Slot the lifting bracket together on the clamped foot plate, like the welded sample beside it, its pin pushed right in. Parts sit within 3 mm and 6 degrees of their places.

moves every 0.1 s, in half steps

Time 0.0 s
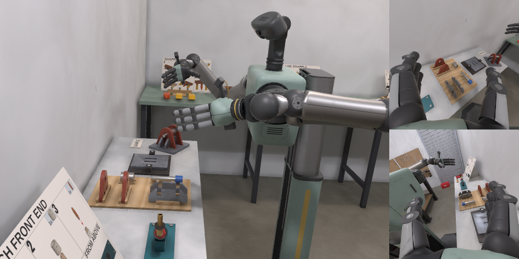C518 R496574666502508400403523500126t500425645i523574647m500574647r477574647e556614749 L508577525424529559559493580126t500576645i523426647m500426647r477426647e640563500

R503498499 L503498499
R503496499 L503496499
R502488501e500488500 L502488501e500488500
R502474501e502474501 L504476502e500476500
R504464500e502464501 L504464502e500464500
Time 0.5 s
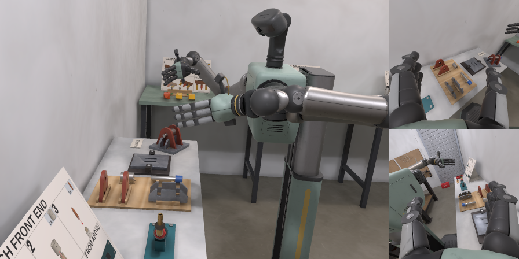C518 R495570666502508400403523500126t500425645i523574647m500574647r477574647e555611749 L507573525425529559559493580126t500576645i523426647m500426647r477426647e640560500

R504456500e498460499 L504454500e500460500
R503446499e494454499 L503446499e500456500
R502446501e496454500 L503448499e500456500
R502456501e500458500 L502456501e500458500
R503458499e500458500 L503458499e500458500
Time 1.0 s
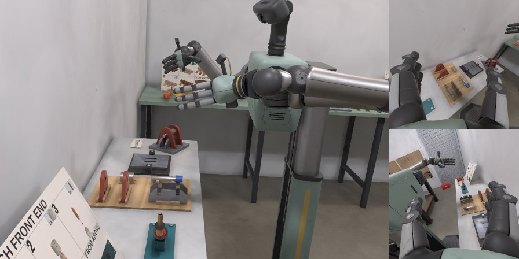C518 R495557666502508400403524500126t500425645i523574647m500574647r477574647e555599749 L508560525425529559559493580126t500576645i523426647m500426647r477426647e640549500

R503458499e502458501 L503458499e500458500
R503458499e500460500 L503458499e500460500
R504460502e500462500 L502460501e500462500
R504460502e500462500 L502460501e500462500
R503462499e500462500 L504462500e500462500
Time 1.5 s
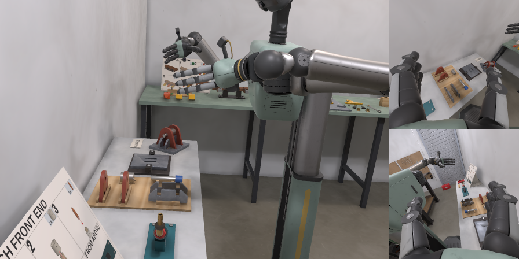C518 R496546666502508400403524500126t500425645i523574647m500574647r477574647e555588750 L507549525425529559559493580126t500576645i523426647m500426647r477426647e640538500

R503458499e500460500 L504458500e500460500
R503458499e500460500 L503458499e500460500
R502462501e500462500 L503462499e500462500
R502464501e500464500 L502464501e500462500
R504462500e500464500 L502462501e500462500
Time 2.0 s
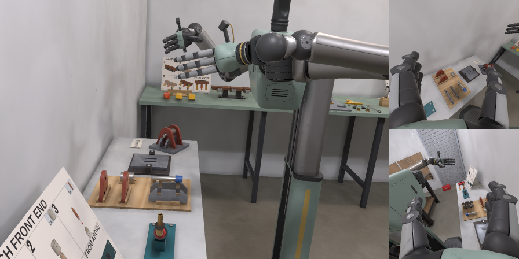C518 R495535666502508400403524500126t500425645i523574647m500574647r477574647e555577749 L507538525425529559559493580126t500576645i523426647m500426647r477426647e640527500

R504462500e500464500 L504462500e500464500
R503466499e503464499 L504466500e500464500
R503474499e507466499 L503474499e500464500
R503486499 Le500478500
L504496502
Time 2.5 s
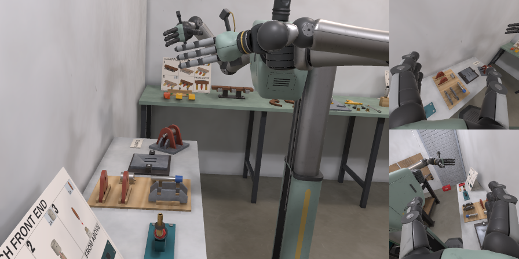C518 R496529666502508400403523500126t500425645i523574647m500574647r477574647e556568749 L508532525424529559559493580126t500576645i523426647m500426647r477426647e640518500

hold
hold
R504498502 L503498499
hold
B500503500
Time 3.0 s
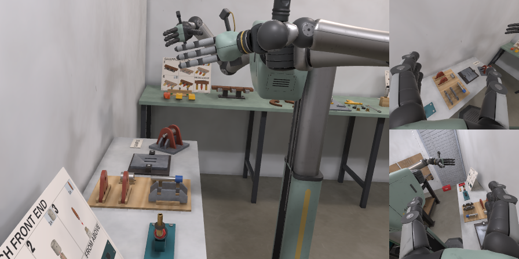C518 R495529666502508400403523500126t500425645i523574647m500574647r477574647e556569749 L508532525425529559559493580126t500576645i523426647m500426647r477426647e640518500

B499510500
B497520500
B495531500
B494540500
B493548500
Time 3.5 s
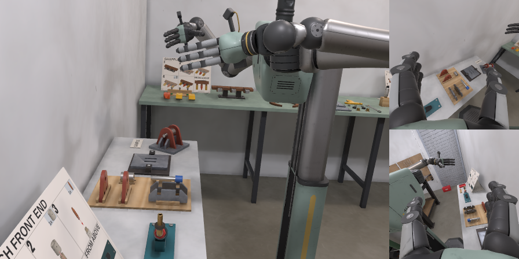C518 R497529651502508400403523500126t500425645i523574647m500574647r477574647e557569736 L509532510424529559559493580126t500576645i523426647m500426647r477426647e642518487

B492553500
B492559500
B491562499
B491564499
B491564500
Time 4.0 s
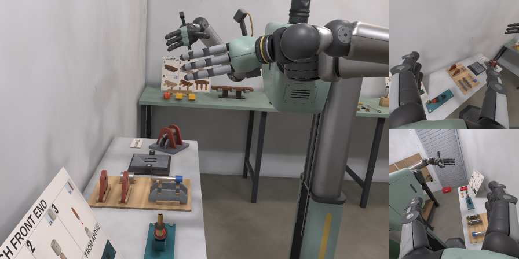C518 R500529617502508400403524500126t500425645i523574647m500574647r477574647e560569704 L512532476425529559560493580126t500576645i523426647m500426647r477426647e645518454

B491564500
B491560500
B492555500
B493549500
B494542500
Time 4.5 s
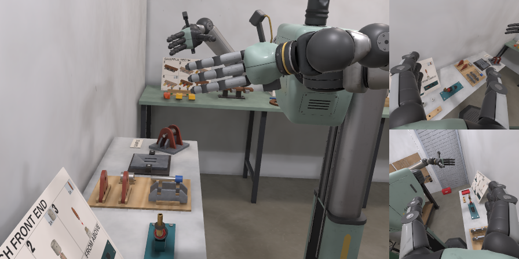C518 R504529585502508400403523500126t500425645i523574647m500574647r477574647e564569672 L516532444425529559560492580126t500576645i523426647m500426647r477426647e648518422

B496532500
B497523500
B498513500
hold
hold
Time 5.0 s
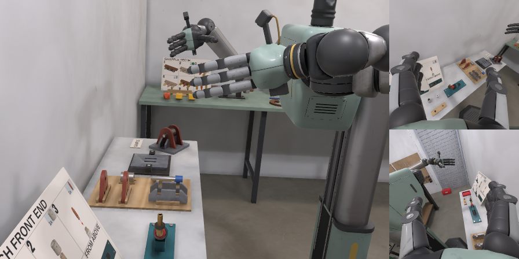C518 R505529577502508400403523500126t500425645i523574647m500574647r477574647e565569661 L516532436425529559560493580126t500576645i523426647m500426647r477426647e649518411

hold
hold
hold
hold
hold
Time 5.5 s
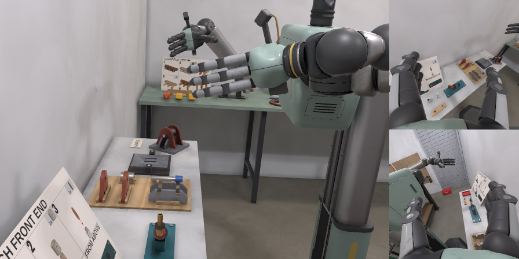C518 R504529577502508400403523500126t500425645i523574647m500574647r477574647e565569661 L516532436425529559560493580126t500576645i523426647m500426647r477426647e649518411

hold
hold
hold
Ri500504499r500504499
Ri500512494r500512494
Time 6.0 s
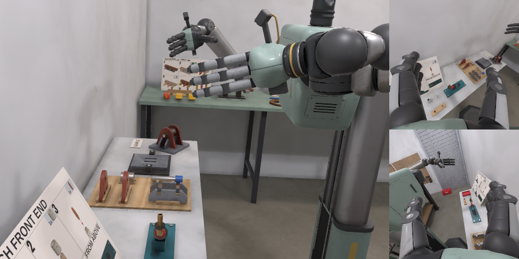C518 R504529578502508400403523500126t500425645i523576646m500574647r477576646e565569661 L516532437425529559560493580126t500576645i523426647m500426647r477426647e649518411

Ri500518490r500518490
Ri500517490r500517490
Ri500513491r500513491
Ri500511492r500511492
Ri500508493r500508493
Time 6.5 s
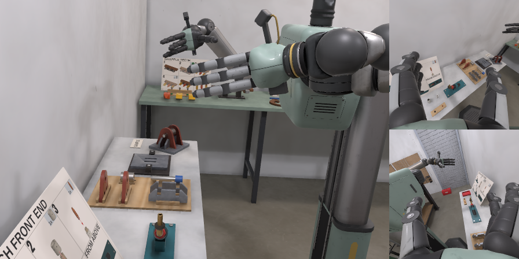C518 R504529577502508400403523500126t500424645i523599632m500574647r477599632e565569661 L516532437425529559560493580126t500576645i523426647m500426647r477426647e649518411

Ri500506495r500506495
Rt500501500m500499500
R503500495501500503500t500505500m500496500
R501504489501498507500t500508500m500493500
R496508480501496516500t500510500m500491500
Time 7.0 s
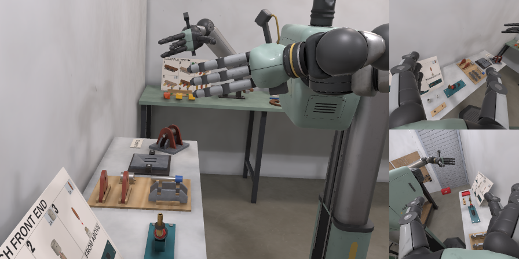C518 R504530576503508400402520499119t500431645i523603629m500568647r477603629e564569661 L516532437425529559560493580126t500576645i523426647m500426647r477426647e649518411

R494514471502496523500t500510500m500490500
R492520456505494531500t500509500m500489500
R493524446505492540500t500507499m500490499
R493528437506490547500t500506499m500489499
R495530431507488550500t500506500m500489500
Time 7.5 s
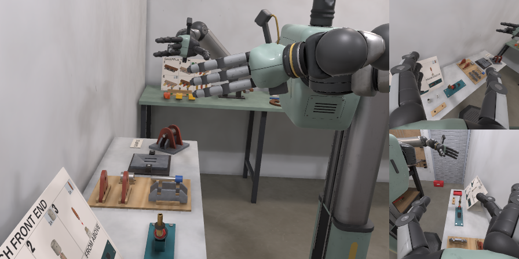C518 R501537562507515401402484491091t500442645i523603629m500551646r477603629e557568658 L516532437425529559560493580126t500576645i523426647m500426647r477426647e649518411

R500530431509486551500t500507500m500489500
R503532430508486553500t500508500m500489500
R507532430508484553500t500509500m500489500
R510534429509482555500t500509500m500489500
R512534433509480555500t500509500m500488500
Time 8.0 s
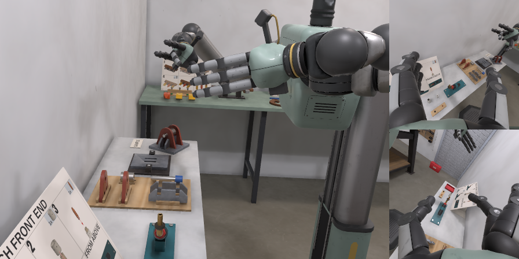C518 R502546542513527405425440473064t500453645i523603629m500535647r477603629e545567652 L516532436425529559560493580126t500576645i523426647m500426647r477426647e649518412

R515536436509478555500t500509500m500489500
R519538438509476555500t500509500m500495500
R520538441511474556500t500509500m500496500
R522538446511472556500t500510500
R522542449511470556500t500511500
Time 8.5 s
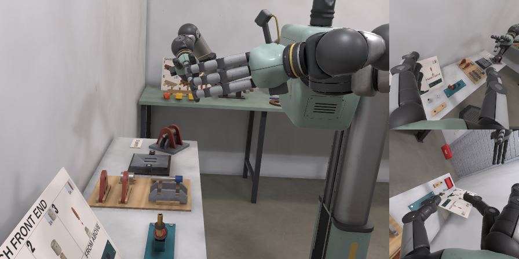C518 R506558526518544412475415453043t500465645i523603629m500526646r477603629e532564642 L516532436425529559560493580126t500576645i523426647m500426647r477426647e649518412

R525544452509470555500t500505499i500499501m500491498r500499501
R525544457511468556500t500501499i500500501m500499500r500500501e465470476
R526546464511466556500t500503500m500502501e466462479
R524546469512464554500m500504501
R524548474512462553500t500504500e468472469
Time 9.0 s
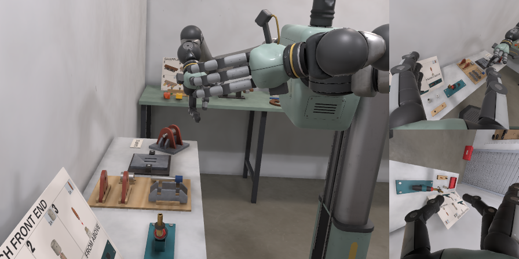C518 R512571515518562423536423447036t500471645i523601631m500525647r477601631e522558634 L516532436425529559560493580126t500576645i523426647m500426647r477426647e649518412

R521550479513462551500t500502500i500502498r500502498e471460477
R520550485513460551500i500502498r500502498e473466474
R518550491513458551500e475470473
R515550496514456549500e476456477
R513550502515456547500
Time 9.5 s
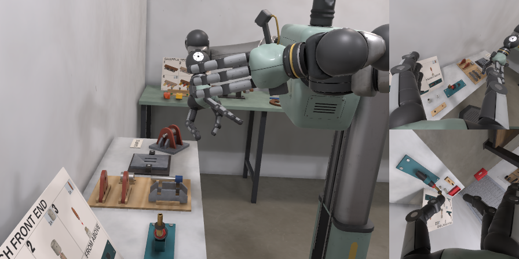C518 R516585511513576437580454461035t500472645i523601631m500525647r477601631e515547627 L516532436425529559560493580126t500576645i523426647m500426647r477426647e649518412

R509548509516458545500i500503497r500503497
R507548512518456546500e482470473
R503546517519454544500e482456473
R501546521519452543500e484460477
R496546527520452541500e486454473
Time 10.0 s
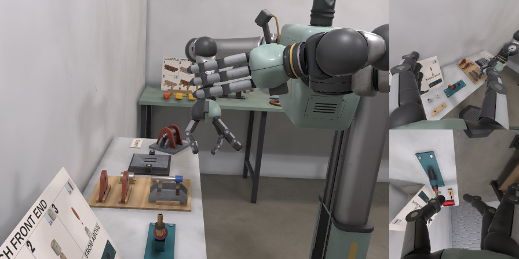C518 R516600515500590456600501503035t500472645i523601631m500525647r477601631e510539620 L516532436425529559560493580126t500576645i523426647m500426647r477426647e649518412

R493544532523452540500e487458476
R489542537524452538500e490470475
R486540538525452536500e489460472
R481538544527452535500e492454476
R478536550530450534500e492468474
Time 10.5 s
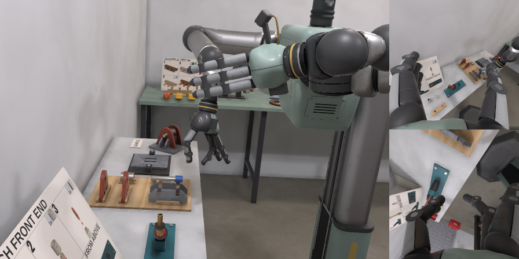C518 R511612526484595475582527551035t500472645i523601631m500525647r477601631e507528614 L516532436425529559560493580126t500576645i523426647m500426647r477426647e649518412

R476532550531452533500e494460475
R472530553532452531500e495458473
R469528560534452530500e496474476
R466524561535452528500
R463522562536452526500e498482481
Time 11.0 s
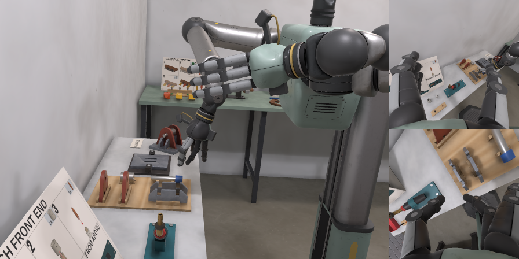C518 R502620542465593493540522589035t500472645i523601631m500525647r477601631e506520608 L516532436425529559560493580126t500576645i523426647m500426647r477426647e649518412

R462520566539454525500e499464471
R463518564540458524500e497474470
R464522560539460521500
R473534547529472514500
R486550529516484508500e495544497
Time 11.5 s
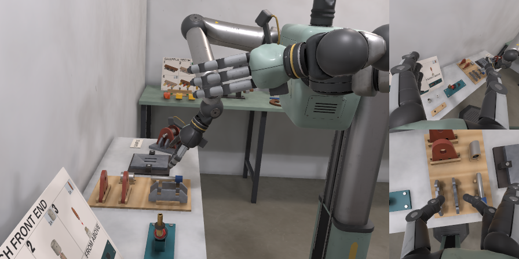C518 R492628556449586507505495600035t500472645i523601631m500525647r477601631e505518603 L516532436425529559560493580126t500576645i523426647m500426647r477426647e649518412

R495550515507494503500e495554502
R499542506e496542498
R504528502
R504516500
R502506501
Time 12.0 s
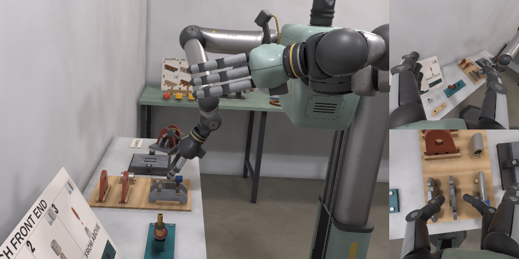C518 R492637557448585507504493600035t500472645i523601631m500525647r477601631e505527603 L516532436425529559560493580126t500576645i523426647m500426647r477426647e649518412

hold
hold
hold
hold
R504498502
R505498503
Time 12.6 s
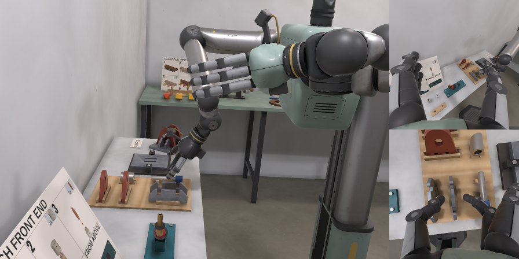C518 R491637557448585507504494600035t500472645i523601631m500525647r477601631e505528603 L516532436425529559560493580126t500576645i523426647m500426647r477426647e649518412

hold
hold
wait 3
R502502501t500504500i500502498m500496500r500502498
R502506501t500505500m500495500
R502514501t500505500m500495500
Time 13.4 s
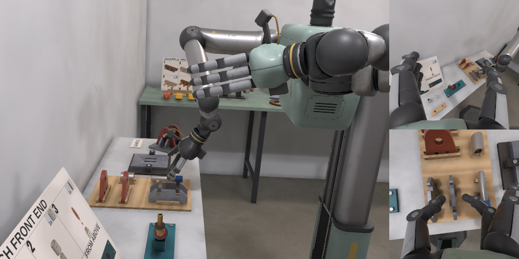C518 R492638557448585507504494600030t500475645i523600631m500523647r477600631e505528603 L516532436425529559560493580126t500576645i523426647m500426647r477426647e649518412

R504522502500498500500t500505500m500495500
R504528502t500505500m500495500e505538513
R502530501t500505500m500495500e506548520
R501528503t500505500m500495500e504536515
R502524501t500505500m500495500e502524505
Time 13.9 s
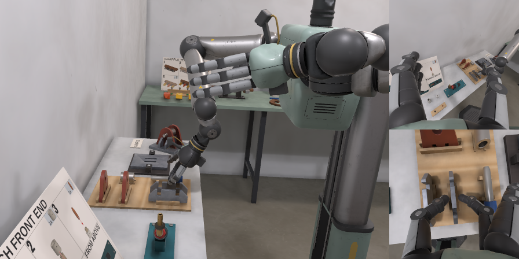C518 R491645557448585507503494600016t500482645i523600632m500516647r477600632e505537606 L516532436425529559560493580126t500576645i523426647m500426647r477426647e649518412

R504516502t500505500m500495500e503520508
R504510500t500505500m500495500e504520511
Rt500505500m500495500
Rt500501499m500498499
R501498503t500510495i500501499m500483491r500501499
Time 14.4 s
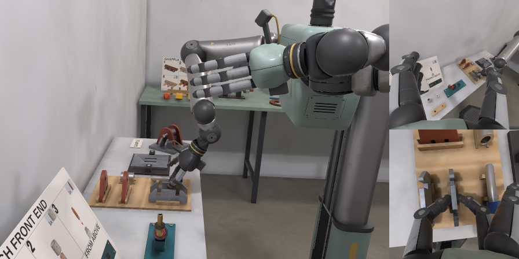C518 R492648557448585507503494600007t500486645i523600632m500511647r477600632e506541607 L516532436425529559560493580126t500576645i523426647m500426647r477426647e649518412

Rt500520489i500498501m500469481r500498501
Rt500527484i500495504m500461472r500495504
Ri500494504m500462473r500494504
Rt500526485i500496503r500496503
Ri500498502r500498502
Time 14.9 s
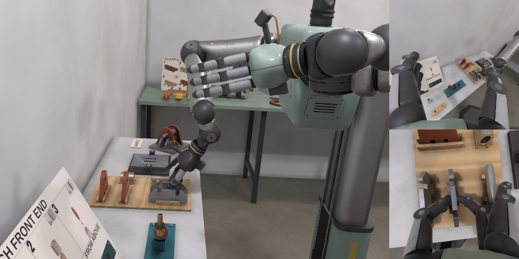C518 R492648557448585507503494600003t500488644i523589640m500509646r477589640e506541607 L516532436425529559560493580126t500576645i523426647m500426647r477426647e649518412

R504494502e501504507
R502488501e503506512
R502478501i500499500r500499500
R503470504i500498501r500498501
R499460511i500496502r500496502
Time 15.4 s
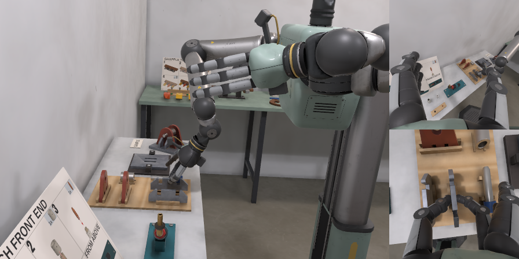C518 R492643557448585507503494600003t500488644i523588640m500509646r477588640e506540609 L516532436425529559560493580126t500576645i523426647m500426647r477426647e649518412

R494456522i500495503r500495503
R489458541
R484460557i500496502r500496502
R480468570
R478480578
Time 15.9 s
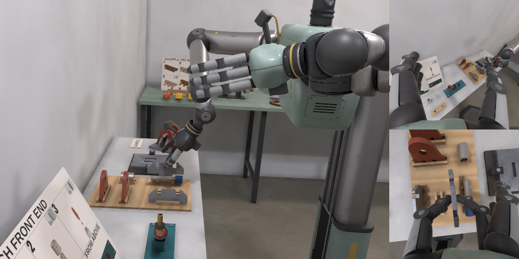C518 R487634571448585507503494600003t500488644i523582644m500509646r477582644e511531624 L516532436425529559560493580126t500576645i523426647m500426647r477426647e649518412

R474492585t500525486i500497501r500497501e562496607
R473500589e574512613
R473506593e582512602
R473508593i500498501r500498501e588520589
R473508593500500500500e582516575
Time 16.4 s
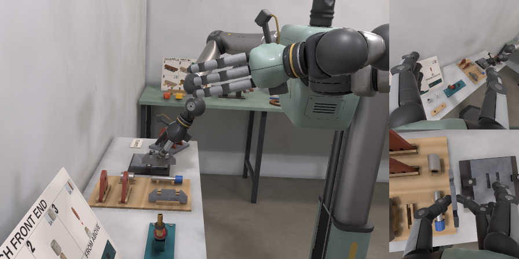C518 R479636596448585507503494600003t500488644i523579645m500509646r477579645e532533652 L516532437425529559560493580126t500576645i523426647m500426647r477426647e649518412

R473508593
R472506586
R474506581
R479506572
R482504560
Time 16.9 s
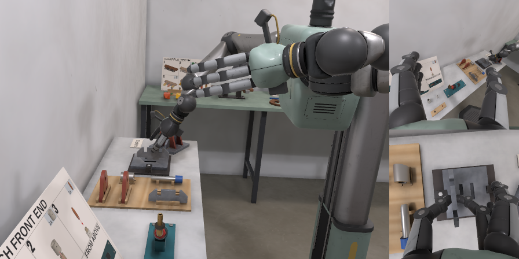C518 R471638618448585506503494600003t500488644i523578645m500509646r477578645e547534663 L516532437425529559560493580126t500576645i523426647m500426647r477426647e649518412

R487502545
R493500532
R497498521
R500496509
R501496503
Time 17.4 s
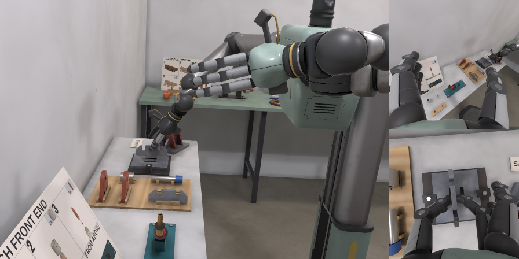C518 R469639625448585506503494600003t500488644i523578645m500509646r477578645e551534665 L516532437425529559560493580126t500576645i523426647m500426647r477426647e649518412

hold
hold
hold
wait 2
R502494496
hold
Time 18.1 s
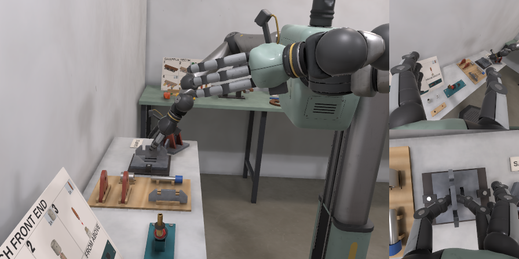C518 R469639624448585506503494600003t500488644i523578645m500509646r477578645e551534665 L516532437425529559560493580126t500576645i523426647m500426647r477426647e649518412

hold
hold
hold
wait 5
R503504499502502501500
R502512496
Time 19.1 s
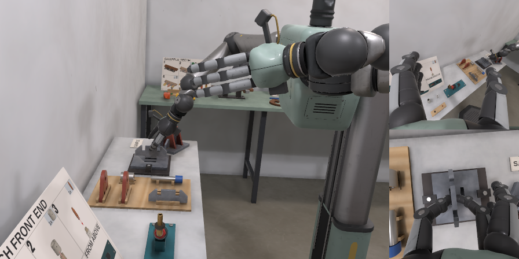C518 R469640624448585507504494600003t500488644i523578645m500509646r477578645e550534664 L516532437425529559560493580126t500576645i523426647m500426647r477426647e649518412

R501516494501500503500
R501514494501500503500
R503508495
R504502497
R504502500
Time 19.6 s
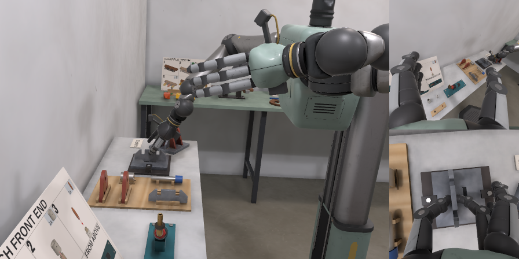C518 R468644623447585508504493600003t500488644i523578645m500509646r477578645e548536663 L516532437425529559560493580126t500576645i523426647m500426647r477426647e649518412

R502504501
R502506501
R503504499
R503502499
R503502499
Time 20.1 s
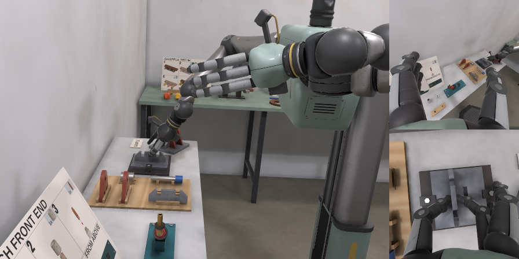C518 R468646623447585508504493600003t500488644i523578645m500509646r477578645e547537663 L516532437425529559560493580126t500576645i523426647m500426647r477426647e649518412

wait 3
Rt500519490m500470482
R503496499t500507497m500489495
Rt500499500m500500501
Rm500501500
Rt500499500
R502496501m500500499
R502494501t500497500m500501499
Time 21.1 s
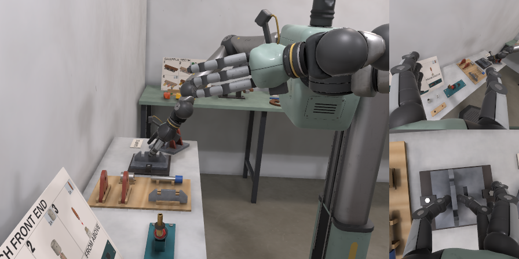C518 R468645623447585508504493600009t500486644i523578645m500512646r477578645e547537663 L516532437425529559560493580126t500576645i523426647m500426647r477426647e649518412

R502490501t500492500i500508496m500508499r500508496
R504480497t500488500i500514492m500513499r500514492e499484502
R505470494t500489501i500514492m500512501r500514492e501480503
R507464486i500513491r500513491e503484504
R509460473i500511492r500511492
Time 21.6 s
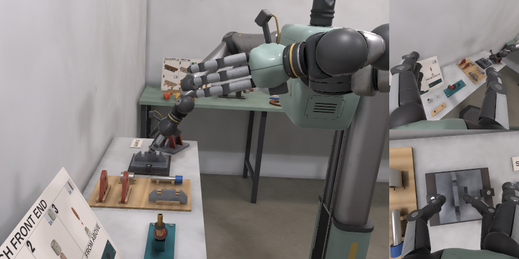C518 R469638621447584508504493600033t500474645i523594636m500525647r477594636e548534663 L516532437425529559560493580126t500576645i523426647m500426647r477426647e649518412

R511458459i500509493r500509493
R514462447i500506495r500506495
R520472434
R523480420498500499500
R525492412i500501499r500501499
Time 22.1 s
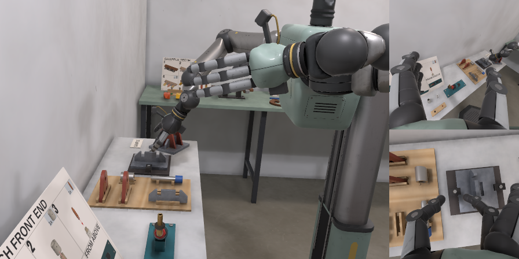C518 R474631603447585507504494600035t500473645i523602629m500525647r477602629e541531659 L516532437425529559560493580126t500576645i523426647m500426647r477426647e649518411

R529504407e428506443
R531510404e421510429
R530512406e419510419
R530510406
R530512406
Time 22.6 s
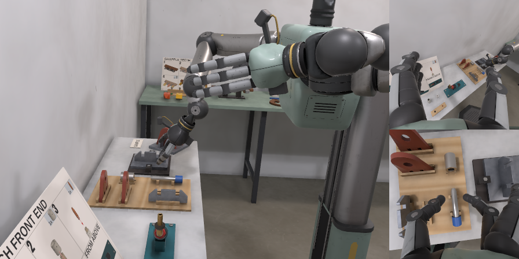C518 R482634577447585507504494600035t500473645i523602629m500525647r477602629e521534640 L516532436425529559560493580126t500576645i523426647m500426647r477426647e649518412

R531512404
R529512407500498500500
R528510409498498499500e454504384
R527510416e455476372
R523508429e470476383
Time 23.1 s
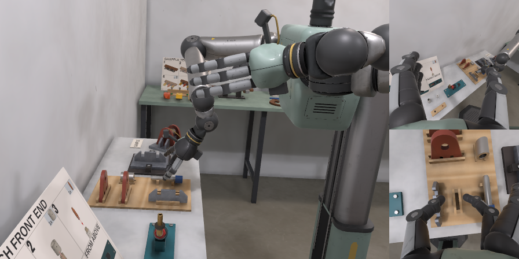C518 R489637552448585506503494600035t500473645i523602629m500525647r477602629e506536608 L516532436425529559560493580126t500576645i523426647m500426647r477426647e649518412

R520508441e481480402
R515506454e493482419
R511502468e497492445
R509502482e498500472
R506500492
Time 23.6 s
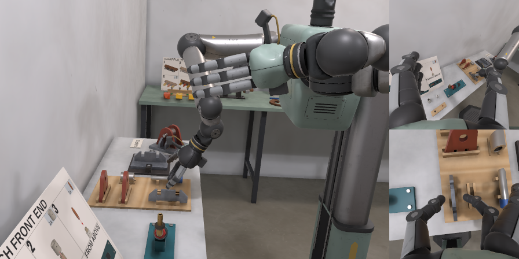C518 R492639542448585507503494600035t500473645i523602629m500525647r477602629e503533590 L516532436425529559560493580126t500576645i523426647m500426647r477426647e649518412

R504500497
hold
hold
hold
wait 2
R502498505
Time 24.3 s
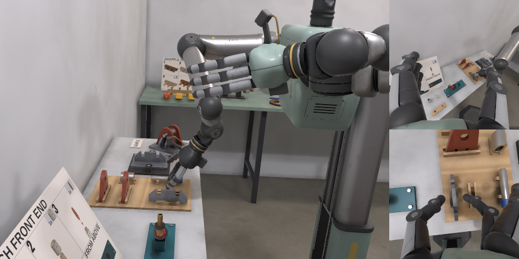C518 R492639542448585507503494600035t500473645i523602629m500525647r477602629e503534589 L516532436425529559560493580126t500576645i523426647m500426647r477426647e649518412

hold
hold
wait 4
R503504504t500504500m500496500
R503510504t500505500m500495500
R502518501t500505500m500495500
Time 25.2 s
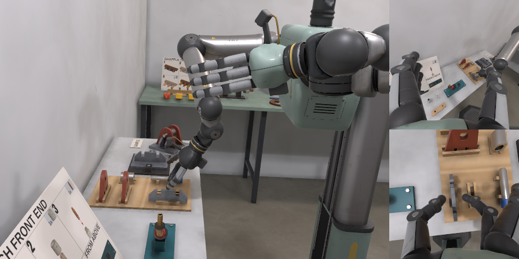C518 R492640542448585507503494600030t500475645i523602629m500523647r477602629e503534590 L516532436425529559560493580126t500576645i523426647m500426647r477426647e649518412

R502524501t500505500m500495500
R501526503t500505500m500495500
R501526503t500505500m500495500
R504520502t500505500m500495500
R504510502t500505500m500495500
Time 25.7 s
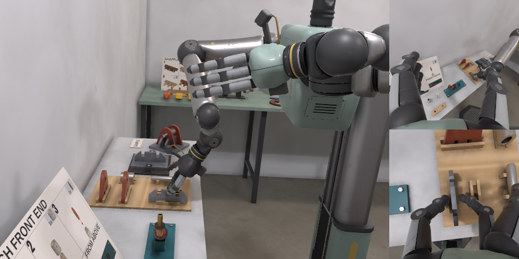C518 R492647542448585507503494600016t500482645i523602629m500516647r477602629e504539589 L516532436425529559560493580126t500576645i523426647m500426647r477426647e649518412

R502504501t500505500m500495500
Rt500505500m500494500
Rt500505500m500494500
Rt500501499m500498499
Rt500511495i500498502m500482491r500497502
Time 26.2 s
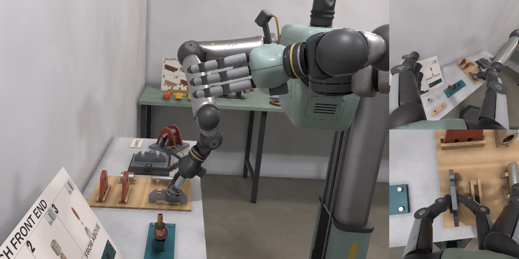C518 R492648542448585507503494600007t500487645i523602629m500511647r477602629e504540589 L516532436425529559560493580126t500576645i523426647m500426647r477426647e649518412

Rt500521489i500495504m500468480r500495504
Rt500527484i500494505m500460472r500494505
Ri500494505r500494505
Rt500527484i500494505r500494505
R504496502t500526485i500493505r500493505
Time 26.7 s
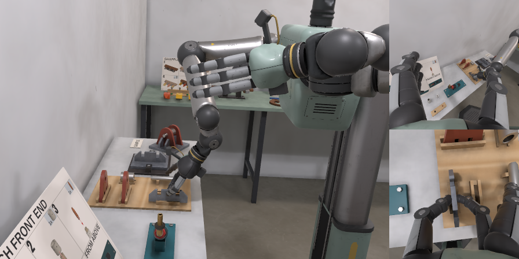C518 R492648542448585507503494600003t500489644i523594636m500509646r477594636e504540589 L516532436425529559560493580126t500576645i523426647m500426647r477426647e649518412

R504494502i500493504r500493504
R503488504i500493504r500493504
R501476503i500493504r500493504
R501466503i500493504r500494503
R500456513i500493504r500494503
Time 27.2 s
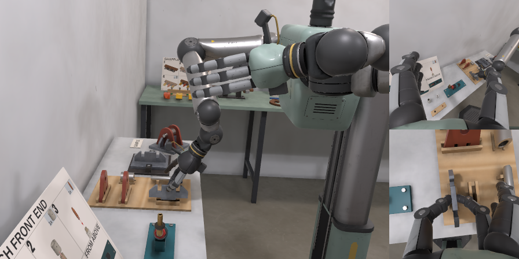C518 R492643543448585507503494600003t500489644i523583642m500509646r477583642e503537590 L516532436425529559560493580126t500576645i523426647m500426647r477426647e649518412

R496450527i500494503m500461472r500495503
R492446540
R489448555i500497501r500497502
R487452569
R482460578
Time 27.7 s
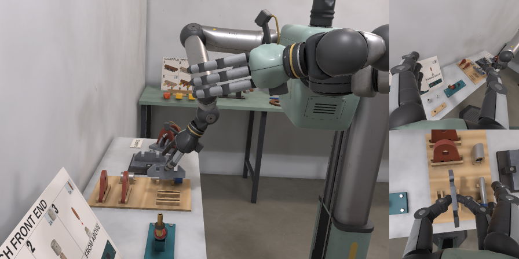C518 R488630556448585506503494600003t500489644i523578645m500509646r477578645e505526605 L516532436425529559560493580126t500576645i523426647m500426647r477426647e649518412

R481468586
R479474594
R478478596e558490623
R477480598e574508629
R477482598
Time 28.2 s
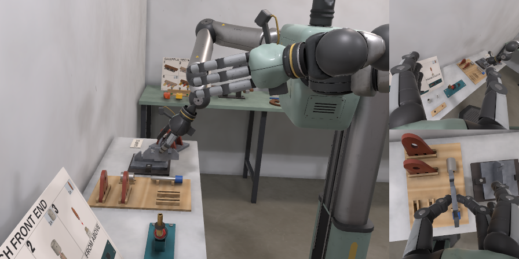C518 R481624582448585506503494600003t500489644i523578645m500509646r477578645e519522637 L516532436425529559560493580126t500576645i523426647m500426647r477426647e649518412

R478482596e586510603
R476480595e594516594
R477482598
R477484598
R476486595
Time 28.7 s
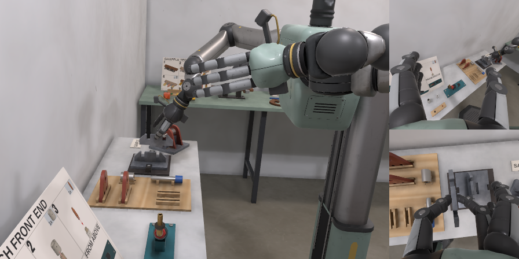C518 R474620609448585506503495600003t500489644i523578645m500509646r477578645e544525661 L516532437425529559560493580126t500576645i523426647m500426647r477426647e649518412

R479496590500502500500
R481506582
R483518572
R487530558
R492542545
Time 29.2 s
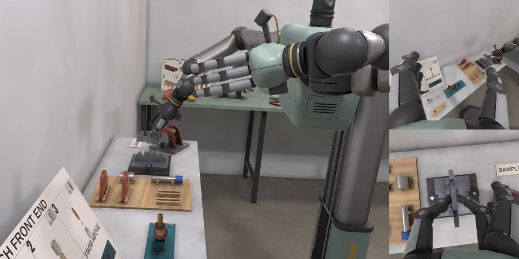C518 R469626628448585506503495600003t500489644i523578645m500509646r477578645e557528668 L516532437425529559560493580126t500576645i523426647m500426647r477426647e649518411

R495548533
R499550520e488510497
R500546509
R501536503
R503526499
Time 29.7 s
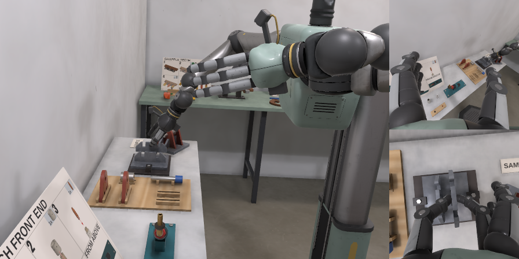C518 R468639632448585506504495600003t500489644i523578645m500509646r477578645e554532667 L516532437425529559560493580126t500576645i523426647m500426647r477426647e649518412

R504514497
R504506497
hold
hold
hold
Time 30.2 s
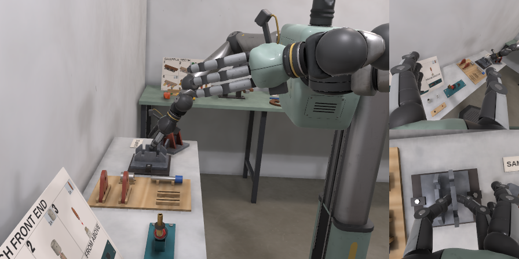C518 R468641632448585506504495600003t500489644i523578645m500509646r477578645e553533666 L516532437425529559560493580126t500576645i523426647m500426647r477426647e649518412

hold
hold
R504494497
hold
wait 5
R502504496502500501500
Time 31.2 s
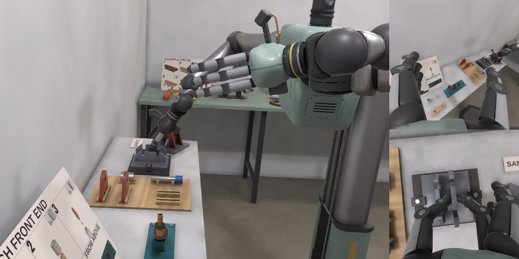C518 R468641632448585506504495600003t500489644i523578645m500509646r477578645e553533666 L516532437425529559560493580126t500576645i523426647m500426647r477426647e649518412

R502512496504500502500
R504510497
R503504499
R503502499
R503502499
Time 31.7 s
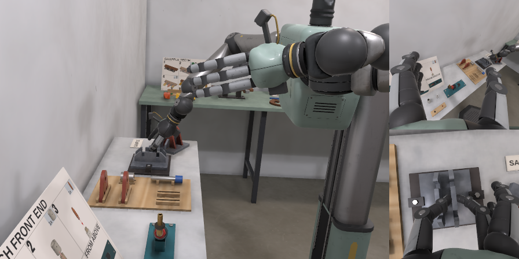C518 R468644631447585507504494600003t500489644i523578645m500509646r477578645e551534665 L516532437425529559560493580126t500576645i523426647m500426647r477426647e649518412

R503504499
R503504499
R503502499
R503500499
R503500499
hold
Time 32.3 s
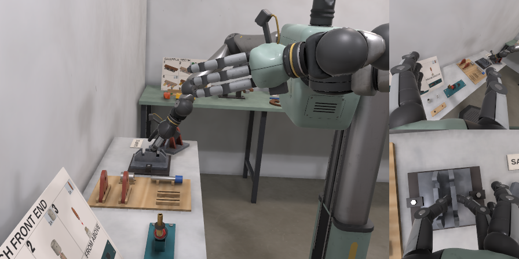C518 R468645631447585507504494600003t500489644i523578645m500509646r477578645e551535665 L516532437425529559560493580126t500576645i523426647m500426647r477426647e649518412

hold
Rt500514494m500478489
R503498499t500499500m500499500
Rm500501500
Rt500499500
Rt500499500
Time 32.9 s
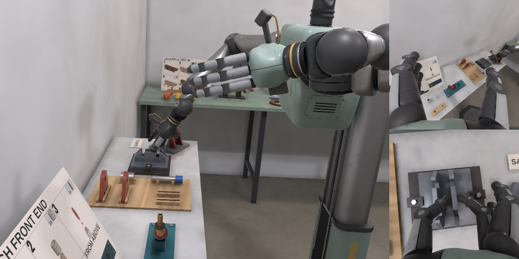C518 R468645631447585507504494600008t500487644i523578645m500512647r477578645e551535665 L516532437425529559560493580126t500576645i523426647m500426647r477426647e649518411

Rt500499500i500502499m500500499r500502499
R500496500t500497500m500502499
R500492500
R501486498t500497500
R503482499
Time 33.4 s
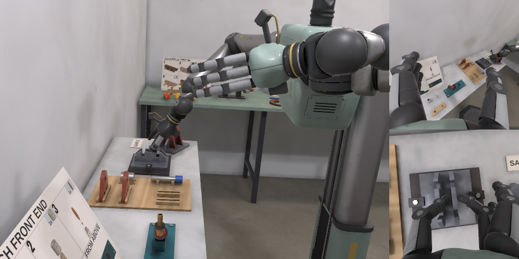C518 R468643631447585507504494600012t500484644i523579644m500514646r477580644e551535665 L516532437425529559560493580126t500576645i523426647m500426647r477426647e649518411

R503480499i500506497m500501500r500505497e513502506
R502480501t500500501i500512494r500513492e513502506
R504486502i500517490r500516490e509502504
R500490500i500515490r500515490
R502494501i500511492r500511492
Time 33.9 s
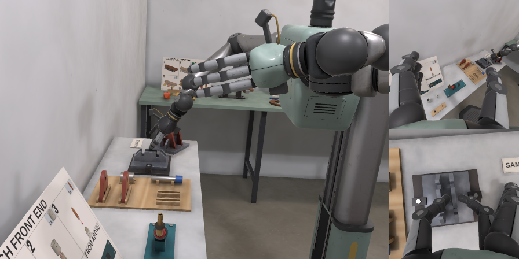C518 R468640631447585507504493600014t500484645i523597634m500515646r477597634e554535666 L516532437425529559560493580126t500576645i523426647m500426647r477426647e649518411

Ri500507495
Rr500504497
R503500499t500499500i500501499
Ri500502498
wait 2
R502500501
hold
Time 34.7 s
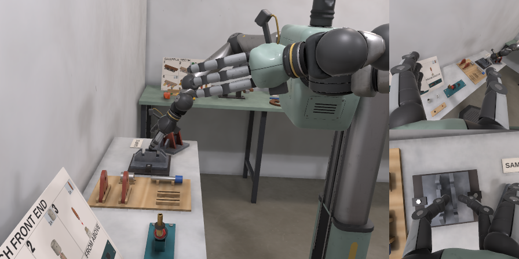C518 R468640631447585507504493600014t500483645i523601631m500515646r477603629e554535666 L516532437425529559560493580126t500576645i523426647m500426647r477426647e649518411

hold
hold
R503496499t500497499m500504500
R502494496498502499500t500493499m500507500
R498492490496506498500t500490500m500510501
R497490483495508496500m500509500
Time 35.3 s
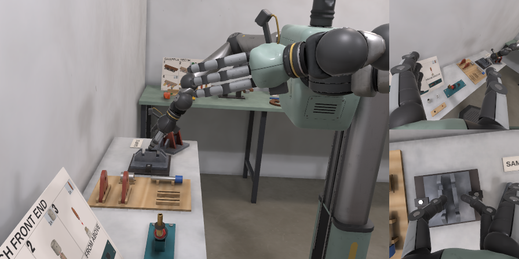C518 R468639630449585507506495600029t500476645i523601631m500522647r477603629e553534666 L516532437425529559560493580126t500576645i523426647m500426647r477426647e649518411

R497488474493512492500
R494488466489516490500t500497500
R492488461488518488500m500501500
R490486455487522485500
R490486451485524484500
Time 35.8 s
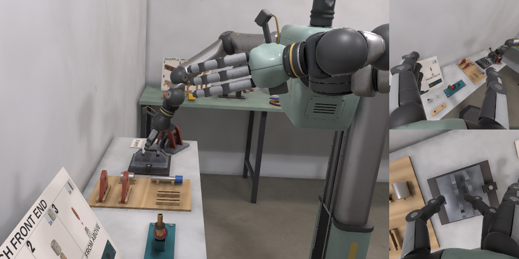C518 R466636620460591506524504597037t500472645i523601631m500527646r477603629e544533661 L516532437425529559560493580126t500576645i523426647m500426647r477426647e649518411

R491490449484526483500
R491490449484526483500
R490490446484526483500
R490492446484526483500
R491492449484526483500e460494463
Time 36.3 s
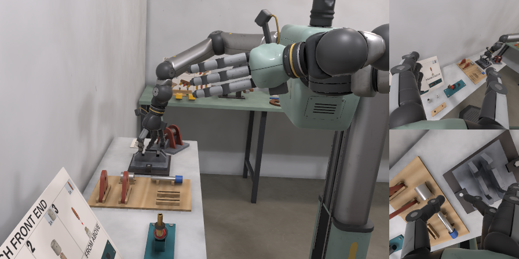C518 R463634605476597499549513586037t500472645i523601631m500527646r477603629e531533652 L516532436425529559560493580126t500576645i523426647m500426647r477426647e649518412

R491490449484526483500
R490492451485526484500
R490494451485526484500
R490492451483526485500
R491490449483526485500
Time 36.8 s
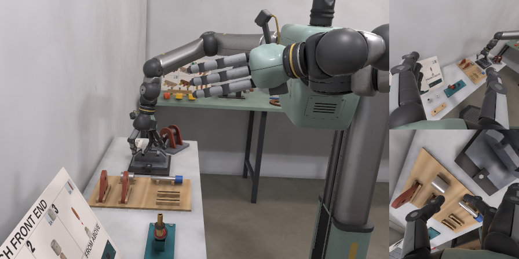C518 R460632591490599488571516569037t500472645i523601631m500527646r477603629e523534642 L516532436425529559560493580126t500576645i523426647m500426647r477426647e649518412

R492492452484526483500
R490492451484526483500
R492492452483526485500
R493492450483524485500
R493494450483526485500
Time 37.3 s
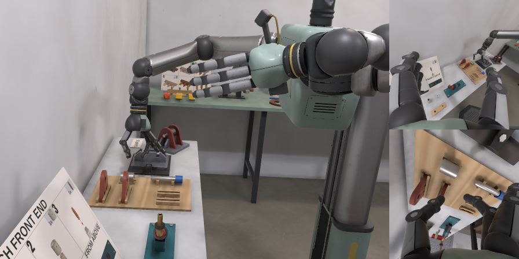C518 R458630576501597474588512547037t500472645i523601631m500527646r477603629e517537634 L516532436425529559560493580126t500576645i523426647m500426647r477426647e649518412

R490494451484526483500
R492494452484526483500
R492492452483526485500
R491494454485526486500
R493498454485524486500
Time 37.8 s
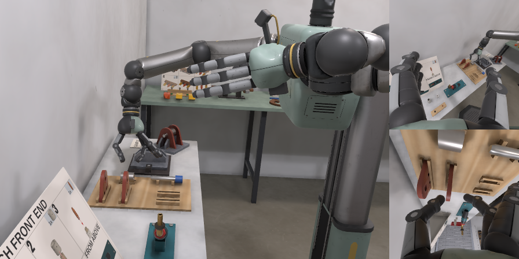C518 R455629563507591459598503522037t500472645i523601631m500527646r477603629e513542626 L516532436425529559560493580126t500576645i523426647m500426647r477426647e649518412

R494500457485522486500
R495504464487520489500
R496504471489518490500
R500506478492512494500
R499506484493508497500
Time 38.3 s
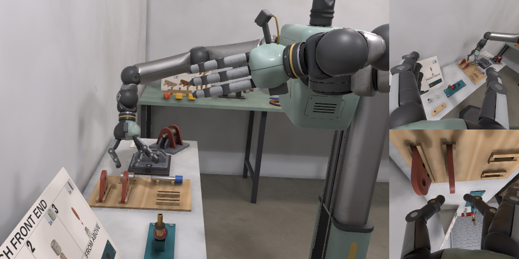C518 R453630553508585449600495507037t500472645i523601631m500527646r477603629e512547622 L516532436425529559560493580126t500576645i523426647m500426647r477426647e649518412

R501506494496506498500
R503504499
R502502501
hold
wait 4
R503496504
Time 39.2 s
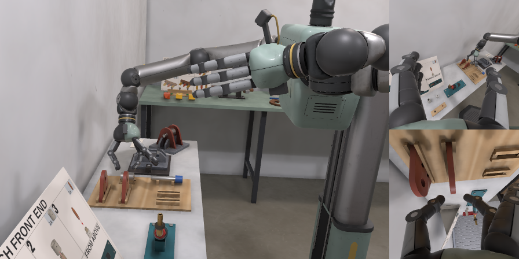C518 R453631553507585448600494505037t500472645i523601631m500527646r477603629e512548621 L516532436425529559560493580126t500576645i523426647m500426647r477426647e649518412

hold
R503498504
hold
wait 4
R502502501t500504500i500502498m500497500
R503506499499500497500t500505500m500496500
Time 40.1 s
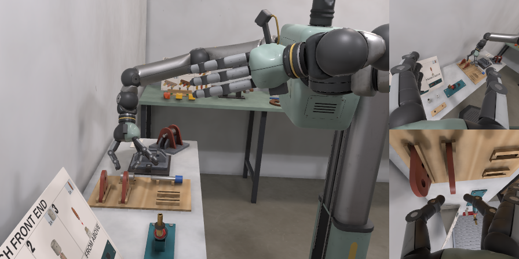C518 R453631553507585448600494505036t500473645i523601631m500526646r477603629e512548621 L516532436425529559560493580126t500576645i523426647m500426647r477426647e649518412

R504514497t500505500m500496500
R503522495t500505500m500496500
R504526497t500505500m500496500
R503524499502502501500t500505500m500496500
R502516501t500505500m500496500
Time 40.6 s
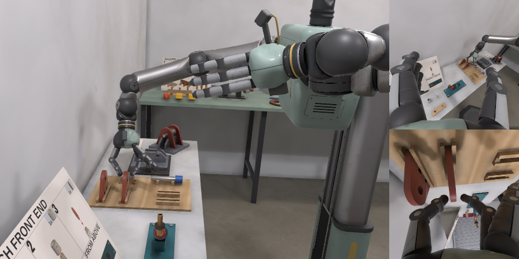C518 R453637552508585448600493504022t500480645i523600631m500520646r477603629e512551618 L516532436425529559560493580126t500576645i523426647m500426647r477426647e649518412

R504510502500500500500t500505500m500496500
Rt500505500m500496500
Rt500505500m500496500
Rt500499500m500496500
Rt500498500m500496500
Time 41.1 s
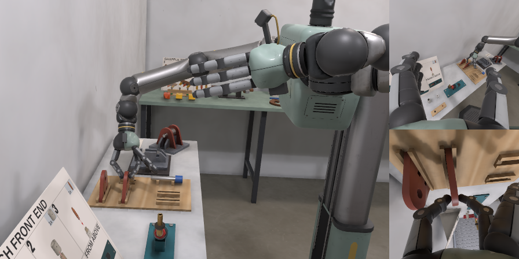C518 R453639552508585448600493504011t500485645i523600631m500514646r477603629e512552618 L516532436425529559560493580126t500576645i523426647m500426647r477426647e649518412

Rt500498500m500496500
Rm500496500
Rm500496500
Rt500502499m500499499
Rt500512495i500500499m500484492r500498501
Rt500522489i500498502m500470482r500496504
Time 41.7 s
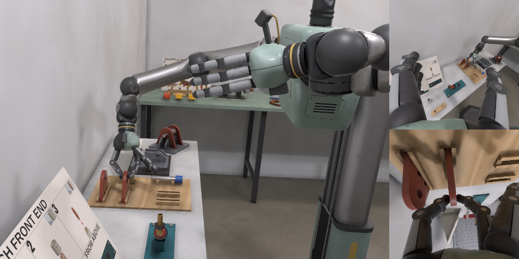C518 R453639552508585448600493504007t500485644i523599632m500509646r477601631e512552618 L516532436425529559560493580126t500576645i523426647m500426647r477426647e649518412

R501494503t500528484i500495504m500462473r500494505
R501488503t500527485i500494504m500463474r500494505
R502476501i500494505r500494505
R503464504t500526486i500493504r500494505
R503458517i500493504r500493505
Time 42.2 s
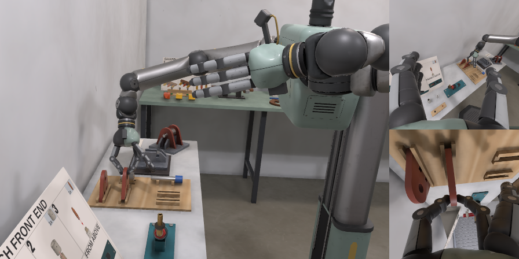C518 R453634552508585448600493504005t500486644i523589639m500509645r477593638e512550619 L516532436425529559560493580126t500576645i523426647m500426647r477426647e650518412

R505454536i500494504r500496503
R506452556i500493504r500497502
R506454574
R511462587
R509468596
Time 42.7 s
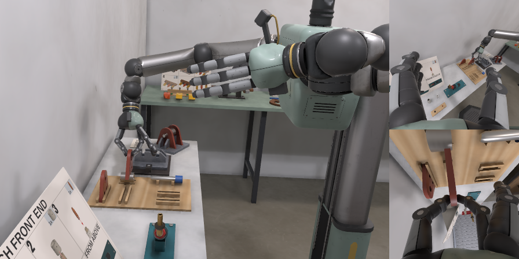C518 R454624570508585448600493504005t500486644i523581644m500509645r477588640e516544631 L516532436425529559560493580126t500576645i523426647m500426647r477426647e650518412

R512478599i500497501r500499500
R511484601
R512486604r500498501
R512486604i500499501r500495503e514472527
R511484605e510468520
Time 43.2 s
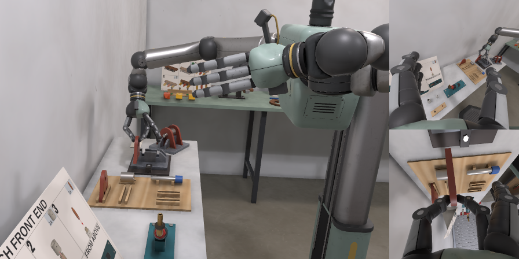C518 R457621599508585448600493504005t500486644i523579645m500509645r477584642e523538641 L516532437425529559560493580126t500576645i523426647m500426647r477426647e649518412

R510484605e506470512
R511490596500498500500e499472502
R509494591e496478494
R509496578i500501499e492490489
R508498562e487496485
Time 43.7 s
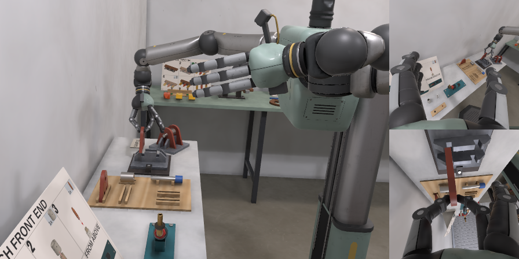C518 R459620623508584447600493505005t500486644i523578645m500509645r477582644e523533643 L516532437425529559560493580126t500576645i523426647m500426647r477426647e649519412

R507500546e485498484
R507502532i500499500e487502485
R505502518e492504489
R503500508e495504493
R504498502e495502496
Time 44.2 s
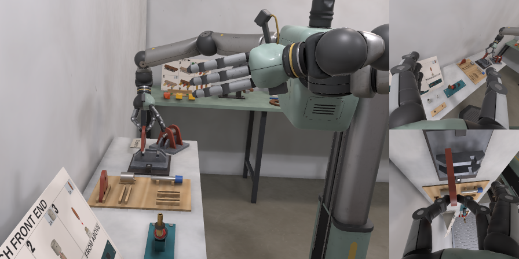C518 R459622629508584447600493504005t500486644i523577645m500509645r477582644e521533640 L516532437425529559560493580126t500576645i523426647m500426647r477426647e649519412

Re495500496
hold
hold
hold
hold
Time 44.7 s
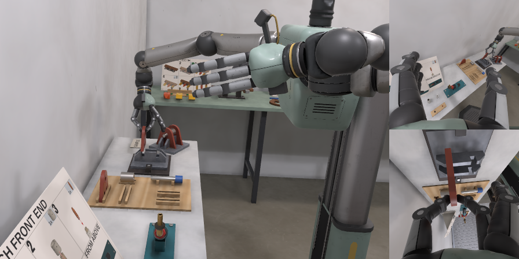C518 R459622629508584447600493504005t500486644i523577645m500509645r477582644e521533640 L516532437425529559560493580126t500576645i523426647m500426647r477426647e649518412

R504494497
hold
R504494497
hold
hold
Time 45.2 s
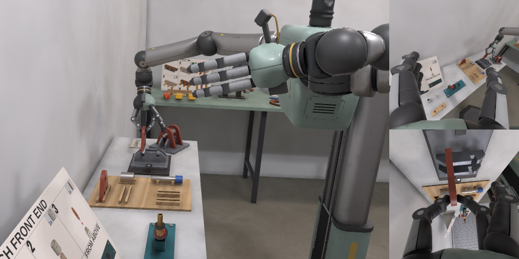C518 R459622629508584447600493504005t500486644i523577645m500509645r477582644e521533640 L516532437425529559560493580126t500576645i523426647m500426647r477426647e649518412

hold
hold
hold
R504498497
R504502495502500501500
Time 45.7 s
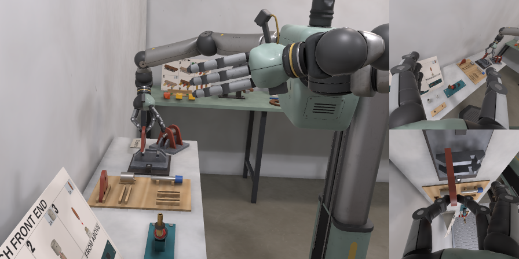C518 R459622628508585447600493504005t500486644i523577645m500509645r477582644e521533640 L516532437425529559560493580126t500576645i523426647m500426647r477426647e649518412

R505504494503502499500
R503502493
R504502497
R503504499
R503508499
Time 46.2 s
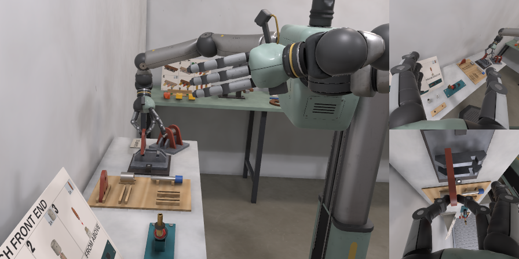C518 R460625627508585448600492504005t500486644i523577645m500509645r477582644e521534641 L516532437425529559560493580126t500576645i523426647m500426647r477426647e649518412

R504510497
R505512498
R504512500
R503510499
R503506499
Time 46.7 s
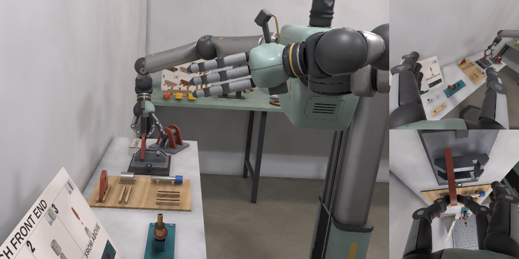C518 R460629627509585448600492504005t500486644i523577645m500509645r477582644e521537640 L516532437425529559560493580126t500576645i523426647m500426647r477426647e649518412

R502504501
R502504501
R504506500
R504510500
R503510499
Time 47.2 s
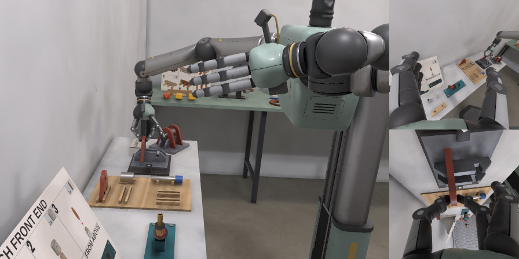C518 R460633627509585448600492503005t500486644i523577645m500509645r477582644e520539638 L516532437425529559560493580126t500576645i523426647m500426647r477426647e649518412

R503510499
R503506499
R503504499
R503502499
R504500500
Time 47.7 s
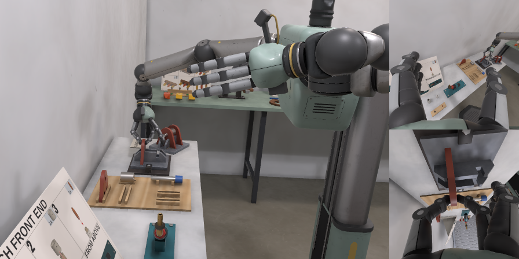C518 R460635627508585448600492503005t500486644i523577645m500509645r477582644e520541637 L516532437425529559560493580126t500576645i523426647m500426647r477426647e649518412

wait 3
R503498499t500513494m500479489
R503496499t500499500m500499500
Rm500501500
hold
Rt500500499m500500499
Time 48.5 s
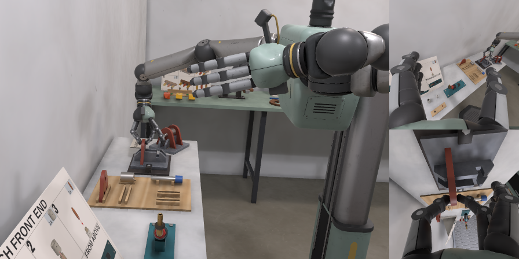C518 R460635627508585448600492503010t500484644i523577645m500511646r477582644e520541637 L516532437425529559560493580126t500576645i523426647m500426647r477426647e649518412

R503496499m500500499
R503494499t500496500i500502499m500504500r500501499
R504490500t500490500i500512494m500512500r500511493
R502480496t500486501i500517491m500515501r500512492
R501472489t500490501i500516490m500511501r500513491
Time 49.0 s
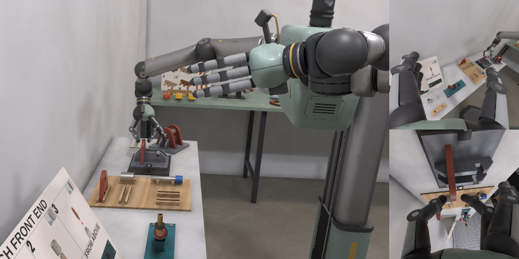C518 R459632626508585448600492503032t500474645i523591638m500523646r477592638e520540638 L516532437425529559560493580126t500576645i523426647m500426647r477426647e649518412

R496468476t500496501i500512491r500511491
R491466464i500509493r500509493
R486470451
R481472438i500503497
R475480423i500501499
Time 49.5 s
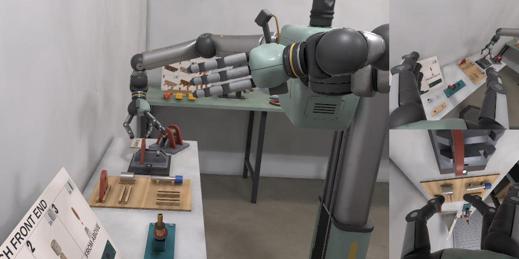C518 R455624614508585448600492504037t500472645i523601631m500526647r477602629e520535638 L516532437425529559560493580126t500576645i523426647m500426647r477426647e649518412

R473490414i500501499
R472500407
R471506404497500501500i500503497
R469508403
R471508404499500502500
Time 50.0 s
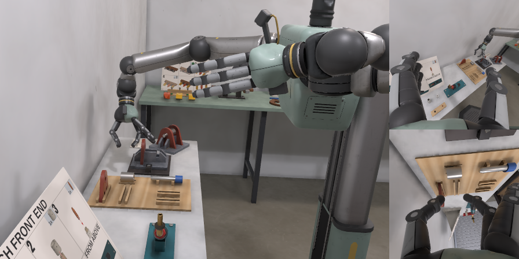C518 R446625588509585448600492504037t500472645i523600631m500526647r477602629e513538627 L516532436425529559560493580126t500576645i523426647m500426647r477426647e649518412

R470510401i500503497
R470510406
R471508408
R475508415
R476508424499498502500
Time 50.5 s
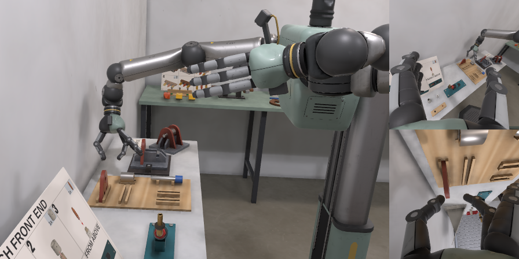C518 R438629562509585448600492504037t500472645i523600632m500526647r477602629e506541604 L516532436425529559560493580126t500576645i523426647m500426647r477426647e649518412

R481506438
R486502451e497514432
R491500467e499512451
R496500480e501508470
R500502491e501506485
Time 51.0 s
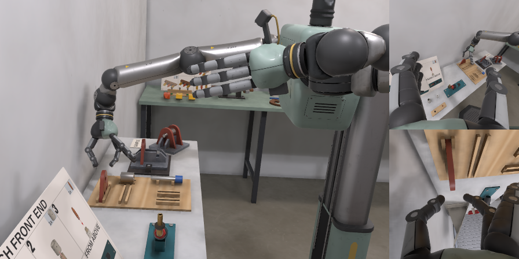C518 R434630551509585448600492505037t500472645i523600632m500526647r477602629e504544588 L516532436425529559560493580126t500576645i523426647m500426647r477426647e650518412

R501500498e501504494
Re500504496
hold
hold
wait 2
R505498504
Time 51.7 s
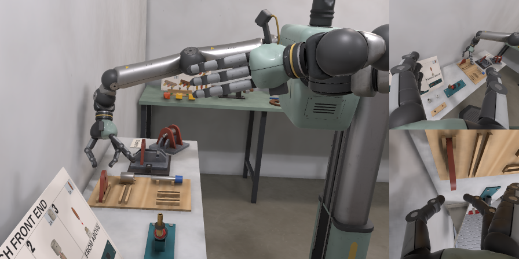C518 R434630551509585447600492505037t500472645i523600632m500526647r477602629e504545587 L516532436425529559560493580126t500576645i523426647m500426647r477426647e650518412

hold
R505498504
hold
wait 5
R505500503t500504500i500503498m500496500
R505504503t500506500m500495500
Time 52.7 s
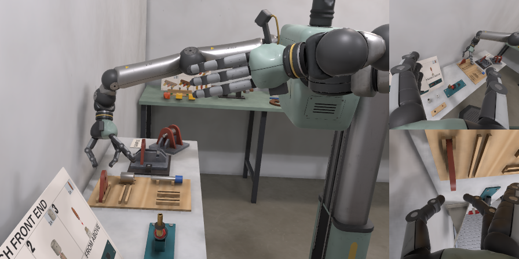C518 R434630552509585448600492505035t500472645i523601631m500526647r477602629e504545588 L516532436425529559560493580126t500576645i523426647m500426647r477426647e649518412

R506512501m500495500
R504518500499502502500t500506500m500495500
R504524500t500506500m500495500
R504524500t500506500m500495500
R506524501500502500500t500506500m500495500
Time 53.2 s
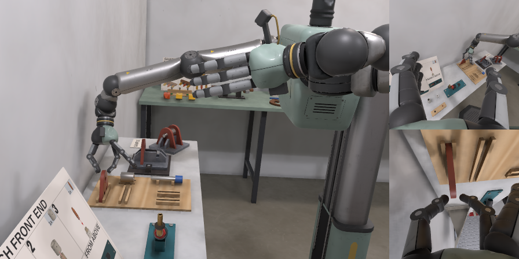C518 R435636551508585447600493504019t500481645i523602629m500518647r477602629e505549587 L516532436425529559560493580126t500576645i523426647m500426647r477426647e649518412

R504518500t500506500m500495500
R504514500t500506500m500495500
R506508501t500501500m500495500
Rm500497500
Rt500511495i500498502m500484493r500498502
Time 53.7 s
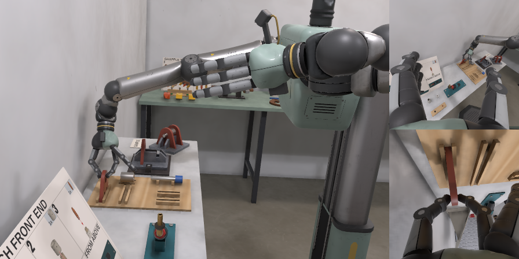C518 R435640551508585447600493503010t500485646i523602629m500512647r477602629e506551586 L516532436425529559560493580126t500576645i523426647m500426647r477426647e649518412

Rt500523489i500494505m500471483r500495505
R504498502t500530483m500462473r500494505
Ri500494505r500494505
Ri500494505m500461474r500494505
Ri500493505m500461473r500494505
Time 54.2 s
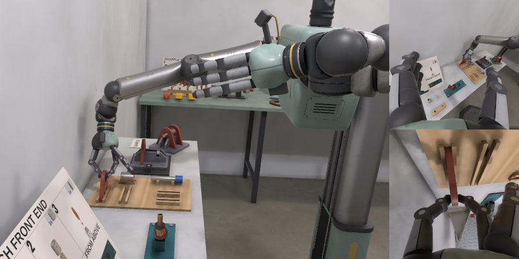C518 R435640551508585447600493503005t500488644i523595635m500511646r477595636e506551586 L516532436425529559560493580126t500576645i523426647m500426647r477426647e650518412

Ri500493505r500494504
R503494504
R503488504i500494503
R504476502
R505464504e498480508
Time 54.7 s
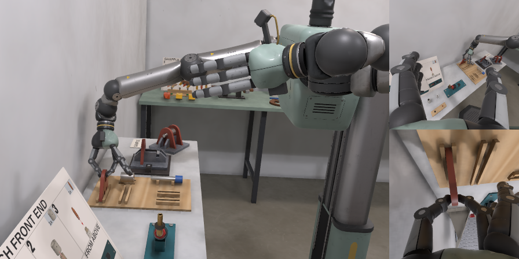C518 R435638551508585447600493503005t500488644i523585642m500511646r477585642e505550587 L516532436425529559560492580126t500576645i523426647m500426647r477426647e650518412

R509456513499502502500i500495503e495474524
R517446524500502500500i500494503
R527442537
R533444547
R537444558
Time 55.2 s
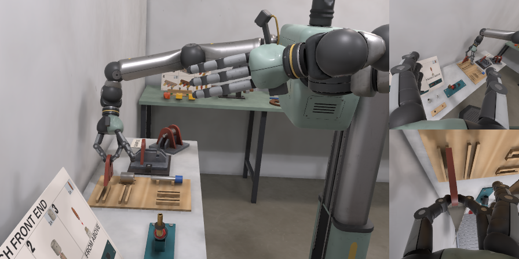C518 R438625558507585447600494502005t500488644i523579645m500511646r477585643e506542605 L516532436425529559560492580126t500576645i523426647m500426647r477426647e650518412

R542450565
R545458573e532480595
R548466581e534476590
R549470583e536480582
R548472585496500498500e542476574
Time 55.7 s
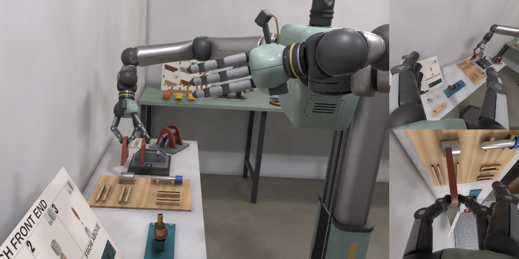C518 R450615579506585448600494502005t500488644i523579645m500511646r477585643e516537633 L516532436425529559560493580126t500576645i523426647m500426647r477426647e650518412

R547474587e541474566
R547474587498498499500e544476557
R547474587e542474551
R547474587e543468549
R546480584e542472542
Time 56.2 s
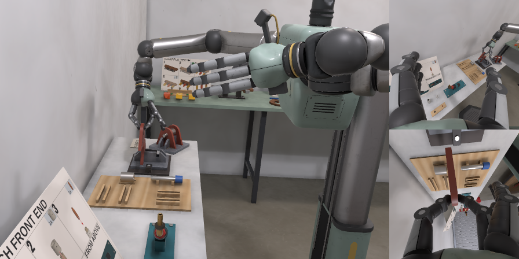C518 R462609602507584446600494503005t500488644i523579645m500511646r477585643e530530650 L516532437425529559560493580126t500576645i523426647m500426647r477426647e649518412

R546484584e540474537
R542494578e534478525
R539506572
R531520559500498500500
R526528548
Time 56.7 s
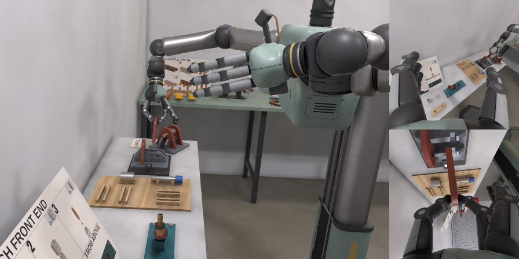C518 R472611623507584446600494504005t500488644i523579645m500511646r477585643e539527658 L516532437425529559560493580126t500576645i523426647m500426647r477426647e649518412

R519534534
R515534525
R509530513
R505524504
R503514499
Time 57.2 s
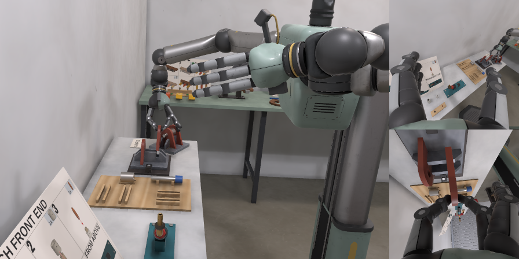C518 R475620629507584446600494504005t500488644i523579645m500511646r477585643e540531658 L516532437425529559560493580126t500576645i523426647m500426647r477426647e649518412

R503506499
hold
hold
hold
hold
hold
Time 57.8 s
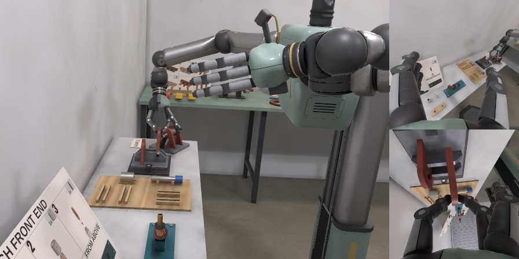C518 R475622629507584446600494504005t500488644i523579645m500511646r477585643e540532658 L516532437425529559560493580126t500576645i523426647m500426647r477426647e649518412

R501494498
hold
R502494496
hold
R503494499
hold
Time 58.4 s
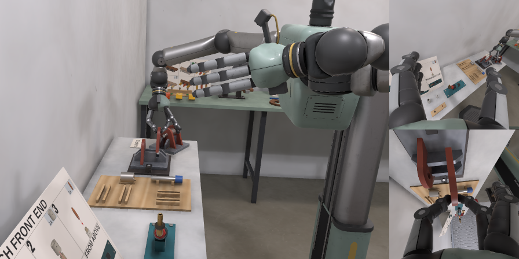C518 R475622628507584446600494504005t500488644i523579645m500511646r477585643e539532658 L516532437425529559560493580126t500576645i523426647m500426647r477426647e649518412

hold
hold
hold
hold
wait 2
R501498498501500498500
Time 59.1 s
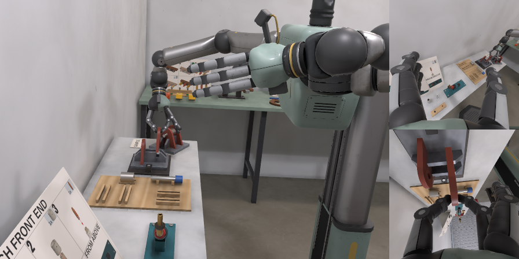C518 R475622628507584446600494504005t500488644i523579645m500511646r477585643e539532658 L516532437425529559560493580126t500576645i523426647m500426647r477426647e649518412

R500502496504500497500
R501502494506498496500
R502502492506498496500
R503502495
R504504500
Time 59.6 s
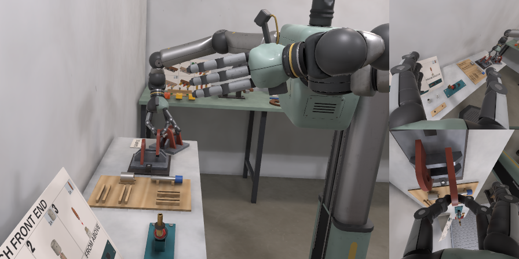C518 R475624627510585449599491504005t500488644i523579645m500511646r477585643e537532656 L516532437425529559560493580126t500576645i523426647m500426647r477426647e649518412

R504506500
R503510499
R503512499
R503512499
R503510499
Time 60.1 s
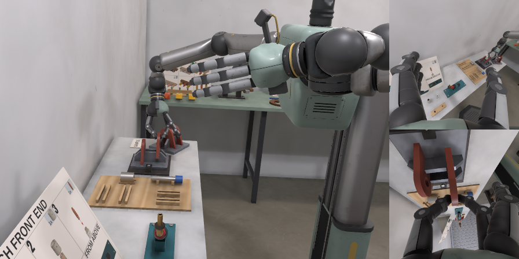C518 R475628627510585449599491504005t500488644i523579645m500511646r477585643e536534655 L516532437425529559560493580126t500576645i523426647m500426647r477426647e649518412

R503508499
R503506499
R503504499
R502506501
R502508501
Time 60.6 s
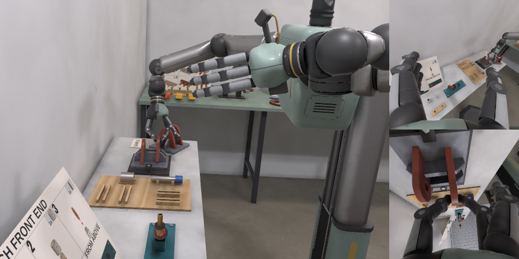C518 R475631627510585449599491504005t500488644i523579645m500511646r477585643e535536655 L516532437425529559560493580126t500576645i523426647m500426647r477426647e649518412

R503510499
R503510499
R503508499
R503504499
R503502499
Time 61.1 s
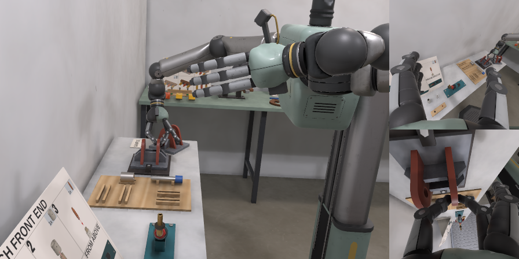C518 R475635627510585449599491504005t500488644i523579645m500511646r477585643e535537654 L516532437425529559560493580126t500576645i523426647m500426647r477426647e649518412

R503500499
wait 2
R504498497t500514494m500478489r500502499
R504496497t500501500m500499500r500501500
R503494499t500499500m500501500
hold
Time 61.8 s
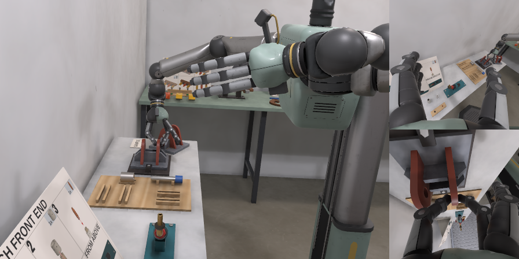C518 R475635627510585449599491504009t500486645i523579645m500513647r477585643e535538654 L516532437425529559560493580126t500576645i523426647m500426647r477426647e649518412

Rt500500499m500500499r500499500
Rt500499499i500502499m500500499r500500501
R503496499t500495499i500504498m500504499r500502499
R503490499t500491500i500513493m500509500r500510493
R502478501t500488500i500514492m500511500r500507495
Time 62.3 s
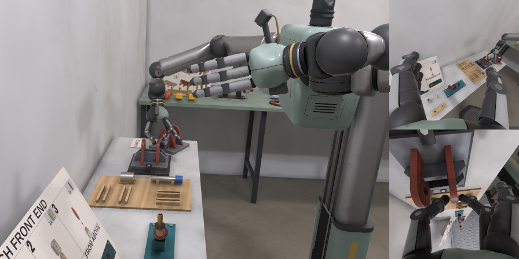C518 R475634627510585449599491504017t500482644i523584642m500517646r477587641e535537654 L516532437425529559560493580126t500576645i523426647m500426647r477426647e649518412

R501468498501498503500t500488501i500513491m500512501r500511491
R498462495503496504500t500488500i500511492m500511500
R498458490505492504500t500488500i500509493m500511500
R494456486507488508500t500488500i500506495m500511500r500506496
R492460480508484511500t500491500m500509500r500506496
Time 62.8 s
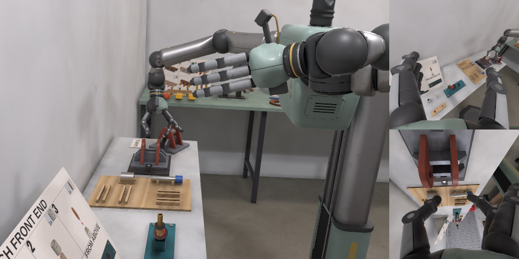C518 R473623624509588454599496511054t500463645i523601631m500535647r477596635e537531656 L516532437425529559560493580126t500576645i523426647m500426647r477426647e649518412

R492468476510482511500t500494500i500502498
R489478472513478515500r500505496
R488490470515476516500
R487500467515476516500r500504496
R487504467514474518500
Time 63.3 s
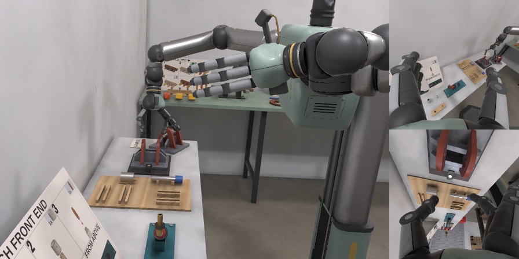C518 R469620617504594467594507533062t500459645i523601631m500539646r477601631e535527655 L516532437425529559560493580126t500576645i523426647m500426647r477426647e649518412

R488506470515474519500
R488508470515476519500e489490490
R489506468516476517500e486488489
R489506468515474516500e483490485
R489508468514474518500
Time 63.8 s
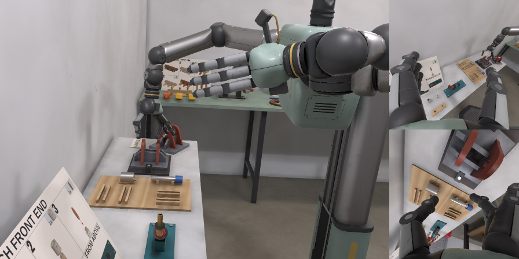C518 R465622609495598481581515556062t500459645i523601631m500539646r477602629e532525652 L516532436425529559560493580126t500576645i523426647m500426647r477426647e649518412

R489508468515474519500
R490508471515476519500
R488506470515476519500
R489508468515474516500
R490508471515474516500
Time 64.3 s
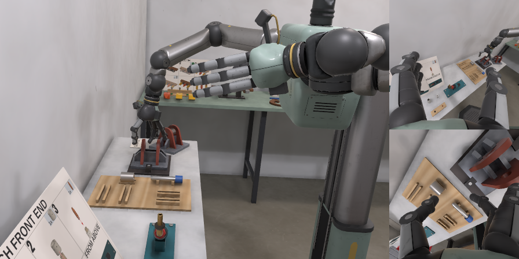C518 R461625600482598492562517577062t500459645i523601631m500539646r477602629e528524648 L516532436425529559560493580126t500576645i523426647m500426647r477426647e649518412

R490508471515474519500
R490508471515476519500
R490508471515476519500
R488508470514474518500
R490508471515474516500
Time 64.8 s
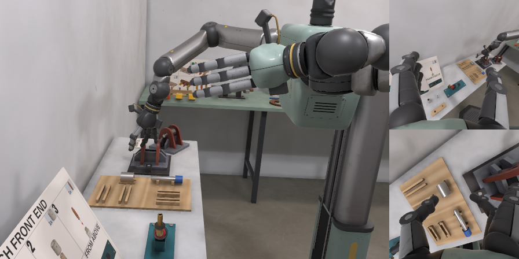C518 R457628592466594500538514591062t500459645i523601631m500539646r477602629e523525643 L516532436425529559560493580126t500576645i523426647m500426647r477426647e649518412

R490508471515476519500
R490510471515476519500
R489514472514474518500
R491520473515476516500
R491528478513478515500
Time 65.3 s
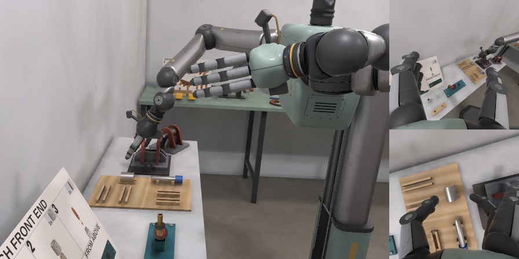C518 R453632584452587503514504599062t500459645i523601631m500539646r477602629e519527637 L516532436425529559560493580126t500576645i523426647m500426647r477426647e649518412

R492534480511482514500
R494536484508486511500
R499536488507488508500e496538494
R499532493504492506500e500536500
R501526498503496504500e498524495
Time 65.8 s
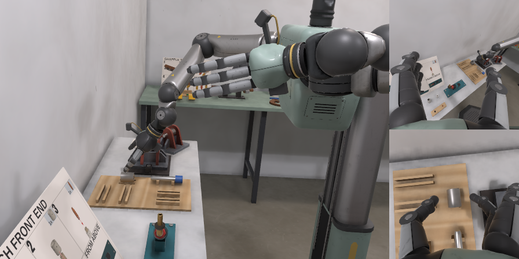C518 R451642580444583503503498600062t500459645i523601631m500539646r477602629e517535634 L516532436425529559560493580126t500576645i523426647m500426647r477426647e649518412

R501516498501498503500
R502510501
hold
hold
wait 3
R503500504
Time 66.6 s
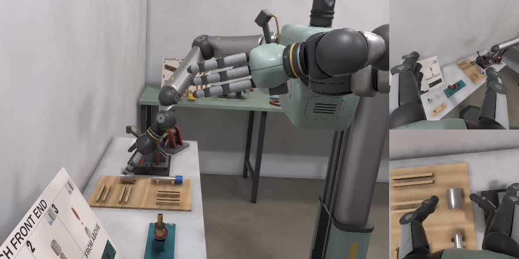C518 R451644580444583503502498600062t500459645i523601631m500539646r477602629e516537633 L516532436425529559560493580126t500576645i523426647m500426647r477426647e649518412

hold
R503500504
hold
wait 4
R502502501t500503500i500502498m500497500
R502506501t500505500m500495500
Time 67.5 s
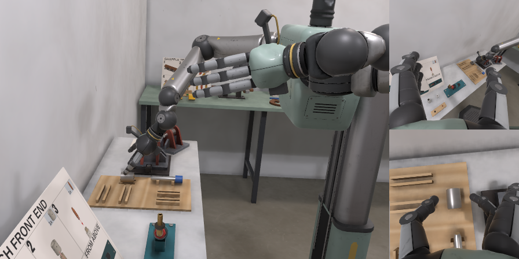C518 R451645580444583503502498600062t500459645i523601631m500539646r477602629e517537633 L516532436425529559560493580126t500576645i523426647m500426647r477426647e649518412

R502514501m500495500
R502520501500498500500t500505500m500495500
R502524501t500505500m500495500
R502528501t500505500m500495500e502526496
R503526499t500505500m500495500e506532501
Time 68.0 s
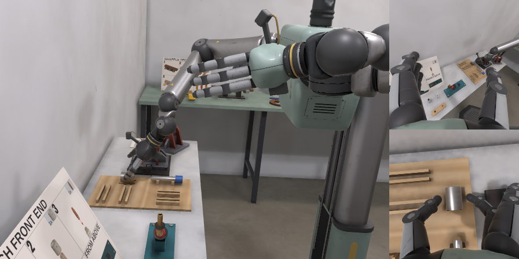C518 R451651580444583503501498600047t500466645i523600631m500531647r477602629e516541632 L516532436425529559560493580126t500576645i523426647m500426647r477426647e649518412

R502522501t500505500m500495500e506530501
R502516501t500505500m500495500
R502508501500498500500t500505500m500495500
R502502501t500505500m500495500
Rt500505500m500501500
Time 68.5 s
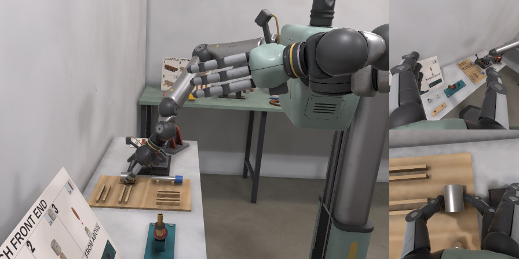C518 R451655580444583503501497600035t500472645i523600631m500525647r477602629e517545632 L516532436425529559560493580126t500576645i523426647m500426647r477426647e649518412

Rt500510497i500501499m500485495r500498502
Rt500520492i500498502m500468486r500495504
Rt500528488i500495504m500457477r500494505
Rt500527488i500493505r500494505
Rt500528488i500493505m500458478r500494505
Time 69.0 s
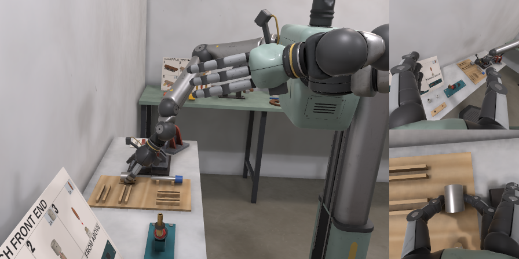C518 R451655580444583503501497600031t500475644i523595636m500523646r477597634e517546632 L516532436425529559560493580126t500576645i523426647m500426647r477426647e649518412

Ri500493505r500493505
R504494502i500493504r500493504
R504488502i500493504r500493504
R501476503i500495503r500493504
R501466503i500494503r500493504
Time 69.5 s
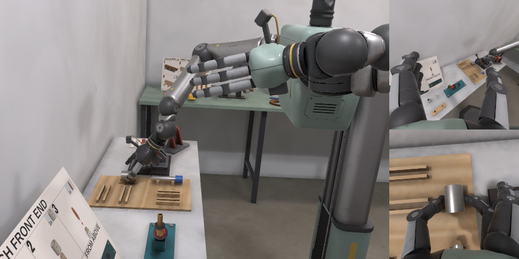C518 R451653580444583503501497600031t500475644i523585642m500523646r477586641e517544633 L516532436425529559560493580126t500576645i523426647m500426647r477426647e649518412

R503452504r500493504
R505442509r500493503
R507434519499500497500i500497501
R511432528
R516432541500500496500
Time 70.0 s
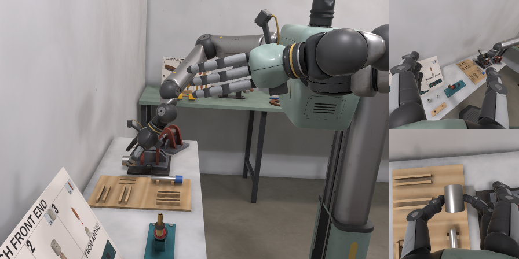C518 R452638584445583502501498600031t500475644i523579645m500523646r477577645e521535640 L516532436425529559560493580126t500576645i523426647m500426647r477426647e649518412

R519436553499502493500
R523448567499502493500
R528458576499500493500
R532468586500500491500
R534476592500500491500
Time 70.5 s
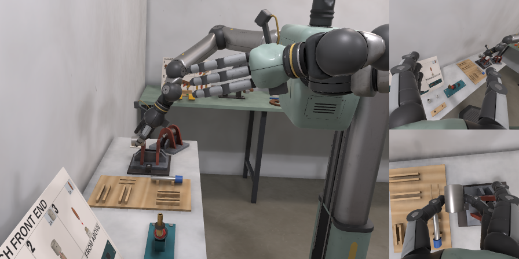C518 R459625602451587502501498600031t500475644i523578645m500523646r477577645e535527654 L516532436425529559560493580126t500576645i523426647m500426647r477426647e649518412

R532484591500500491500
R529492583500500491500e552490536
R524496569502500492500
R521498557501500494500
R518502542500500496500
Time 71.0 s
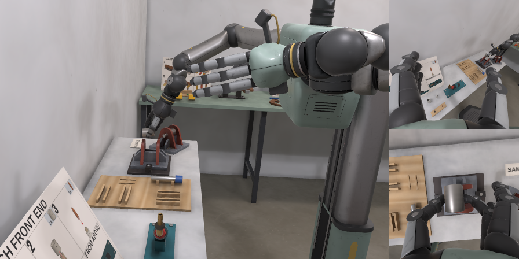C518 R466623623458591502500498600031t500475644i523578645m500523646r477577645e549525664 L516532437425529559560493580126t500576645i523426647m500426647r477426647e649518412

R513502528
R507502517
R505502507
hold
hold
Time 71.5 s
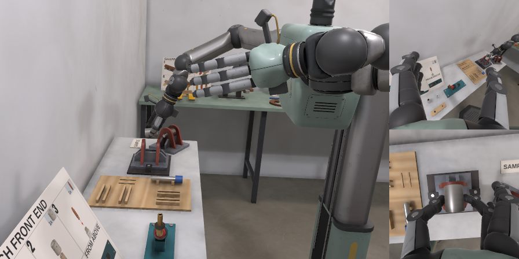C518 R468625628458591502500498600031t500475644i523578645m500523646r477577645e552526666 L516532437425529559560493580126t500576645i523426647m500426647r477426647e649518412

hold
hold
hold
R503496499
hold
hold
hold
hold
R503496499
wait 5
R503502499
R504508497
R503508499
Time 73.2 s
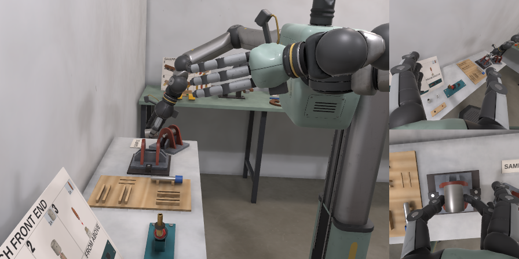C518 R468626627459591502500498600031t500475644i523578645m500523646r477577645e552527665 L516532437425529559560493580126t500576645i523426647m500426647r477426647e649518412

R500506500
R500506500
R498506499
R498504499
R501504498
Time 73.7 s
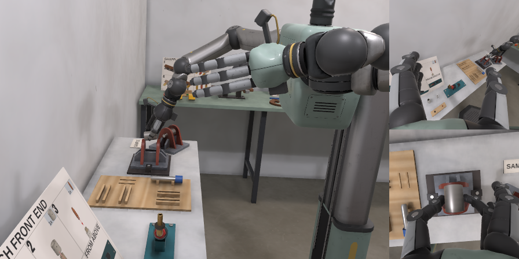C518 R467628627459591502501498600031t500475644i523578645m500523646r477577645e551527665 L516532437425529559560493580126t500576645i523426647m500426647r477426647e649518412

R503504499
R503506499
R503510499502500505500
R504514500501500512500
R507516499499500515500
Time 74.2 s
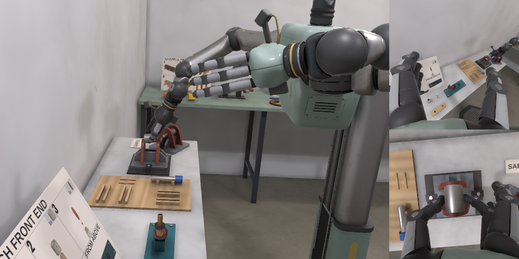C518 R467631627455589502501498600031t500475644i523578645m500523646r477577645e552529665 L516532437425529559560493580126t500576645i523426647m500426647r477426647e649518412

R509516500498500517500
R511518501498500517500
R509518500499500515500
R506518501
R504518500501500503500
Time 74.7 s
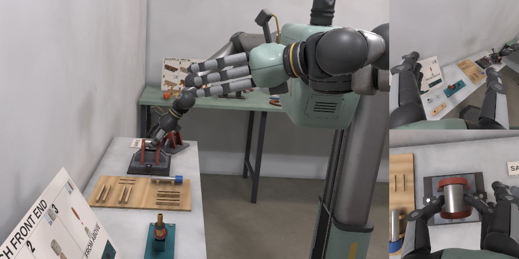C518 R468637627444583502501498600031t500475644i523578645m500523646r477577645e556534667 L516532437425529559560493580126t500576645i523426647m500426647r477426647e649518412

R504516500
R503512499
R504508500
R504504500
R504502500
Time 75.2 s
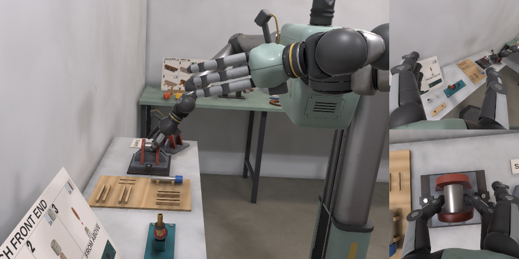C518 R468641627443582502501498600031t500475644i523578645m500523646r477577645e555535667 L516532437425529559560493580126t500576645i523426647m500426647r477426647e649518412

hold
hold
R503498499t500521492i500499500m500467486
R503496499t500508498i500499500m500488497
Rt500499500i500501500m500500501
Ri500501500m500500499
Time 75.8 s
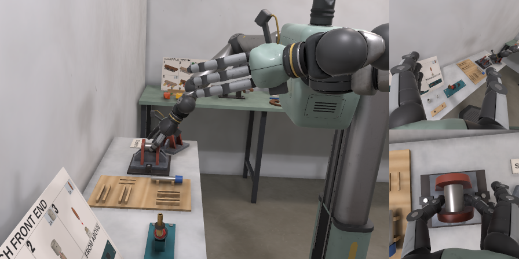C518 R468641627444583502501498600034t500474645i523579645m500526647r477577645e555535667 L516532437425529559560493580126t500576645i523426647m500426647r477426647e649518412

Rt500499500m500500499
hold
R502494501t500497500i500501499m500502500r500502499
R503488499t500495500i500509495m500504500r500510495
R503478499t500494500i500514492m500504500r500514493
R504468495t500496500i500514492r500517490
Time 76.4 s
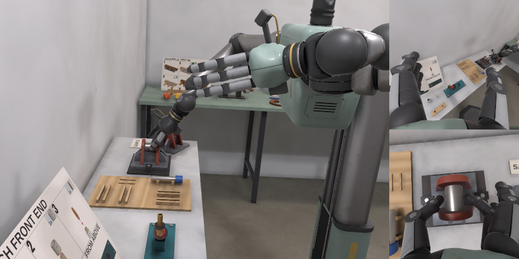C518 R468638627443582502501498600043t500469645i523586641m500529646r477586641e556534667 L516532437425529559560493580126t500576645i523426647m500426647r477426647e649518411

R507462490t500499500i500512492m500501500r500515490
R509456482499500497500i500510493r500511492
R513456468i500508494e495478497
R520460454500500496500i500505496r500503497e483478494
R525472443500500496500
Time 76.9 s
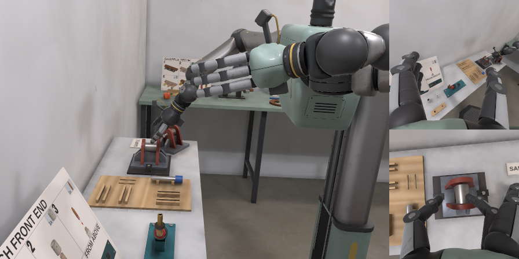C518 R471628620445584502501498600045t500468645i523602630m500530646r477602630e557530668 L516532437425529559560493580126t500576645i523426647m500426647r477426647e649518411

R530484432500500496500r500501499
R535504423501500494500
R537520418501500494500
R538530416501500494500r500503497
R539536419501500494500
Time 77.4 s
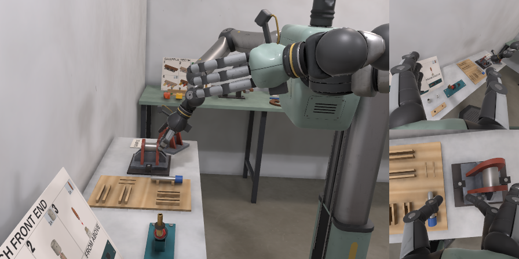C518 R480630600450586502501498600045t500468645i523602629m500530646r477601631e542531660 L516532437425529559560493580126t500576645i523426647m500426647r477426647e649518411

R537540427501500494500e427516445
R533542436500500496500r500503497
R527542449500498496500
R521538461
R515530474501500498500r500503498
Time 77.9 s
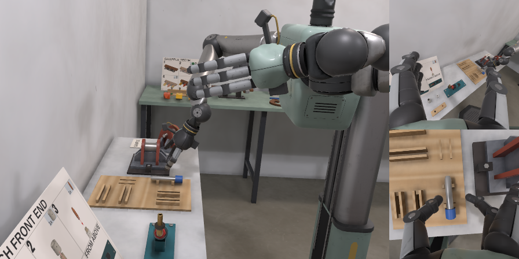C518 R488641583453588502500497600045t500468645i523602629m500530646r477600632e527537647 L516532436425529559560493580126t500576645i523426647m500426647r477426647e649518412

R510524485
R506518492
R504508497
R504502502
hold
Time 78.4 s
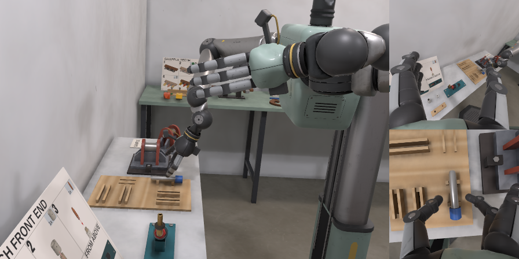C518 R489646581454589503501497600045t500468645i523602629m500530646r477602629e525540644 L516532436425529559560493580126t500576645i523426647m500426647r477426647e649518412

hold
hold
hold
hold
R501500503
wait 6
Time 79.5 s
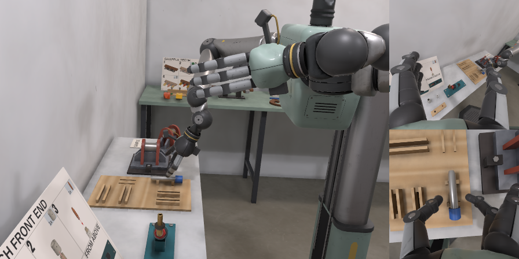C518 R489646581454589503501497600045t500468645i523602629m500530646r477602629e525540644 L516532436425529559560493580126t500576645i523426647m500426647r477426647e649518412

R502502501t500503500m500497500
R502508501t500505500m500495500
R502516501
R502522501t500505500m500495500
R502526501t500505500m500495500
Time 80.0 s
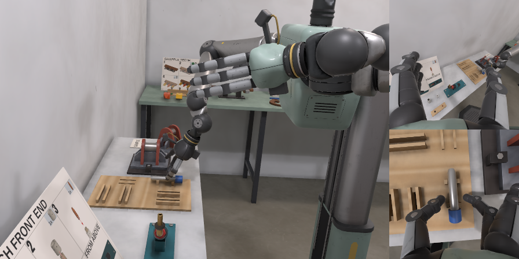C518 R489650581454589503501497600034t500473645i523602629m500525646r477602629e525542643 L516532436425529559560493580126t500576645i523426647m500426647r477426647e649518412

R502526501t500505500
R502518501t500505500m500495500
R503510499t500505500m500496500
Rt500505500m500496500
R502500501t500504500m500496500
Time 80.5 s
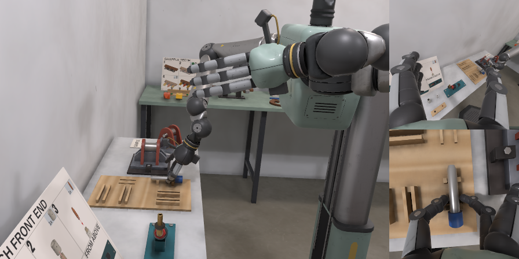C518 R489654580454589503501497600021t500480645i523602629m500518646r477602629e525545642 L516532436425529559560493580126t500576645i523426647m500426647r477426647e649518412

Rt500504500m500496500
Rt500504500m500496500
Rt500501500m500499500
Rt500510496i500499501m500484493r500497502
Rt500520490i500496504m500469483r500494505
Rt500527485i500493506m500461475r500494505
Ri500493506m500462476r500494505
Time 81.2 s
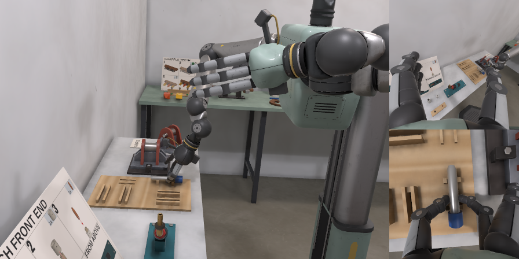C518 R489654580454589503501497600013t500484644i523598634m500514645r477597634e525545642 L516532436425529559560493580126t500576645i523426647m500426647r477426647e649518412

Rt500527486i500493505m500462476r500494505
R502494501i500493505r500493505
R503490504r500493504
R503480508i500494504r500493504
R505472513r500493504
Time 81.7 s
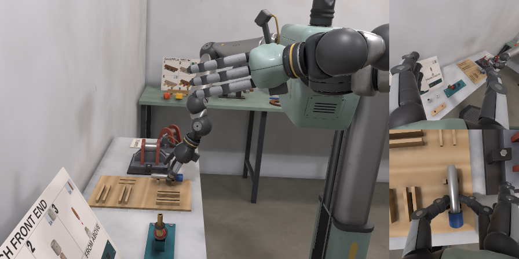C518 R489651581454589503500497600013t500484644i523588640m500514646r477587640e525544643 L516532436425529559560493580126t500576645i523426647m500426647r477426647e649518412

R508466524t500526487r500493504
R512462535i500498501r500493504
R517460548e552482554
R519460562e572484563
R522466575498502499500i500498501e587482568
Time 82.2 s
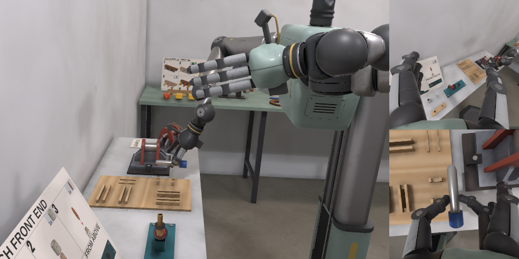C518 R492642594454589503501497600013t500484644i523585642m500514646r477579645e537539656 L516532436425529559560493580126t500576645i523426647m500426647r477426647e649518412

R522470584e599478567
R522476588500500500500
R522480588i500498501
R518488582
R512494572
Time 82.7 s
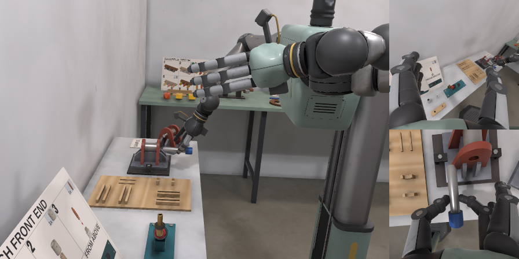C518 R497637617454589502501498600013t500484644i523583643m500515646r477579645e565535671 L516531437425529559560493580126t500576645i523426647m500426647r477426647e649518411

R504498560i500498501
R502502547
R500506533
R498506523
R497504512
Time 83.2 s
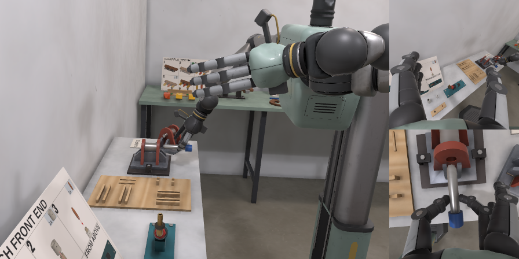C518 R497639628454589502501498600013t500484644i523581644m500515646r477579645e576535673 L516532437425529559560493580126t500576645i523426647m500426647r477426647e649518411

R498504504
hold
hold
R503496499
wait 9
R504496497
hold
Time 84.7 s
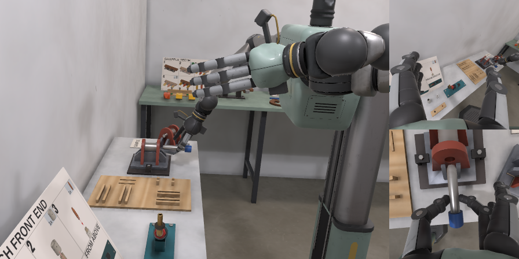C518 R496640628454589502501498600013t500484644i523581644m500515646r477579645e575535673 L516532437425529559560493580126t500576645i523426647m500426647r477426647e649518411

R503496499
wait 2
R498496499498500499500
R496496498499500497500
R495498497
R495498497501500498500
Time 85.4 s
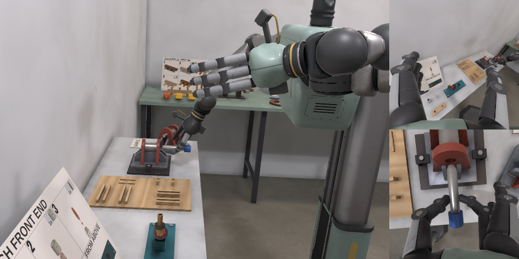C518 R495640628455589502501498600013t500484644i523581644m500515646r477579645e573535673 L516532437425529559560493580126t500576645i523426647m500426647r477426647e649518411

R496498500499500497500
R496496500
R496496498
R495496497
R489496499
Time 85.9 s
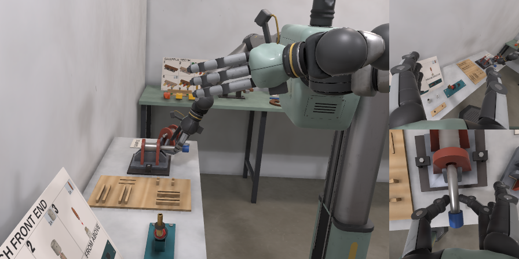C518 R493640627456590502501499600013t500484644i523581644m500515646r477579645e571535672 L516532437425529559560493580126t500576645i523426647m500426647r477426647e649518411

R485496499
R482496500
R479496499
R474496499
R471496500
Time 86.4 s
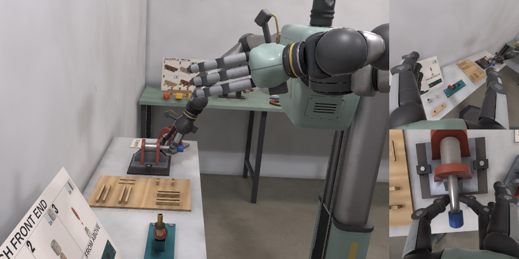C518 R487640627456590502501499600013t500484644i523581644m500515646r477579645e566535671 L516532437425529559560493580126t500576645i523426647m500426647r477426647e649518411

R470496499
R470496499
R479496499
R489496499
R496496500
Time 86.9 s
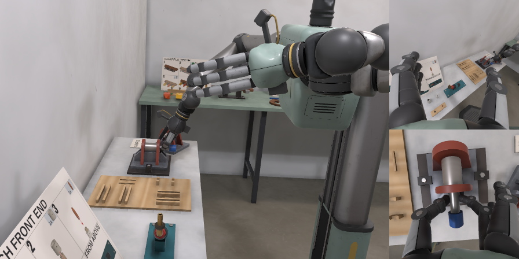C518 R480640627456590502501499600013t500484644i523581644m500515646r477579645e560535669 L516532437425529559560493580126t500576645i523426647m500426647r477426647e649518412

hold
hold
hold
Rt500520491i500499500m500469484
R503494499t500507498m500489496
Rt500499500i500501500m500499500
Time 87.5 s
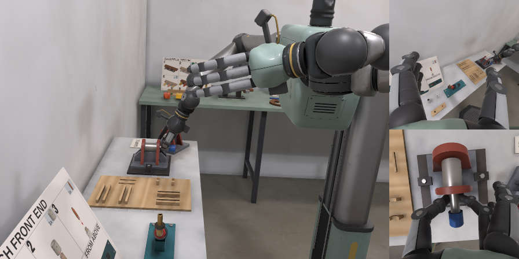C518 R480640627456590502501499600014t500483644i523580644m500515646r477579645e560535669 L516532437425529559560493580126t500576645i523426647m500426647r477426647e649518411

Ri500501500m500500499
Rt500500499m500500499
R503496499t500500499m500500499
R503492499t500498500m500502500
R504484500t500494500i500507496m500505500r500508496
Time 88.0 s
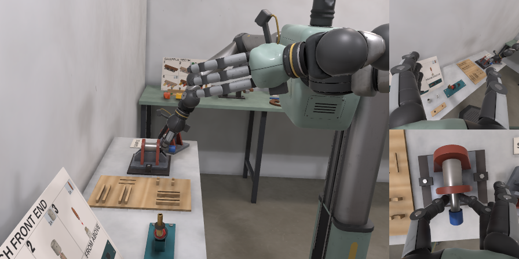C518 R480639627456590502501499600019t500481644i523582644m500518646r477579645e560535669 L516532437425529559560493580126t500576645i523426647m500426647r477426647e649518411

R510474498t500494501i500511493r500514492
R520468496i500512492r500514492
R537472489i500511492r500511492
R552486485i500511492m500501500r500509493
R561496485t500499500i500508493r500508493
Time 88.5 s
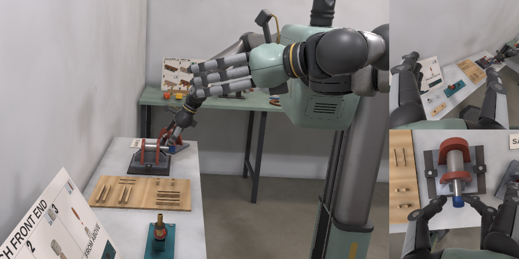C518 R489633625456590502501498600028t500476645i523599632m500522646r477597634e567533671 L516532437425529559560493580126t500576645i523426647m500426647r477426647e649518411

R561504483i500505496r500506495
R549514486
R534524490r500502498
R513530495
R496528498
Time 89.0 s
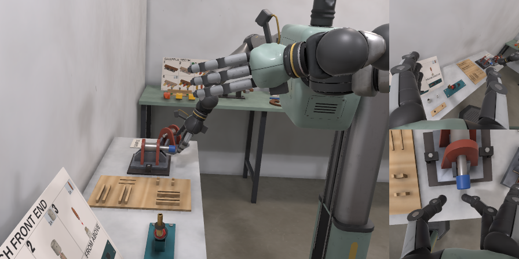C518 R498638622456590502501498600029t500476645i523602629m500522646r477602629e572535672 L516532437425529559560493580126t500576645i523426647m500426647r477426647e649518411

R485518499
R479508499
R474502499
R472498498m500501501
R470496499
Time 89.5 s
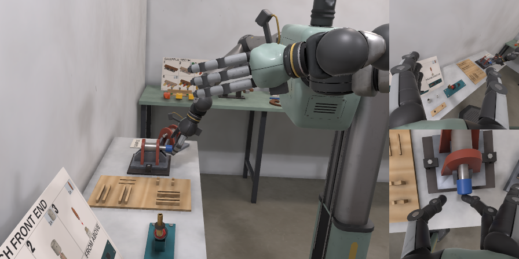C518 R491640622456590502501499600029t500476645i523602630m500522646r477602629e566536671 L517532437425529559560493580126t500576645i523426647m500426647r477426647e649518411

R471496500
R475498501
R480498499
R487498500m500501500
hold
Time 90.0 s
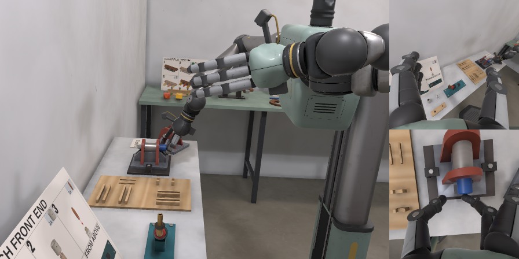C518 R486640622457590502501499600029t500476645i523602630m500523646r477602629e561536669 L516532437425529559560493580126t500576645i523426647m500426647r477426647e649518411

R497496501
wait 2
R500496500t500498500m500503501
R503492499t500494500m500508501
R509482500t500491500m500512500
R515470501t500489500m500516500
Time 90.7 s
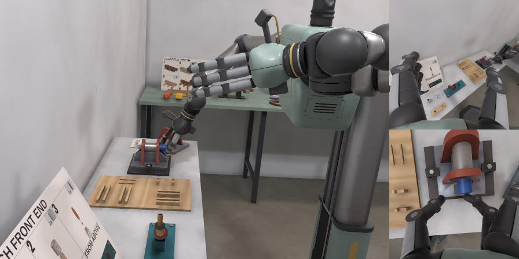C518 R486638622456590502501499600040t500471645i523602630m500529647r477602629e562536670 L516532437425529559560493580126t500576645i523426647m500426647r477426647e649518411

R520456501t500488500m500515499
R525442499t500488500
R527430500t500487500m500508500
R527420500t500487500m500508500
R525422499t500487500m500509500
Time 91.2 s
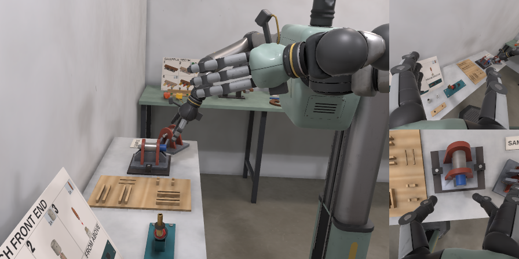C518 R492622622456590502501498600074t500454645i523602630m500546647r477602629e572532672 L516532437425529559560493580126t500576645i523426647m500426647r477426647e649518411

R524430501m500507500
R521444501
R518458500
R512472499
R504486500
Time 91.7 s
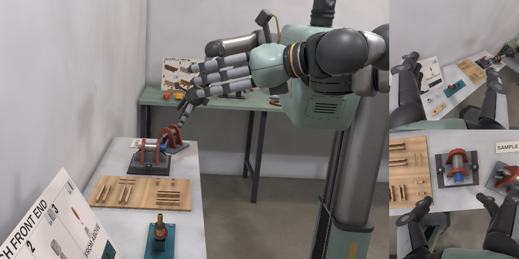C518 R497608622456590502501498600089t500446645i523602630m500553647r477602629e578530674 L516532437425529559560493580126t500576645i523426647m500426647r477426647e649518411

R503494499
hold
hold
hold
hold
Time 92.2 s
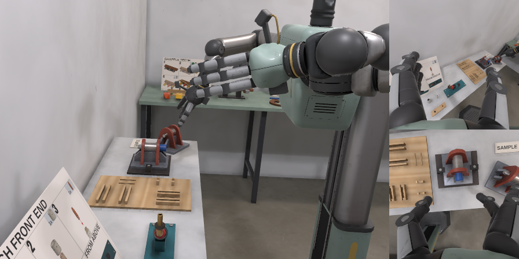C518 R497607622456590502501498600089t500446645i523602630m500553647r477602629e578530674 L516532437425529559560493580126t500576645i523426647m500426647r477426647e649518411

hold
hold
hold
hold
hold
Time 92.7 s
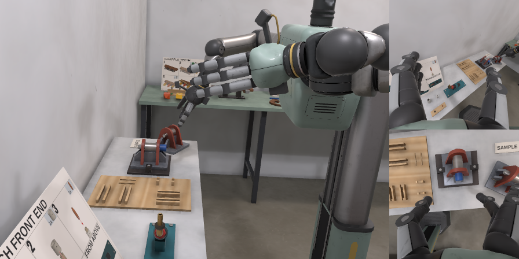C518 R497608622456590502501498600089t500446645i523602630m500553647r477602629e578530674 L516532437425529559560493580126t500576645i523426647m500426647r477426647e649518411

done
